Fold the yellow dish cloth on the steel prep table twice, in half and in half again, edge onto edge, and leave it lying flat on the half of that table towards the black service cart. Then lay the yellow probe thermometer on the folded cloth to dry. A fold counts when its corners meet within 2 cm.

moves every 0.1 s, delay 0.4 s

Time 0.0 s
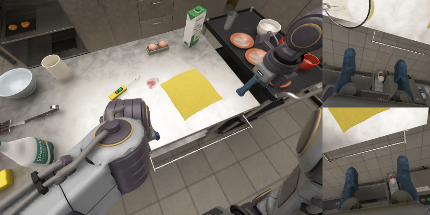C564 R571586305500600500593500538072e549530252 L489599268500600500593500538072e458531216

hold
B502496497
B507486491
B514472482
B519459474
B523451468
B524448466
B524450467
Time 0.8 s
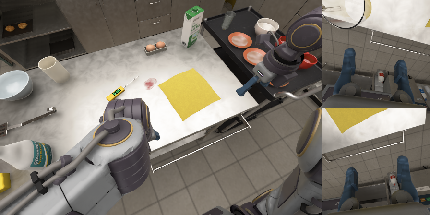C564 R571586308500600500593500538072e547530254 L489599271500600500593500538072e457530217

B521456471
B516467477
B510480486
hold
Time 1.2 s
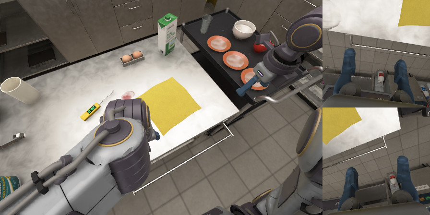C564 R571585309500600500593500536072e544529254 L488598274500600500593500536072e453530219

hold
hold
hold
hold
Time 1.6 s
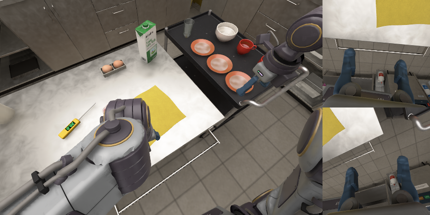C564 R569585307500600500593500537072e546530253 L487598270500600500593500537072e455530217

hold
R490507503500492500500e496501500 L497505504500505500500
R480515508500483500500e490504502 L495510509500511500500
R467524512500472500500e484507504 L492517516500518500500
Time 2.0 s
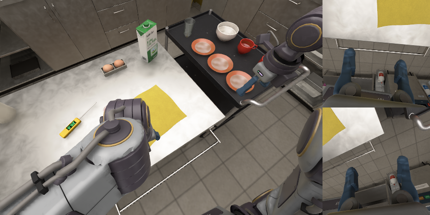C564 R571587312500600500592500538072e549531258 L490600274500600500592500538072e458531221

R459530515500465500500e479512509 L489522520500523500500
R454534517500460500500e476516512 L488526523500527500500
R452536518500458500497e478518513 L486528525501530500497
R451537518501457501500e480519514 L486529526501531500500
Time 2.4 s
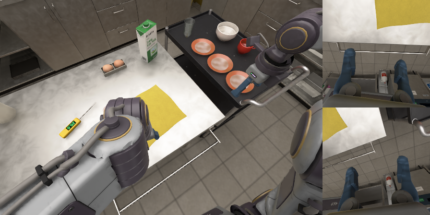C564 R567590314500600500587500550072e548531259 L488602276500600500595500531072e458532222

R450537518501457501500e483520515 L486529527501532500500
R450537518501456501500e484521516 L486529527500532500500
R450537519500456501500 L485529527501532500500
R450537519500457501500 L485529526501531500500
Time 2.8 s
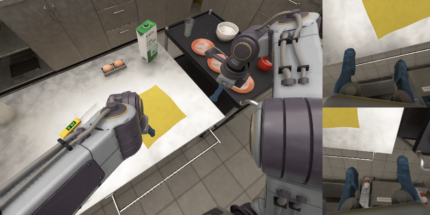C564 R551602320501600499553500585069e540537263 L484611284500600499600500498072e460536228

R450537519501457501500 L486529526501531500500
R452536518501457501500 L488528523501532500500
R455536517501458501500 L489527521501530500500
R460536514501463501500 L491529517501522500500
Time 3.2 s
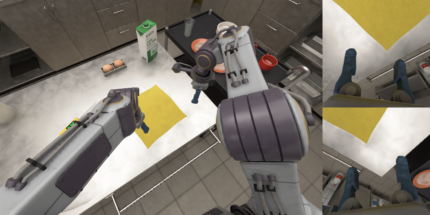C564 R533616326500600499502501600069e534544269 L479622294500600499591500459069e463542236

R466537512501471501500 L493531514501512500500
R477536508501482501500 L496530508
R488533505 L498525504
R496522502 L500515501
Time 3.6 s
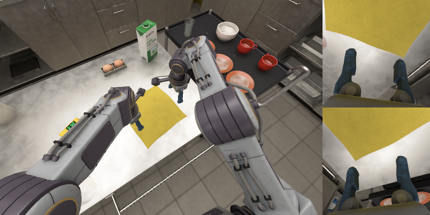C564 R516628332500600499452501588069e531556277 L475632302500600499570500429069e465550243

R499511501501500500500 L500507500
L500502500500500500500
hold
hold
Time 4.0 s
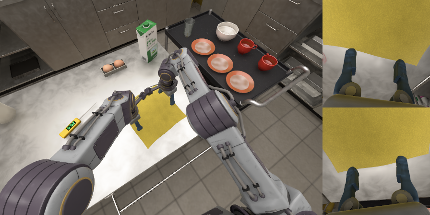C564 R509641334500600499435501576069e529567282 L473641305500600500565500424069e465557247

R501507501 L501507500
R501514501 L502514500
R501519500 L502519500500499500500
R500519500 L502519500
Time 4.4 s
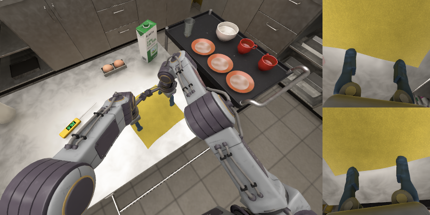C564 R508642335500600500435500576069e528569282 L473642305500600500565500424069e465558248

R500516500 L501516500
R500512500 L500512500
hold
hold
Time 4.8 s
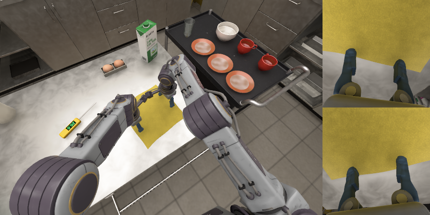C564 R509647335500600500435500576069e528571283 L474647305500600500566500424069e465561249

R500501500500499500497
hold
hold
R500501500500500500490
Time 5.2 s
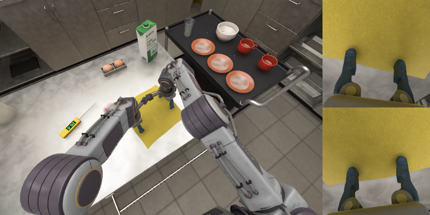C564 R509651335500600500435500576069e528574283 L474651305500600500566500425069e465563250

R500501499500500500505
R500502499500500500505
hold
hold
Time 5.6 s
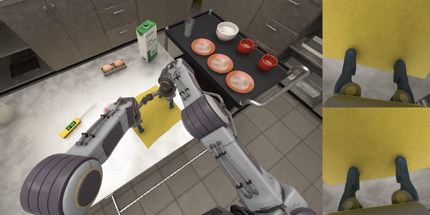C564 R509651335500600500434500575065e528574283 L474651305500600500566500425069e465563250

hold
hold
hold
L500501499
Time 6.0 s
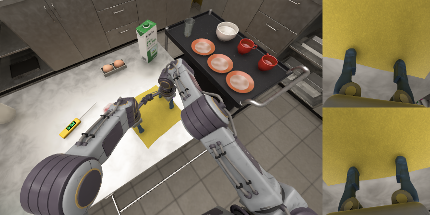C564 R509651335500600500434500575068e527574283 L474651305500600500566500425069e465563250

hold
hold
L500503499
R500501498 L500504499
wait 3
R499502499500501500490 L500504498500501501490
R499502499499501500490 L500503498500501501490
R499502499499500500490 L500503498500501501490
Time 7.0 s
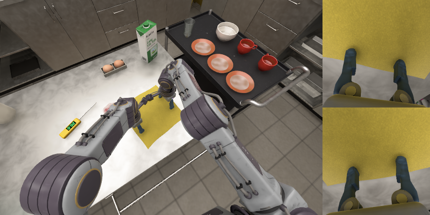C564 R509651335500600500434500575068e527574283 L474651305500600500566500425069e465563250

R500502499499500500490 L500504499500500500490
R500503498500500500490 L500504499500500500490
R501503498500500500490 L500504498500500500490
R501504498500500500490 L500505498500500501490
R501504498499500500490 L500505498500500501490
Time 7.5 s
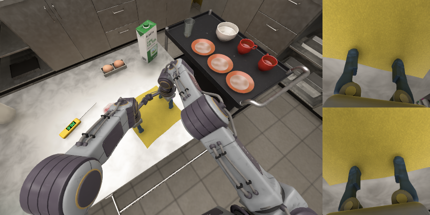C564 R508651335500600500435500576058e527574283 L474651304500600500565500424060e465563250

R500504498499500500490 L500505498500500500490
R500504498500500500490 L500505498500500500490
R500504498500500500490 L500505498500500500490
R501504497500500500490 L501505498500500501490
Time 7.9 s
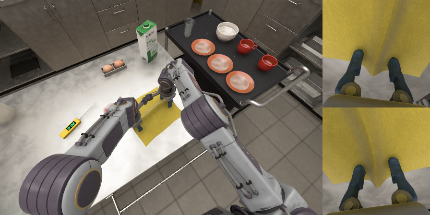C564 R508651335500600500435500576041e527573283 L474651304500600500565500424043e465563250

R501503498499500500490 L501505498500500501490
R500503498499500500491 L500505498500500500490
R500503499500500500494 L500504499500500500493
R500503498500500500500 L500504499500500500495
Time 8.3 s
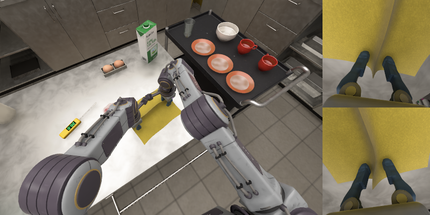C564 R508651335500600500435500576022e527573283 L474651304500600500565500424024e465563250

R500502499
hold
R500500499 L500501498
R500489498 L500490499500499500500
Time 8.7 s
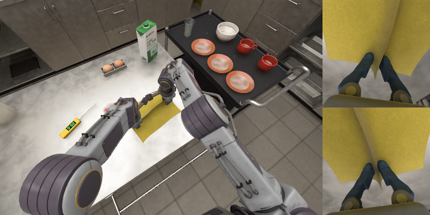C564 R508651335500600500435500576003e527574283 L474651304500600500565500424006e465563250

R500476499500500501500 L500477499
R498462503504500503500 L498462503504499503500
R495455508507500506500 L495455507507500506500
R489453513511500509500 L489453513511500510500
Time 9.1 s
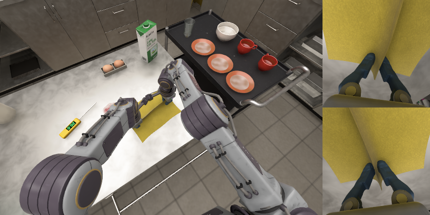C564 R508651335500600500435500576003e527574283 L474651304500600500565500424003e465563250

R483455519513500512500 L483455520513500512500e510481487
R473460531515500513500 L473460532514500513500e507493495
R464467542515500513500 L465466541515500513500e504505503
R458477548513499511500 L459476548514500512500
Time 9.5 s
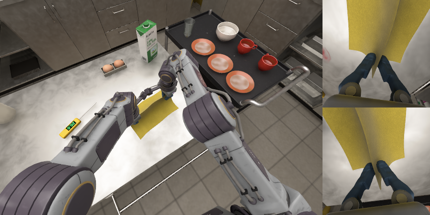C564 R507638336495600505435493575003e527566280 L473638306495600506566508425003e467556246

R458486548512499510500 L459485548512500511500
R469493539510501509500 L467493538509500508500
R479499527509501508500 L479499525508500507500
R487509513509500506500 L491505510508500506500e498506504
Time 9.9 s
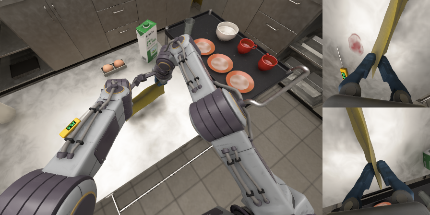C564 R497624347481596522437471572003e530562280 L463624317480595523563530428003e469552244

R498512501508499506500 L501509499508500507500e501496498
R511510490507500507500 L509512488507500507500e502488494
R522505483506502508500e464457459 L517513481506500506500e504484491
R526505478506502507500e475455460 L521514476506500505500e502484491
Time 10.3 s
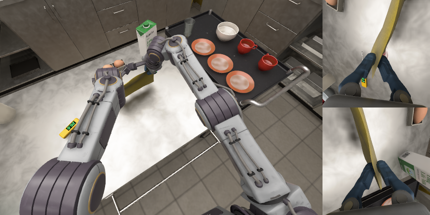C564 R486621359472590533441457568003e537576289 L452621329471590533559544432003e469560248

R528513471506501505500e490458467 L525515471506500505500e500487492
R536521457506500504500e501458470 L535519459506500506500e498491494
R543524448506500504500e511459476 L542521450506500506500e497498499
R541522450504500503500e518466486 L540519454505500505500e497505503
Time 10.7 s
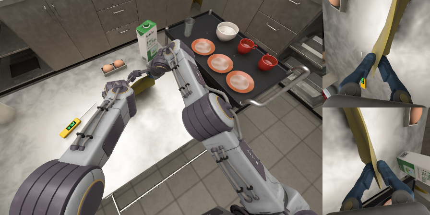C564 R490625356464584540445446564003e527568281 L455625325464584540556554437003e469557247

R530517463502500501500e519477496 L529515467503500503500e499509506
R515510481501500500500e513488501 L515509483e500508505
R505505492500500500500 Le500505503
hold
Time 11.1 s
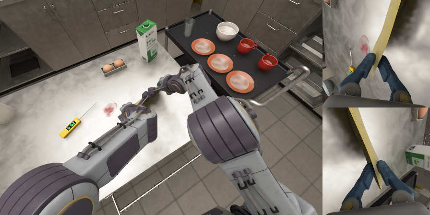C564 R503631342458578547449437559003e526553270 L468632311459578547552562441003e469553245

hold
hold
hold
hold
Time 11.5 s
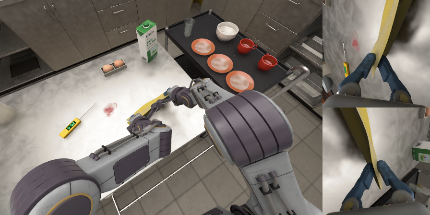C564 R508634335458576549450435558003e531547269 L474635304458577549550564442003e468556246

hold
R507507493e506498504 L507506493
R513515486e512497508 L514513486e505508504
R519522479e519497513 L519521479e506515507
R520525477e518501514 L521525477e509518508
R518524478499500500500 L518524479e511518507
R515521482499500500521 L515521483500501500521e507518507
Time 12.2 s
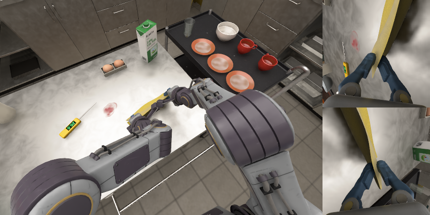C564 R509635334458577549450436558003e532546269 L474635304458577548551564442003e469556246

R509514489 L509514489e503514506
Le500509504
hold
hold
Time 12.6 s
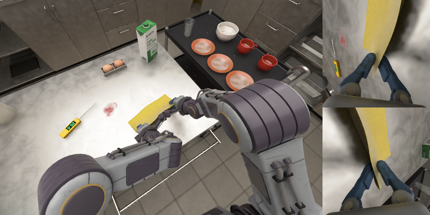C564 R516643327458577549450436558003e538546274 L481643296458577548551564442003e472562249

hold
R500500499499500499500 L500500500499500500500
R503500496495500495500e503495496 L503500496494500496500
R507501492489500491503e506490494 L507501492489499491503
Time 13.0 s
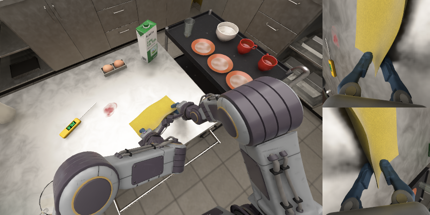C564 R518647324458577548450436558017e538548276 L483647294458577549550564442018e472565250

R510501489485500487500e504490492 L510502488485499487500
R511502488483500486504 L511502487484500486505
R511503487483500485500 L511503487483500485500
R511505487483500485500e497499497 L511504488483500485500
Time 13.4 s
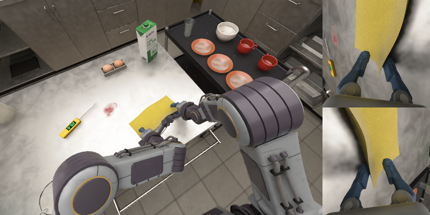C564 R518647323459578547449438559024e538548275 L484647293459578547551563441024e471565250

R510505488483500485500 L510506488483500485500
R509505489484500486500 L509506490484500486500
R506503492489500490500 L506504493489500490500
R503502496494500495503
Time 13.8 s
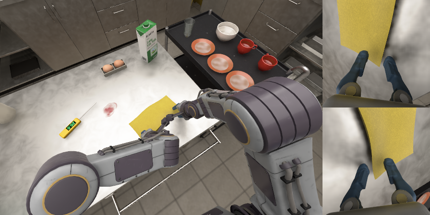C564 R522647319473591531440459569028e539545273 L487647289472591531559542431029e464564250

hold
hold
hold
hold
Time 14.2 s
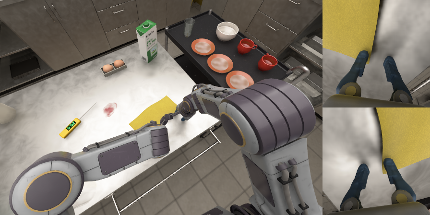C564 R525649315489598513436483575028e537545272 L490649285488598513564518426029e457566251

hold
hold
hold
hold
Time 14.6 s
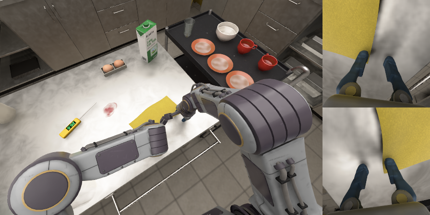C564 R525649315490599511435485575031e537546273 L491649285489599512565516426029e457566251

R499500499
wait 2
R500500500
hold
R500498500 L500498500499500499500
R501488499497500497500 L500486498495500496500
R501477498493501494505 L497473498491500493510
R497471496491508493500 L481464498490500492500
R491472495491517494514 L461462498492500493522
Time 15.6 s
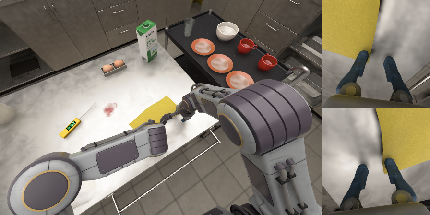C564 R525649315490599511435485575031e537546273 L491649285489599512565516426029e457566251

R486479493494527496500 L444467498495500495500
R484486493496535498517 L434474499497500498519
R483492493498539499500 L430479499
R482494493499540500512 L429480499499500500505
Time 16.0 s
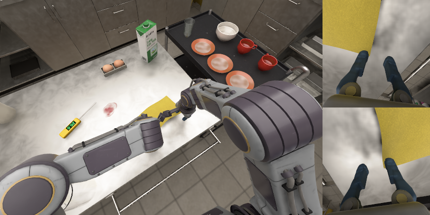C564 R525643314495600505437493577032e537543270 L489642285496600504566506425030e452562249

R480495492500540500500 L430480499
R480495492500540500505 L433481499
R480496492500540500500 L444485500
R481496492500540500500 L456488500
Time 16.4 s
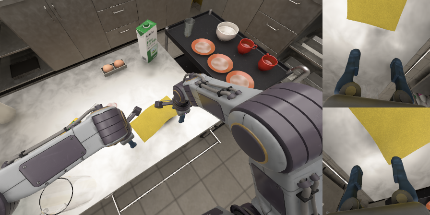C564 R520637312500600500471500596055e539541267 L468631284500600500566500425056e437556240

R481497492500540500500 L474493500
R482498493500539500504
R483503493500536501500
R485509494500530501500
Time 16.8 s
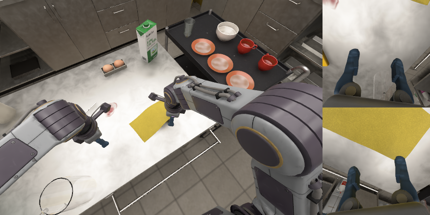C564 R513635309500600500520500598064e539540267 L444625284501600500566499425059e428552232

R490518496500519500500
R495523498500509500500
R498518499
hold
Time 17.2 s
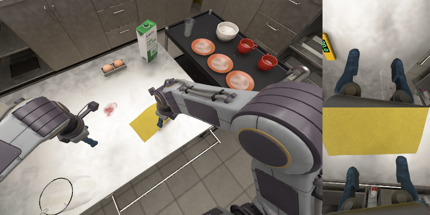C564 R506634306500600500563500578068e539540268 L438623284501600499566499425059e427552230

R500502500
hold
hold
R500506501499500500487
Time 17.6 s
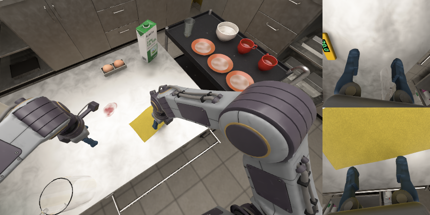C564 R504641305500600500576500566068e537544271 L438623284500600499566499425059e427552230

R500513502499501500500
R500519501
R500520501
R500518500
R500514500
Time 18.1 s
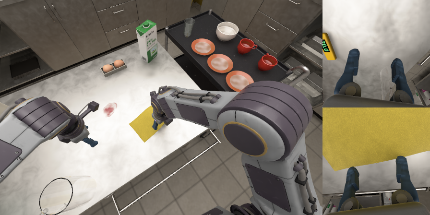C564 R504642305500600500575500566068e536545271 L438623284500600499566499425059e427552230

R500508500
R500502500
R499496501
R497491504500500500513
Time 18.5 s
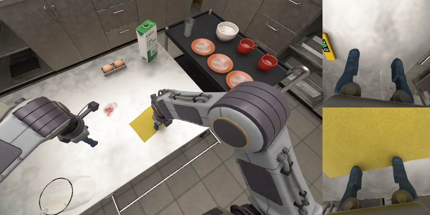C564 R504649306500600499576501565055e535549274 L438623284500600499566499425059e427552230

R491490511
R485493517
R486502516 L499500500
R490508512
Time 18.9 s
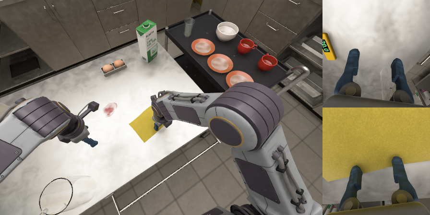C564 R504650306500600500576500565055e534550275 L438623284500600499566499425059e427552230

R495512506
R498511502
R499508500
R500505500
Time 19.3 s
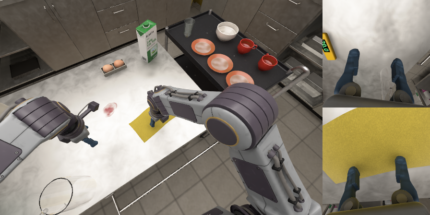C564 R499648310500600499576500565068e533552275 L438623284500600499566500425059e427552230

hold
hold
R501506498500500500490
hold
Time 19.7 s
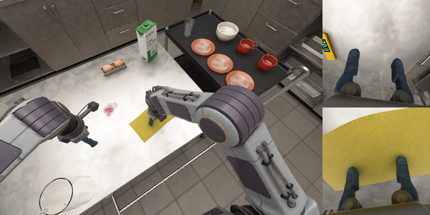C564 R498651312500600500576500565069e531555277 L438623284500600500566500425059e427552230

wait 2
R501506498499500499490
R501506497499500499490
hold
R501506498500500500490
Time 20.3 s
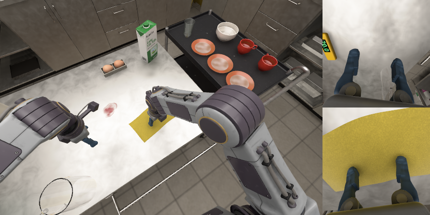C564 R498651312500600500576500565066e532555277 L438623284500600500566499425059e427552230

R501506498500500500490
R501506497
R501506497499500500497
R501506498499500499490
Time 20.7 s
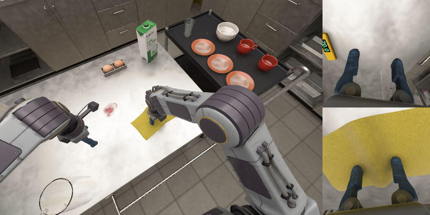C564 R498651312500600500576500565052e531555276 L438623284500600500566500425059e427552230

hold
R501506497500500500491
R501506497500500500497
R501506498500500500497
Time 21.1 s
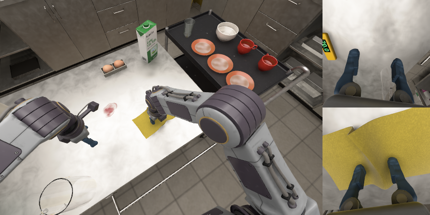C564 R498650312500600500576500565040e532555276 L438623284500600500566500425059e427552230

R501506497
R501506497499500500490
R501506497499500499490
R501506498
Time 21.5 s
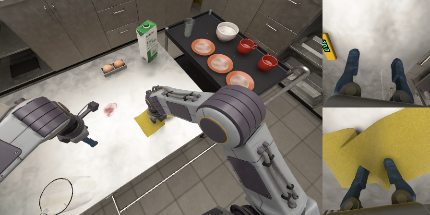C564 R498650312500600501576500565028e532555276 L438623284500600500566500425059e427552230

hold
R501506497500500500491
R501506498
R501506498499500500493
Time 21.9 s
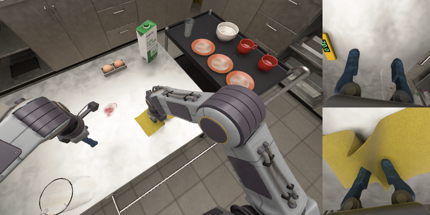C564 R498651312500600500576500565018e532555276 L438623284500600500566500425059e427552230

R501506498499500500495
R501507498
hold
hold
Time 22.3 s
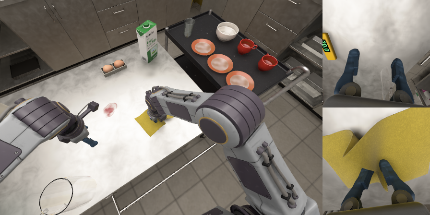C564 R498651312500600501576500565010e531555276 L438623284500600500566500425059e427552230

hold
R501506498500500499490
hold
hold
hold
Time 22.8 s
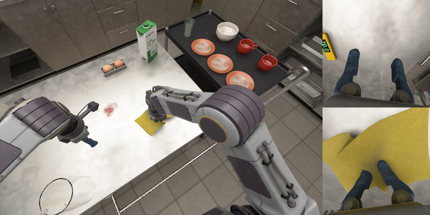C564 R498651312499600500576501565005e532555277 L438623284500600500566500425059e427552230

hold
hold
R502493497
R501478496500499500500
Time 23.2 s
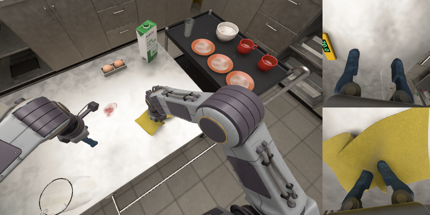C564 R498651312500600500576500565003e531555277 L438623284500600500566500425059e427552230

R498463494497499503500
R493454494494500507500
R488452489490500511500
R480454483488500514500
R469459473486500515500
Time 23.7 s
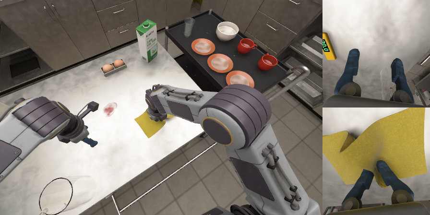C564 R498646311500600500576500565003e532553276 L438623283500600499566499425059e427552230

R458466465486500515500
R451475459487500514500
R451484459489500513500
R461492467492500510500
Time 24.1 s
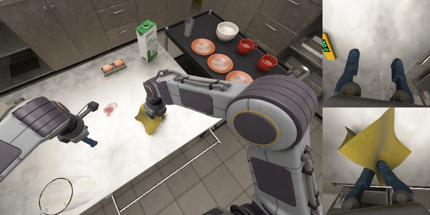C564 R493630307486598489575517564003e541545274 L438623284500600500566499425059e427552230

R474498478493500508500
R489504490493500508500
R502508501493500509500
R520515516492500510500
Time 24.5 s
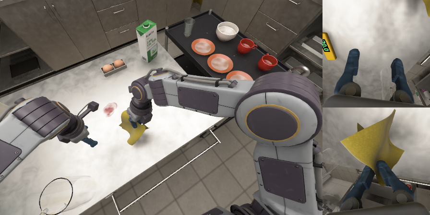C564 R477622293472593475571538560003e543545275 L438623284500600499566499425059e427552230

R536520530492500510500
R550524542492500509500
R556524547493500508500
R550521542494500506500
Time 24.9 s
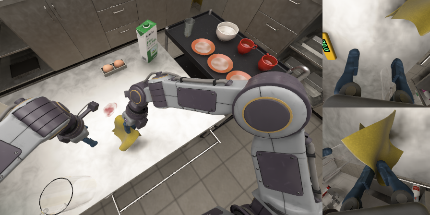C564 R474623290463587468566549557003e544548279 L438623284500600499566499425059e427552230

R538517531
R521511517499500502500
R509505507
R502502502500500500500
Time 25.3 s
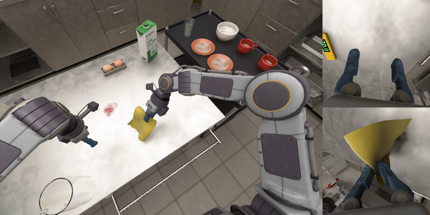C564 R491631305453579460560562551003e557555288 L438623284500600500566499425059e427552230

hold
R500500500
hold
hold
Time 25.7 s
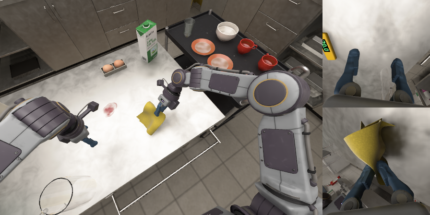C564 R498635311451577458558564550003e563561292 L438623284500600500566499425059e427552230

hold
hold
hold
hold
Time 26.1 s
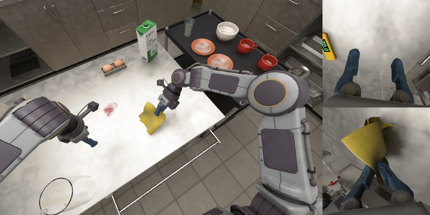C564 R498635311452577458558564550003e563561292 L438623284500600499566499425059e427552230

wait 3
R507506507
R514512515
R521520520
R523524521500501501500
R521524518
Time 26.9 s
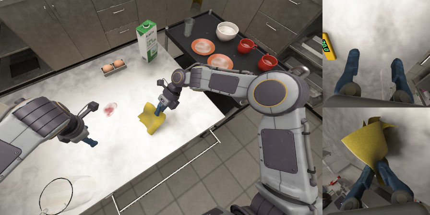C564 R498635311452577458558564550003e563561292 L438623284500600499566499425059e427552230

R517521514
R510514509
R505507504
hold
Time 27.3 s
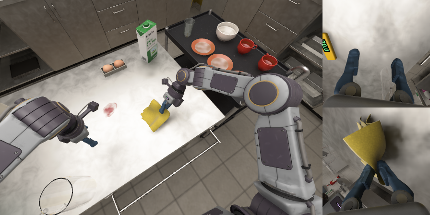C564 R504641317451577458558564550003e564566294 L438623284500600500566499425059e427552230

hold
hold
hold
hold
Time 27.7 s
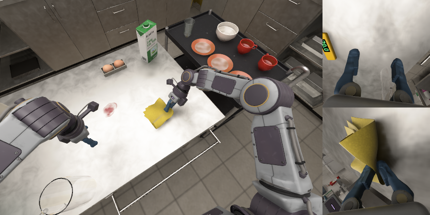C564 R509646321451576458558565549003e565571296 L438623284500600500566499425059e427552230

hold
R500500501500499500521
R500500501501499498523
R504501504505499494500
R508501507509500489521
R511501510512500485500
R512501511514500483508
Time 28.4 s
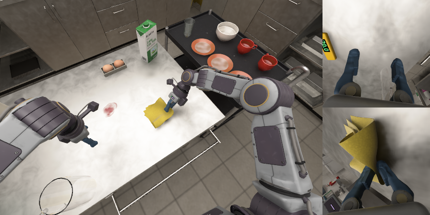C564 R509646321451577458558564550004e565571296 L438623284500600499566499425059e427552230

R513502511514500483500
R513503511515500483500
R513504511515500483500
R511501510514500483500
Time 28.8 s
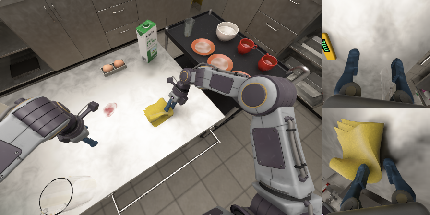C564 R512647324462586467566550556028e561566294 L438623284500600499566499425059e427552230

R509491508513500484500
R503480504511500486508
R489474496509500489500
R474474489507500491517
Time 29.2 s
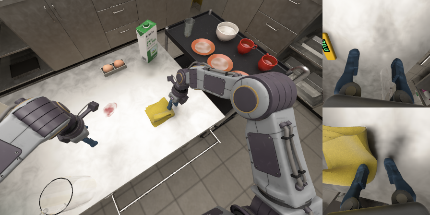C564 R516648327481597484573525563029e553559289 L438623284500600499566499425059e427552230

R461483483505500494500
R456491480502499497514
R461498482
R469499486
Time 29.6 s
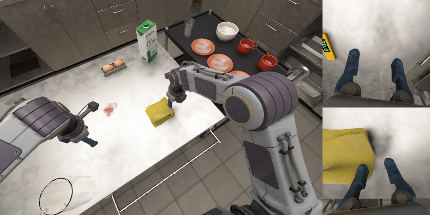C564 R516641328496600497576505565032e544553283 L438623284500600499566499425059e427552230

R482500492500500500500
R492500496
hold
hold
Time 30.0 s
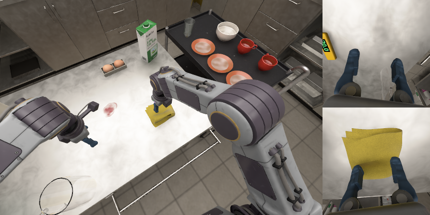C564 R502638322500600500576500565050e536551277 L438623284500600499566499425059e427552230

R496504504500504500491
R493509509500507501480
R490515512500510501500
R490519512500510501500
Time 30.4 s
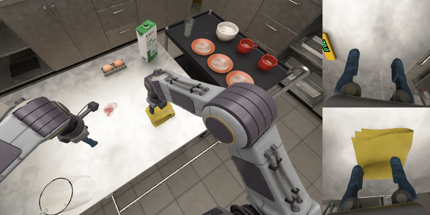C564 R498638320501600500576500565050e533552276 L438623284500600499566499425059e427552230

R492522508501508500500
R495522505
R499519502
R500514501
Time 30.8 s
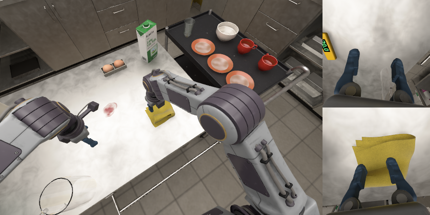C564 R496641323500600499581500559032e532556278 L438623284500600500566500425059e427552230

R500508503500502500500
R500503505500505500500
R500502506500507500500
R501502507500508500500
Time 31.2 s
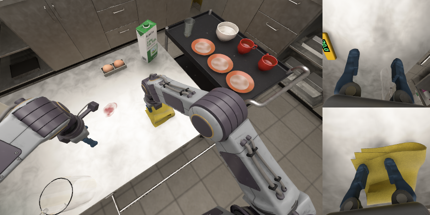C564 R494649325500600500584500554030e530562281 L438623284500600499566499425059e427552230

R501502507500508500500
R501502507500507500500
R500500505500505500500
R500495502
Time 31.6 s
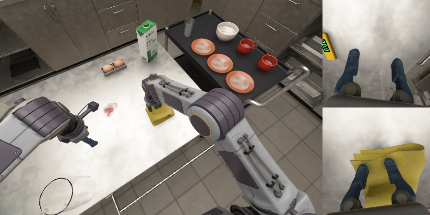C564 R494650326500600500587500549030e530565281 L438623284500600500566499425059e427552230

R500484500
R502472497500500500511
R510466484
R518467470500500500518
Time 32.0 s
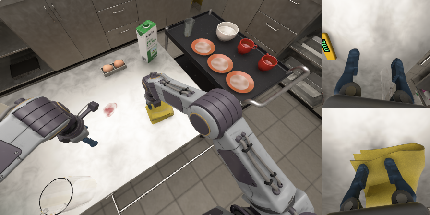C564 R494649329500600500591500542030e530566283 L438623284500600499566499425059e427552230

R522474464
R520483467
R513491479
hold
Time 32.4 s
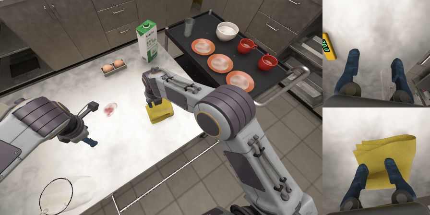C564 R496640326500600500591500542033e532560280 L438623284500600500566499425059e427552230

hold
hold
hold
R501501508500501500492
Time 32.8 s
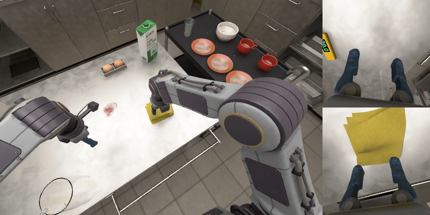C564 R502635316499600501591500542048e538546274 L438623284500600499566499425059e427552230

R503502518500502500477
R504503530500504500500
R505505537500505500469
R505509540500505500500
R506514538500504500500
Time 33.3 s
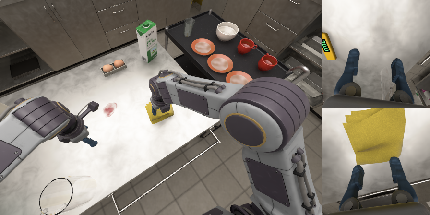C564 R502634316500600500591500542048e538546274 L438623284500600499566499425059e427552230

R505519529500503500500
R504521519
R504520510501502500500
R505517505501502500500
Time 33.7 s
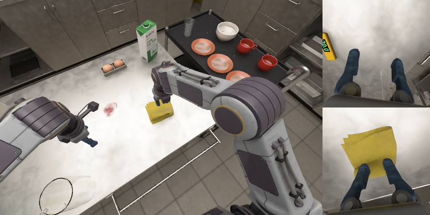C564 R504636328500600499593500537020e538553280 L438623284500600500566500425059e427552230

R506513504501503500500
R507511503500505500500
R507508503500506500500
R507506503500506500500
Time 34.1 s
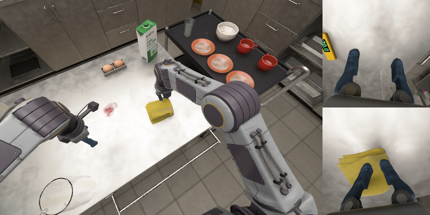C564 R506643336500600499594500534014e537563285 L438623284500600500566500425059e427552230

R507504503500505500500
R506502502500505500500
R504501501
R502500501
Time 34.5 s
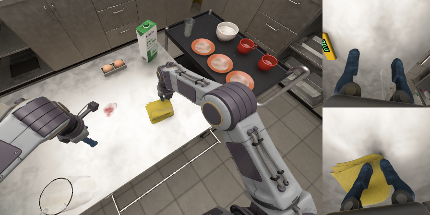C564 R508647337500600499596500529014e538565287 L438623284500600499566499425059e427552230

hold
hold
hold
R500491500
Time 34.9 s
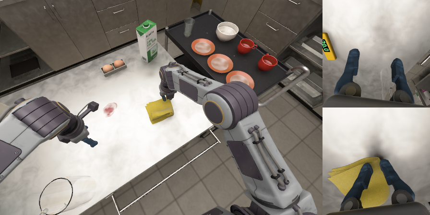C564 R510648338500600499597500523014e539565287 L438623284500600499566499425059e427552230

R498483499500500500503
R490477496500499501500
R480479492500498502500
R467487486500497502500
R458495482499496503500
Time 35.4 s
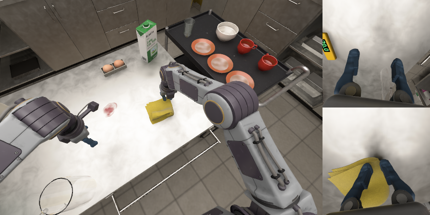C564 R510647338500600499597500523014e539565287 L438623284500600499566499425059e427552230

R452501480499495504500
R451504479499495504503
R453506480499494504500
R457509482499495504500
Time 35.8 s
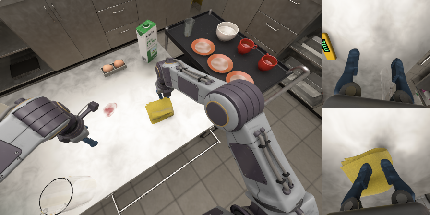C564 R504640336498600499597502525017e537561285 L438623284500600499566499425059e427552230

R468516487500496503500
R481522492
R492523497
R498518499
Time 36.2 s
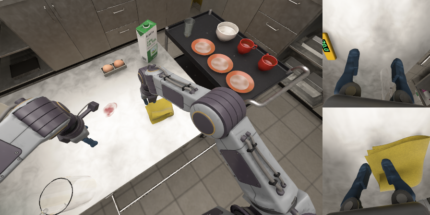C564 R487641328495600498595506531020e530565282 L438623284500600499566499425059e427552230

R500511501
R501505502
R503501504
R504500505
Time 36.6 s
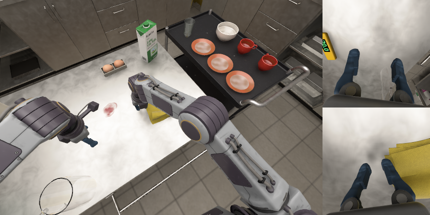C564 R479648325492600497594508534020e526572281 L438623284500600499566499425059e427552230

R505500505
R505500505
R505500505
R505500506
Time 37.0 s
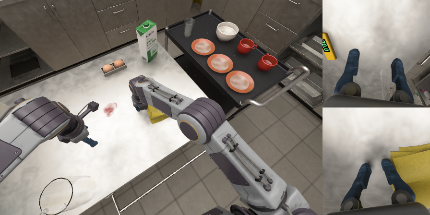C564 R479650325492600498594508534020e525574282 L438623284500600499566499425059e427552230

R503498504
R501495502500500500515
R497487498
R497480496500500500530
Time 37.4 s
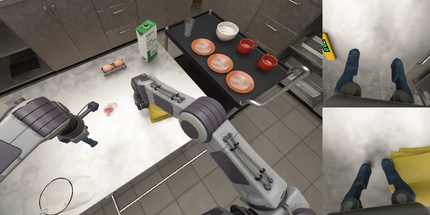C564 R481650327492600498594508534020e526574282 L438623284500600499566499425059e427552230

R507478498501500496500
R518479501503500492526
R519483502502500492500
R512486500
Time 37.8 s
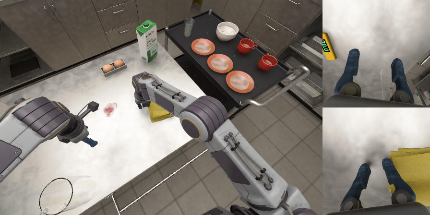C564 R481648328492600498594508534026e527573283 L438623284500600499566499425059e427552230

R505492499
hold
hold
hold
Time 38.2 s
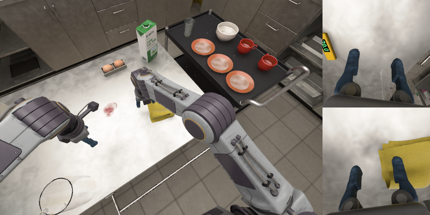C564 R485641328498600500594502534059e527567280 L438623284500600499566499425059e427552230

B500501499
B501501489
R500500500 B504501472
B507501455
B508502445
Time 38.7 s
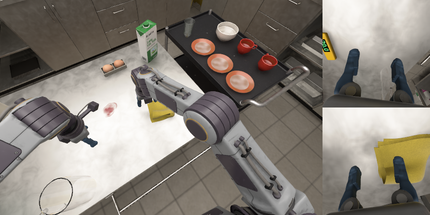C564 R486639328500600500594500534060e528565280 L438623284500600499566499425059e427552230

B508502442
B508502449
B506502463
B503501482
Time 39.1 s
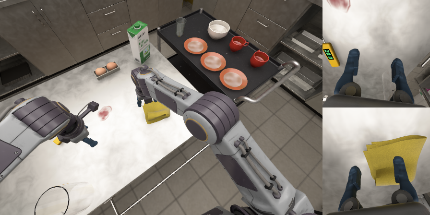C564 R486638324500600500595500532060e526563275 L436622281500600499563499423059e424550228

hold
hold
hold
hold
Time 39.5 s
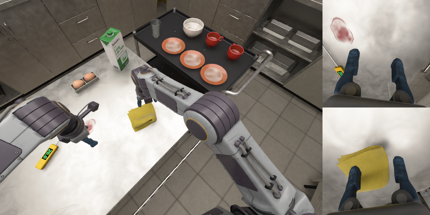C565 R487638321500600500594500533060e528564273 L438622278500600499565499424059e427551224

hold
R496497490500499500503 L504504511503502497496
R492493480500497500508 L508508524506505494487
R488490467500495500500 L514514539510508490500
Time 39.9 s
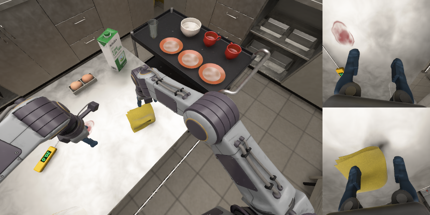C565 R486638321500600500594500534060e527564273 L437622277500600499565499424059e427551223

R487490458500493500500 L518518549514509487479
R491496451500493500500 L523523555516510484500
R496502450499494500500 L527527555517511483474
R501506458499495500500 L530530550517511484500
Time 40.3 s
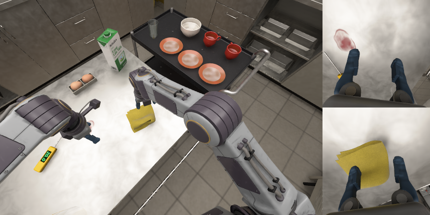C565 R485637316500600500593500536062e527562271 L439624282505600503563500422059e427552225

R503506468 L531531543516510486481
R502504481499498500500 L527527533513508488500
R501502491 L521521525511506491500
L512512515507503494500
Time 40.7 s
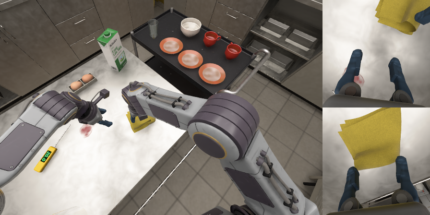C565 R482636300500600500590500543068e527552264 L447633301525595519552503415045e428562232

L505506507
hold
hold
hold
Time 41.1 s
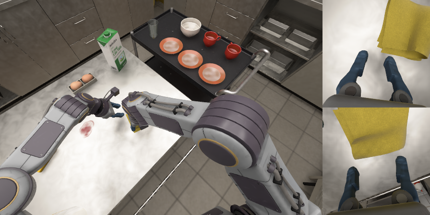C565 R482637293500600500589500545068e527549261 L456642312539587529545509411031e430573238

hold
hold
L500499501
hold
hold
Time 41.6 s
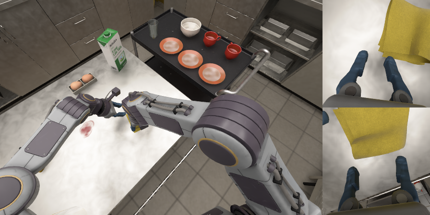C565 R482637293500600500589500545068e527549262 L457642313541586530545510411031e430576238

hold
R498507498500497499495 L503503502
R496514497501495499488 L505507503
R494521496501493500500e492514506 L507510504
R494524497500493500500e494516509 L507511505
R495523499500495500500e496518511 L506511504
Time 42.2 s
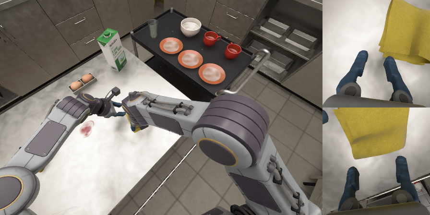C565 R482637293500600500589500545068e527549262 L457642313541586530545510411031e430575238

R497520500e497516510 L504510502
R498516501 L502508501
R499511501 L500506500
R500507501 L500504501
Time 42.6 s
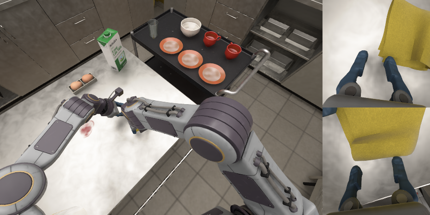C565 R480645292500600500585500552056e525553263 L459646315541586530545510411031e432578240

hold
hold
hold
hold
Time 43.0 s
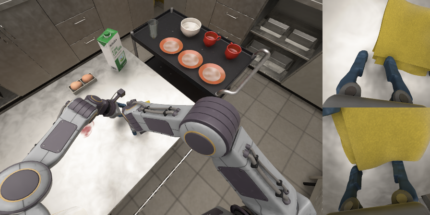C565 R480650292501600500585499553056e524558266 L460648315541586530545510411031e433580241

R502488498
R504475498500500501507
R508463509500502501500
R511462522499504501512
R512471531499506500500
R511483530499507500500
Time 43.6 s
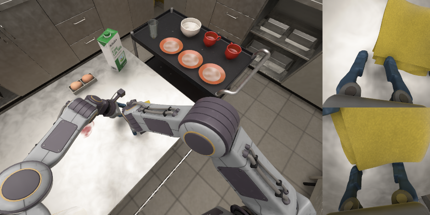C565 R480649292501600500585499553056e524558266 L460648315541586530545510411031e433580241

R508493520500506500500
hold
hold
hold
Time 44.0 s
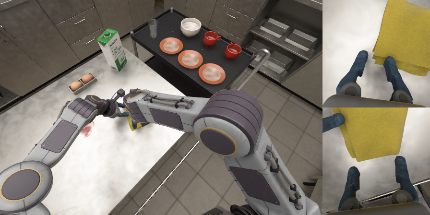C565 R483637298499600500587500550068e529551265 L460648315541586530545510411031e433580241

R507500501500500499482
R513500502500500499462
R516501502
R514502501500500500460
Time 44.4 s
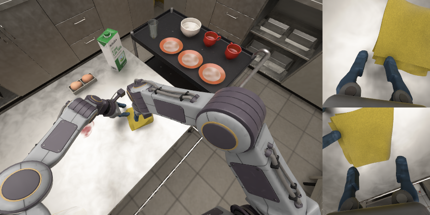C565 R485635303499600500589501545068e530552267 L460648315541586530545510411031e433580241

R510505500500500500460
R506508500500500500462
R503511500
R501513500
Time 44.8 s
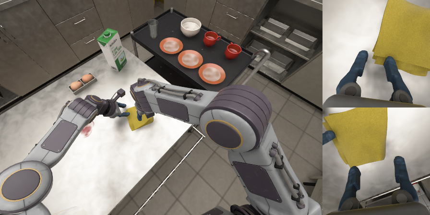C565 R489635304500600500589500545058e532551267 L460648315541586530545510411031e433580241

R501515500
R500517500
R500519499
R500519499
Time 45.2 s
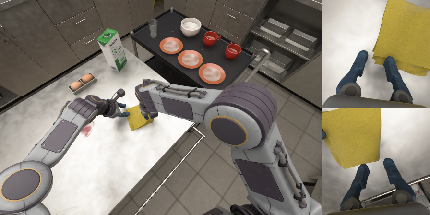C565 R491638304500600500589500545023e533551268 L460648315541586530545510411031e433580241

R500517499
R499514500
R499510500
R500507500
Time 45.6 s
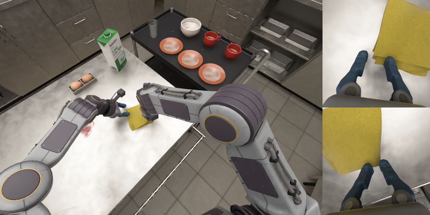C565 R491644304500600500589500545012e532554270 L460648315541586530545510411031e433580241

hold
R500501499
R500496499
R500489501500500499503
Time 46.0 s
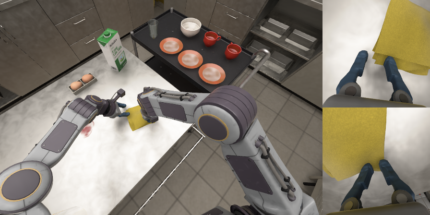C565 R491649304500600500589500545012e531557271 L460648315541586530545510411031e433580241

R501478508
R502471519500500499504
R508474537503500493500
R511482552506500488500
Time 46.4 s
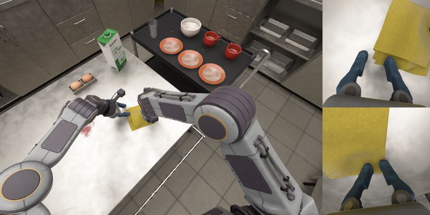C565 R491649304500600500589500545012e531557271 L460648315541586530545510411031e433580241

R506494553506500489500
R498503545
R493510531502499497500
R493513520
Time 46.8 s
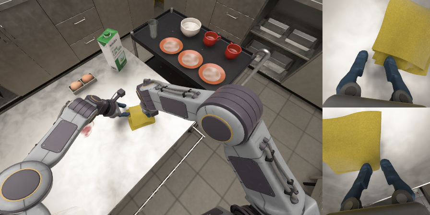C565 R492641310503600501589497545016e531555270 L460648315541586530545510411030e433580241

R495510510
R498506504
hold
hold
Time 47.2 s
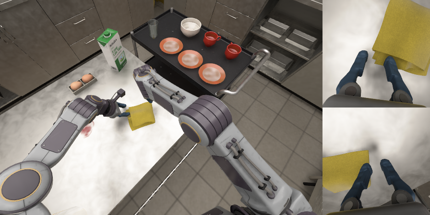C565 R493640327512599506588486545016e524569273 L460648315541586530545510411031e433580241

hold
L500501501500501501500
L500501502
L500501504
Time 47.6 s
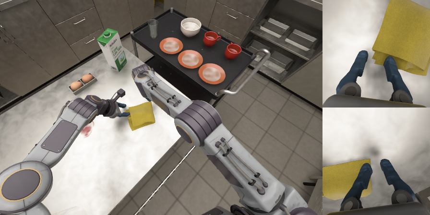C565 R492643329513599506588485545016e523575273 L460648315541586530545510411031e433580241

L500500505
L499497505
L497493503501500500515
L488489502
L479487502501500500530
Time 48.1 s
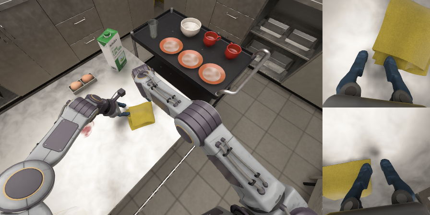C565 R492643329513599507588485545016e523575273 L460648316541586530544510411031e434580241

L474489504
L475493505
L484497504
hold
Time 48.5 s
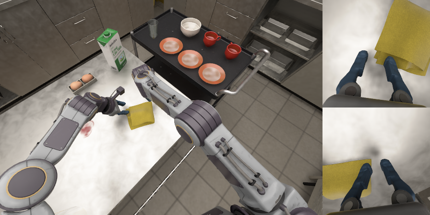C565 R492643329513599507588485545016e523575273 L458646317541586530544511411032e435579242

hold
hold
R496497494499501502504 L506499502499499500491
R492493488497502505511 L513499504499499500478
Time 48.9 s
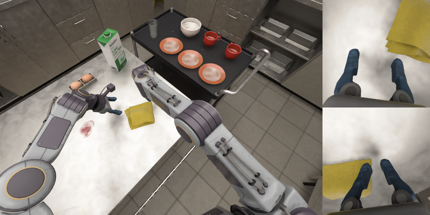C565 R492643329513599507588485545016e523575273 L450643319541586531544511411061e435579241

R488488480496503508500 L521498506
R485487474495504509521 L526498507500500500474
R482488467496506508500 L528500508
R481492461497508506517 L526504508500500500489
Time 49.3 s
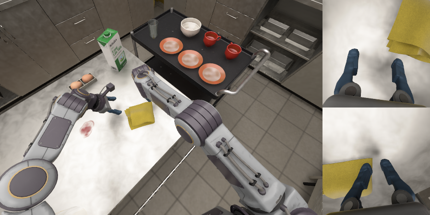C565 R491642328512599506588487545016e523574273 L451643319540586530544511411060e435580242

R481497457498509504500 L520510506e518513507
R482503456499509502510 L512514504e513514505
R485512462499507500500 L506514502
R488520471499506500500 L501511501
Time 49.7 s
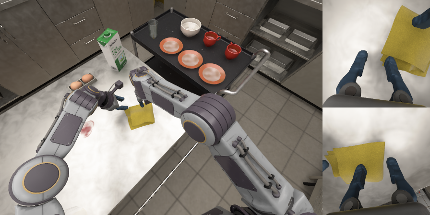C565 R485638318502600501592498540039e526565272 L460643322540586530544510411030e440580244

R493525484 L500507501
R497525493
R500520498
R500515499
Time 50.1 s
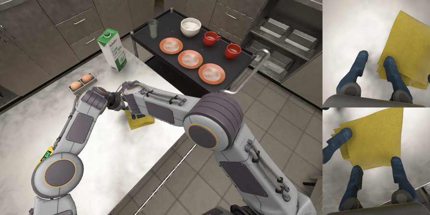C565 R479640304500600500595500530052e526559269 L464648323541586530544510411030e445584246

hold
R500504499500499500500
R501502498500497500500
R501502497500495500500
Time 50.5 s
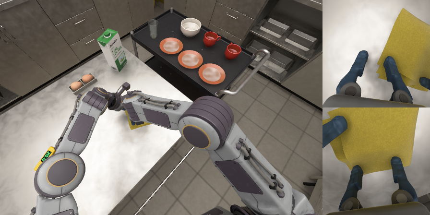C565 R478649301500600499596500528052e524563269 L464648323541586530544510411030e446585246

R501502496500494500500
R501502495500493499500
R501502495500493499500
R501502495500494499500
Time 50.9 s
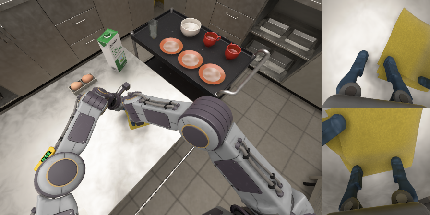C565 R478649301499600500595501530052e524564269 L464648323541586530544510411030e446585246

R501502496499496500500
hold
hold
L499498498
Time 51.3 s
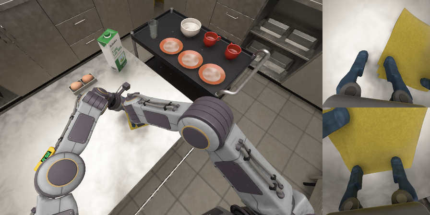C565 R478649300500600500593500537052e524563269 L464648323541586530544510411030e446585246

L498495497
L491493494501499500500
L484494492
L482499492
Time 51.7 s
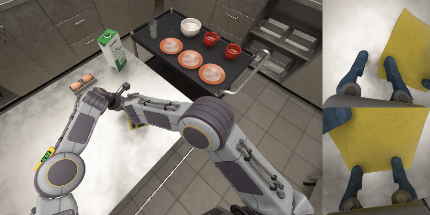C565 R478649300499600500592501540052e524563269 L464648323541586530544510411030e446585246

L484504493
L491507495
L495507497
L499506499
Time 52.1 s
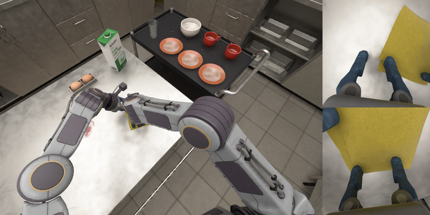C565 R478649299499600500592501540052e524562269 L460646321540586531545511411030e441583244

hold
L503502500
L505501501
L507501502
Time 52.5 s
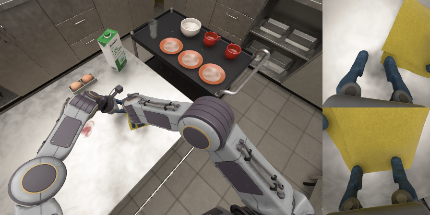C565 R478649299499600499592501540052e524562269 L457648320540586531545511411030e438583243

L507501503
L508501503
L507501502
L505501501
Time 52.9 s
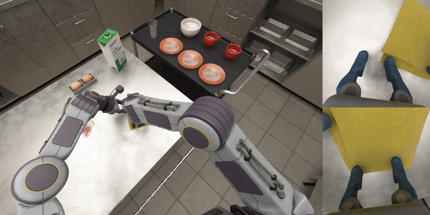C565 R478649299499600500592501540052e524562269 L458649320540586531545511411030e438583243

hold
hold
hold
L502498500500501500500
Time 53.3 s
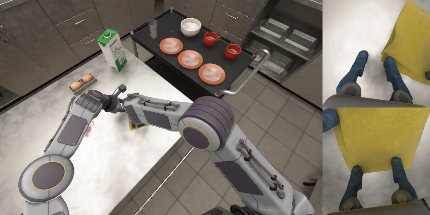C565 R478649299499600500592501540052e524562269 L460649321540586531545511411030e441584244

L501496500
L498492500
L491489499500500500520
L478486503
L468486507500500500530
L467488508
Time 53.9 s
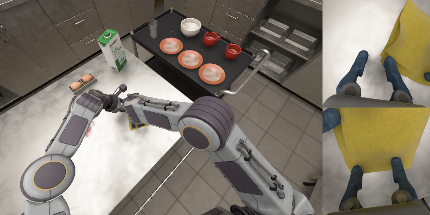C565 R478649299499600500592501540052e524562269 L461648321541586530544511411030e441584245

L473492507
L485496504
L493499502
hold
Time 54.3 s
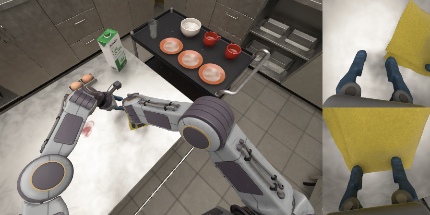C565 R478649299499600500592501540052e524562269 L454644322541586530544511411039e441583245

hold
hold
L507503495500500500489e496493499
L515506491500500500472
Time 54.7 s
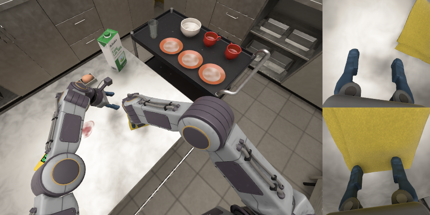C565 R478649299499600500592501540052e524562269 L447642324541586530544510411060e444587246

L524508486
L527508485500500500474
L525508488
L520508494
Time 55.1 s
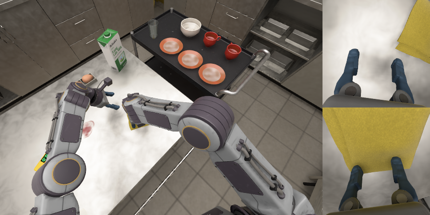C565 R478649299499600500592501540052e524562269 L448642324541586531544511411060e444587246

L512506498
hold
hold
hold
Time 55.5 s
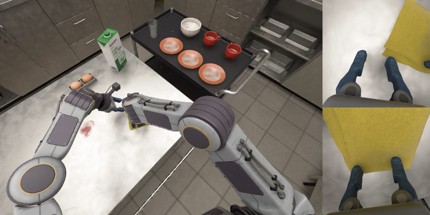C565 R478649299499600499592501540052e524562269 L456645320541586531545511411031e438582243

L500504503499500500500
L500506507
L500507507
L500506505
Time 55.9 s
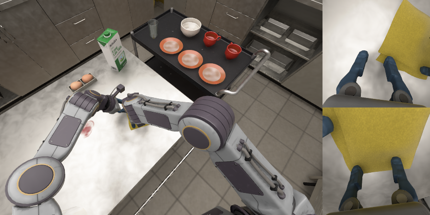C565 R478649299499600500592501540052e524562269 L459646319541586531544511411030e438582243

hold
L501503501
L503501501
L505501501500501500500
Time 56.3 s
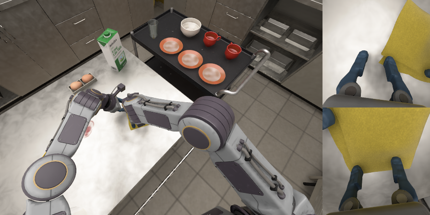C565 R478649299499600500592501540052e524562269 L459648321541586530544510411030e442584245

L506501501
L506501501
L506501501
L506501502
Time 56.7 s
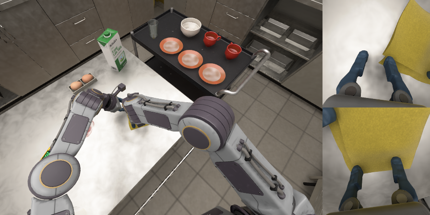C565 R478649299499600500592501540052e524562269 L460648322541586530544510411030e443586245

L505501501
hold
L501498499
L499495498
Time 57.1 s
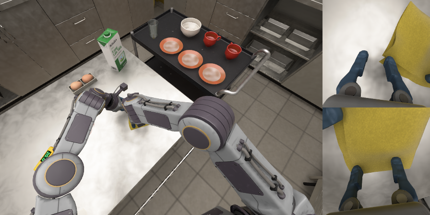C565 R478649299499600500592501540052e524562269 L462648323541586530544510411030e445586246

L495493493
L490492489
L489492485
L489494485
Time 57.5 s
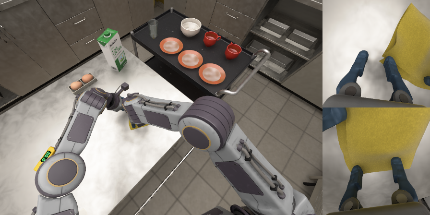C565 R478649299499600500592501540052e524562269 L463648323541586530544510411030e446586246

L493497489
hold
hold
hold
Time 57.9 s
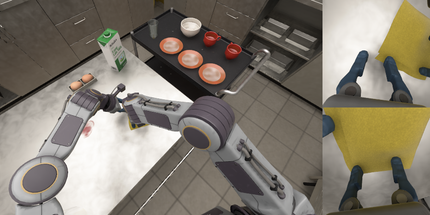C565 R478649299499600499592501540052e524562269 L460646320541586530544510411030e439582244

hold
hold
hold
L500501499
hold
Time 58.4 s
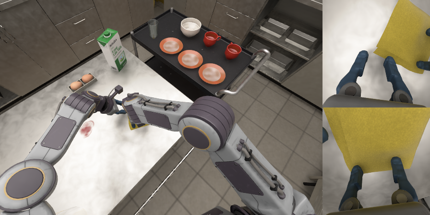C565 R478649299499600500592501540052e524562269 L458645317541586530544510411030e435580242

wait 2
R501494499 L491491495497494502505
R501485499 L480482489493489504512
R505473499 L465475480490483506500
R510465500500501500503 L454475472489481508518e481476484
R524463499500502500500 L446481464489481508500
R536466497500504499506 L443488458490483508510
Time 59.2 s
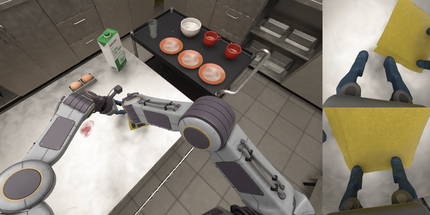C565 R478648299500600499592501540052e524562269 L457644316539587530547509412030e434580241

R544470496500505499500 L442495455490484507500
R545474496500505499500 L442498454490485507505
R539480497500504499500 L441498454491485506500
R531485498499503499500 L441498454491485506500e478495473
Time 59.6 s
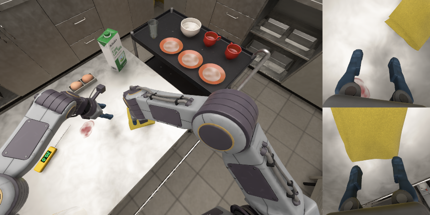C565 R484637299499600500592501538057e529554267 L440636306525593526565504424049e427572236

R519491498499502499500 L441499453490485506500
L442499453489485505500
L442499454489485505500e492491483
L442499454490485504503e494491485
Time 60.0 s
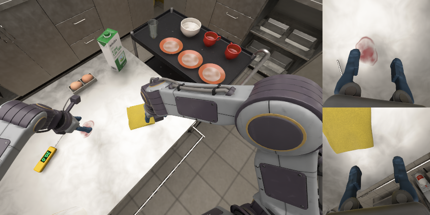C565 R498628298500600501594500533058e541542265 L420635290513597519578502437057e417567225

L445505457491486504500
L451513461492487504500
L467523473494491503500e495507498
L483527486
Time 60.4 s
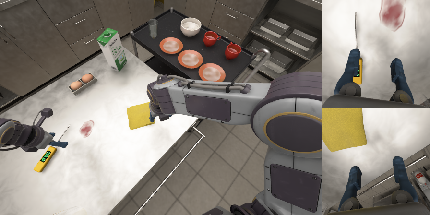C565 R502626298500600500595500532058e545539264 L399634274505599509588500452057e411565217

L495521496
L499511499
hold
hold
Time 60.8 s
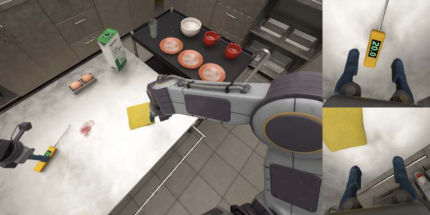C565 R502626298500600500595500532058e545539264 L384639261501600501594500465060e409565213

hold
hold
hold
hold
R501499501
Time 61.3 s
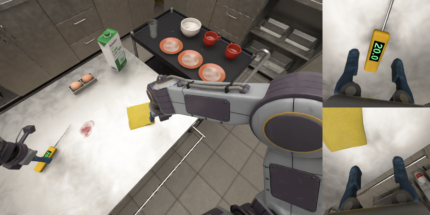C565 R502626298500600500595500532058e545540264 L383643261500600500594500466060e408567213

L500500501
hold
R500500500
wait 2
L500507500
L499513500
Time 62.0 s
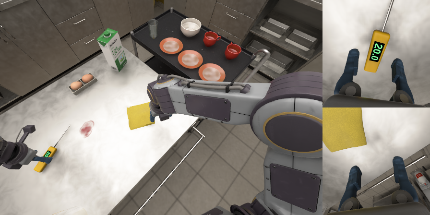C565 R502626298500600500595500532058e545540264 L383643261500600500594500466060e408567214

L499517499
L498515500500501500500
L499510500
hold
L500501500
L500500500500500500460
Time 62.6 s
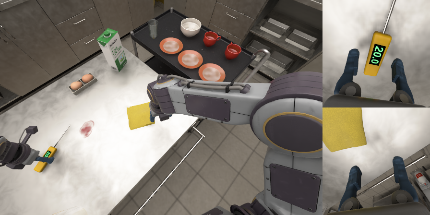C565 R502626298500600500595500532058e545540264 L383647261500600500594500466060e408569214

L500500500500500500460
L500500500500500500460
hold
L500500500500500500460
L500500500500500500460
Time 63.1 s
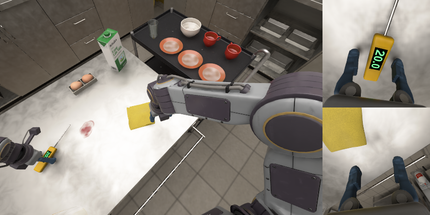C565 R502626298500600500595500532058e545540264 L383649261500600500594500465060e408570215

L500500500500500500462
hold
hold
hold
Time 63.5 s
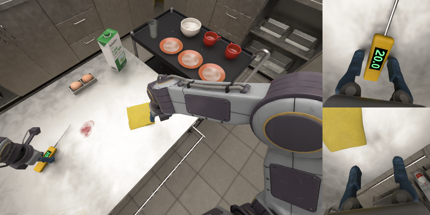C565 R502626298500600500595500532058e545540264 L383649261500600500594500465038e408570215

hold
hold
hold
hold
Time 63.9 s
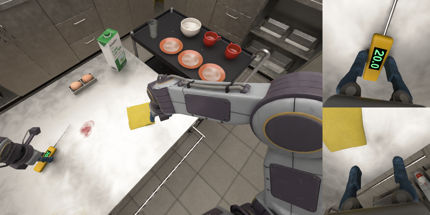C565 R502626298500600500595500532058e545540264 L383650261500600500594500465031e408570215

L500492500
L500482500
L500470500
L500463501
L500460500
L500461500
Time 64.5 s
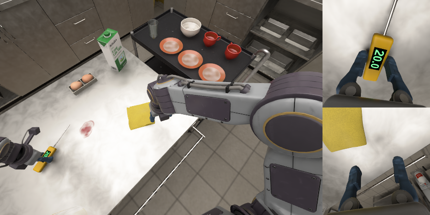C565 R502626298500600500595500532058e545539264 L383648261500600500594500465031e408570214

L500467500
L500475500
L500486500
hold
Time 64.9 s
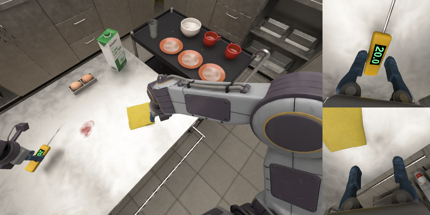C565 R502626298500600500595500532058e545540264 L383635261500600501594500465032e410564213

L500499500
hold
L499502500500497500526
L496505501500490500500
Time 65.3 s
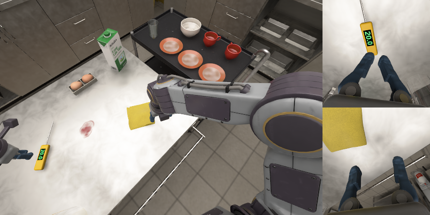C565 R502626298500600500595500532058e545540264 L383627261500600500594500465004e412559214

L493509502500482500540
L491513504500475500540
L490520504500473500540
L491528504500476501540
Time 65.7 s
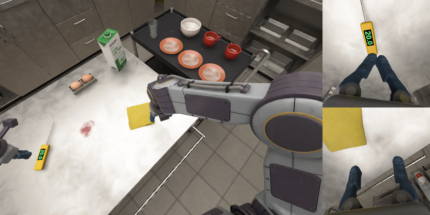C565 R502626298500600500595500532058e545540264 L383627261500600500594500467000e413559214

L494532502500483501538
L497531501
L499523500
L499513500
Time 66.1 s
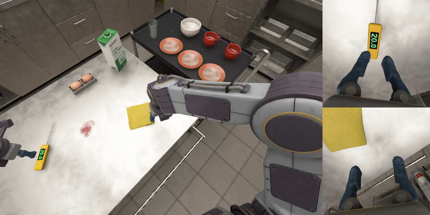C565 R502626298500600500595500532058e545540264 L380633262500600500600500495027e412563217

hold
hold
hold
L500507501
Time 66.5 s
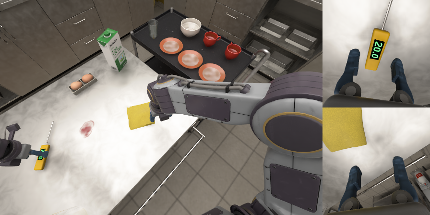C565 R502626298500600500595500532058e545540264 L378643263500600500600500506060e410570218

L500514501500499499500
L499517501
L499515501
L499509501
L500504500
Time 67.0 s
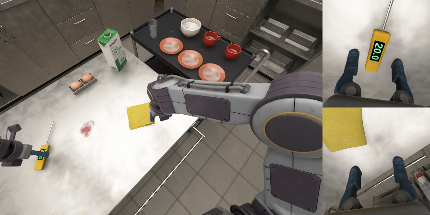C565 R502626298500600500595500532058e545540264 L378644263500600500600500506060e410570218

hold
L500500500500500500460
L500500500500500500460
L500500500500500500460
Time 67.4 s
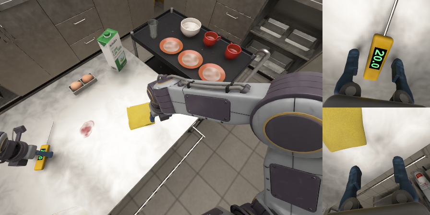C565 R502626298500600500595500532058e545540264 L378649263501600500600499507060e410574219

hold
L500500500500500500460
L500500500500500500460
L500500500500500500461
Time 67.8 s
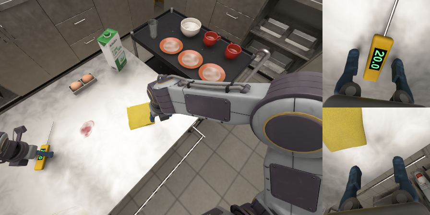C565 R502626298500600500595500532058e545540264 L378649263501600500600500507060e410574219

hold
hold
hold
hold
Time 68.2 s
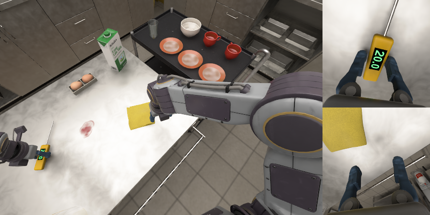C565 R502626298500600500595500532058e545540264 L378649263500600500600500507032e410574219

hold
hold
hold
L500492500
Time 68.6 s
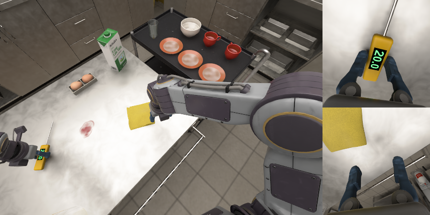C565 R502626298500600500595500532058e545540264 L378649263500600500600500507031e410574219

L500482500
L500470500
L500463500
L500460500
L500461500
L500468500
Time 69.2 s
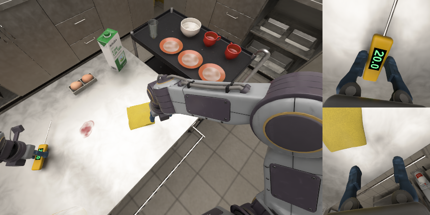C565 R502626298500600500595500532058e545539264 L378646263500600500600500507031e410572219

L500476500e509485501
L501486500e506489500
hold
L500498500
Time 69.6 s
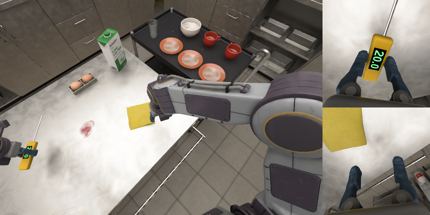C565 R502626298500600500595500532058e545540264 L378632263500600500600500507031e413565219

hold
hold
B500500499
B500500491
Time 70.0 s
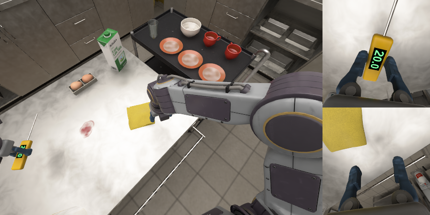C565 R502626298500600500595500532058e545540264 L378627263500600500600500507031e415561219

B500500476
B500500459
B500500445
B500500436
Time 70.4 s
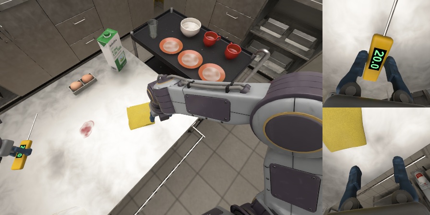C565 R502626298500600500595500532058e545540264 L378627263500600500600500507031e415561219

B500500433
B500500435
B500500441
B500500452
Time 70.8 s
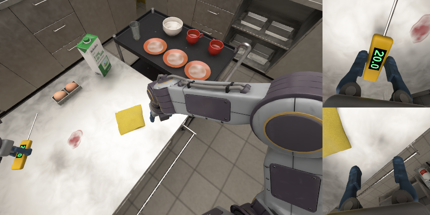C564 R502626301500600500596500529058e542539267 L377627270501600500600499504031e412561223

B500500467
B500500485
hold
hold
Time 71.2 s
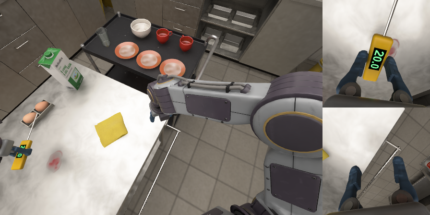C563 R501626302500600500595500531058e542539269 L376627269500600500600500506031e412561223

L509501503500501500500 B500500499
L519502507500503500500
L530503510500504500500
L537504512500505500500
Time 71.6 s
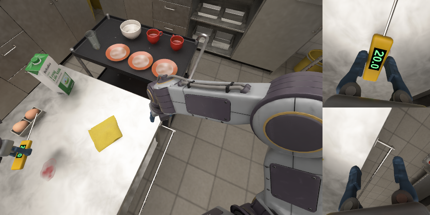C564 R502624297500600500595500531058e545538263 L377625264500600500600500506031e414560220

L545505515500506500500
L552505517500507500500
L557506519500508499500
L560506520500508499500
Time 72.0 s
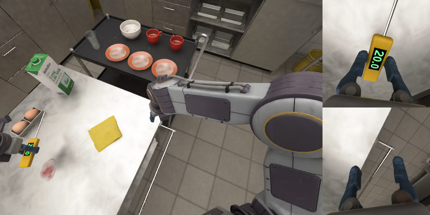C564 R502624297500600500595500531058e545538263 L385626266500600500600500503031e414558218

L561507521500508499500
L562507520500508499500e515502518
L561509520500509499500
L558511519500509499500
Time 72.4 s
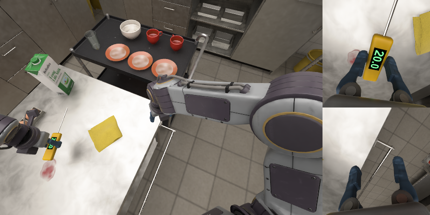C564 R502624297500600500595500531058e545538263 L403628272500600500600500494031e416556219

L550518517500507500500
L540525513500505500500
L524529508
L511529503501501499500
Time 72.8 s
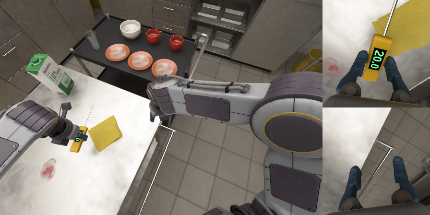C564 R502624297501600500595500531058e545538263 L425631279500600500599500484031e421556225

L503525501
L500519500
hold
L500504500
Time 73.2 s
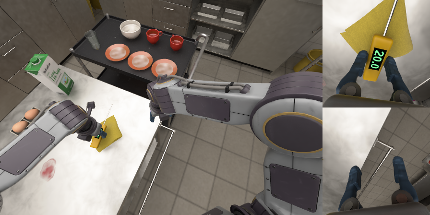C564 R502624297501600500595500531058e544538263 L438639283500600499598500478031e427559232

hold
hold
hold
L500500500500500500519
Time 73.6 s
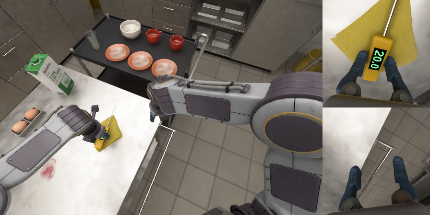C564 R502624297500600500595500531058e545538263 L438646284500600500598500479031e426563233

L500499500
L500493500
L499484500
L499473500499500500500
L498465498499500500508
L494458492e498479486
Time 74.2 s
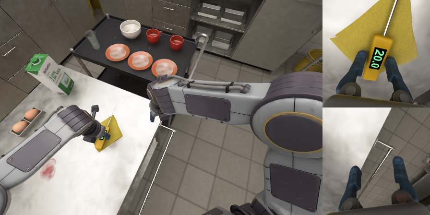C564 R502624297500600500595500531058e545538263 L438645283500600500598500479037e426563233

L489455485500500500513
L484457479
L482462476499500500511e493473472
L483469477e495477474
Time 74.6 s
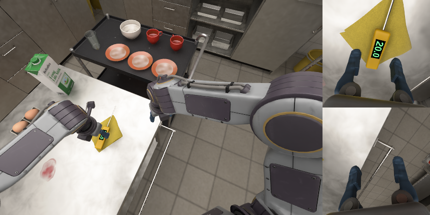C564 R502624297500600500595500531058e545538263 L437636283500600500598500478057e427559232

L486476481
L491485488
hold
hold
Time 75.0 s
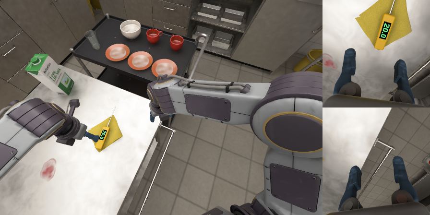C564 R502624297500600500595500531058e545538263 L432621276500600500598500478072e424550223

hold
hold
hold
hold
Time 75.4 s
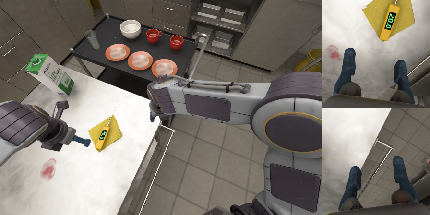C564 R502624297500600500595500531058e545538263 L429616272500600500598500479072e423546217

hold
hold
hold
hold
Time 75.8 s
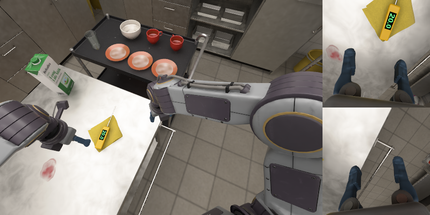C564 R502624297500600500595500531058e545538263 L429616272500600499598500479072e423546217

hold
hold
hold
hold
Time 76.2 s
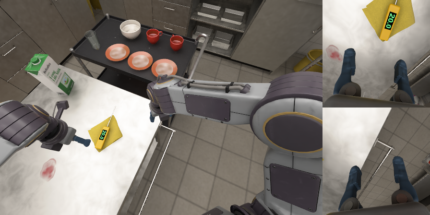C564 R502624297500600500595500531058e545538263 L429616272500600499598500479072e423546217

done
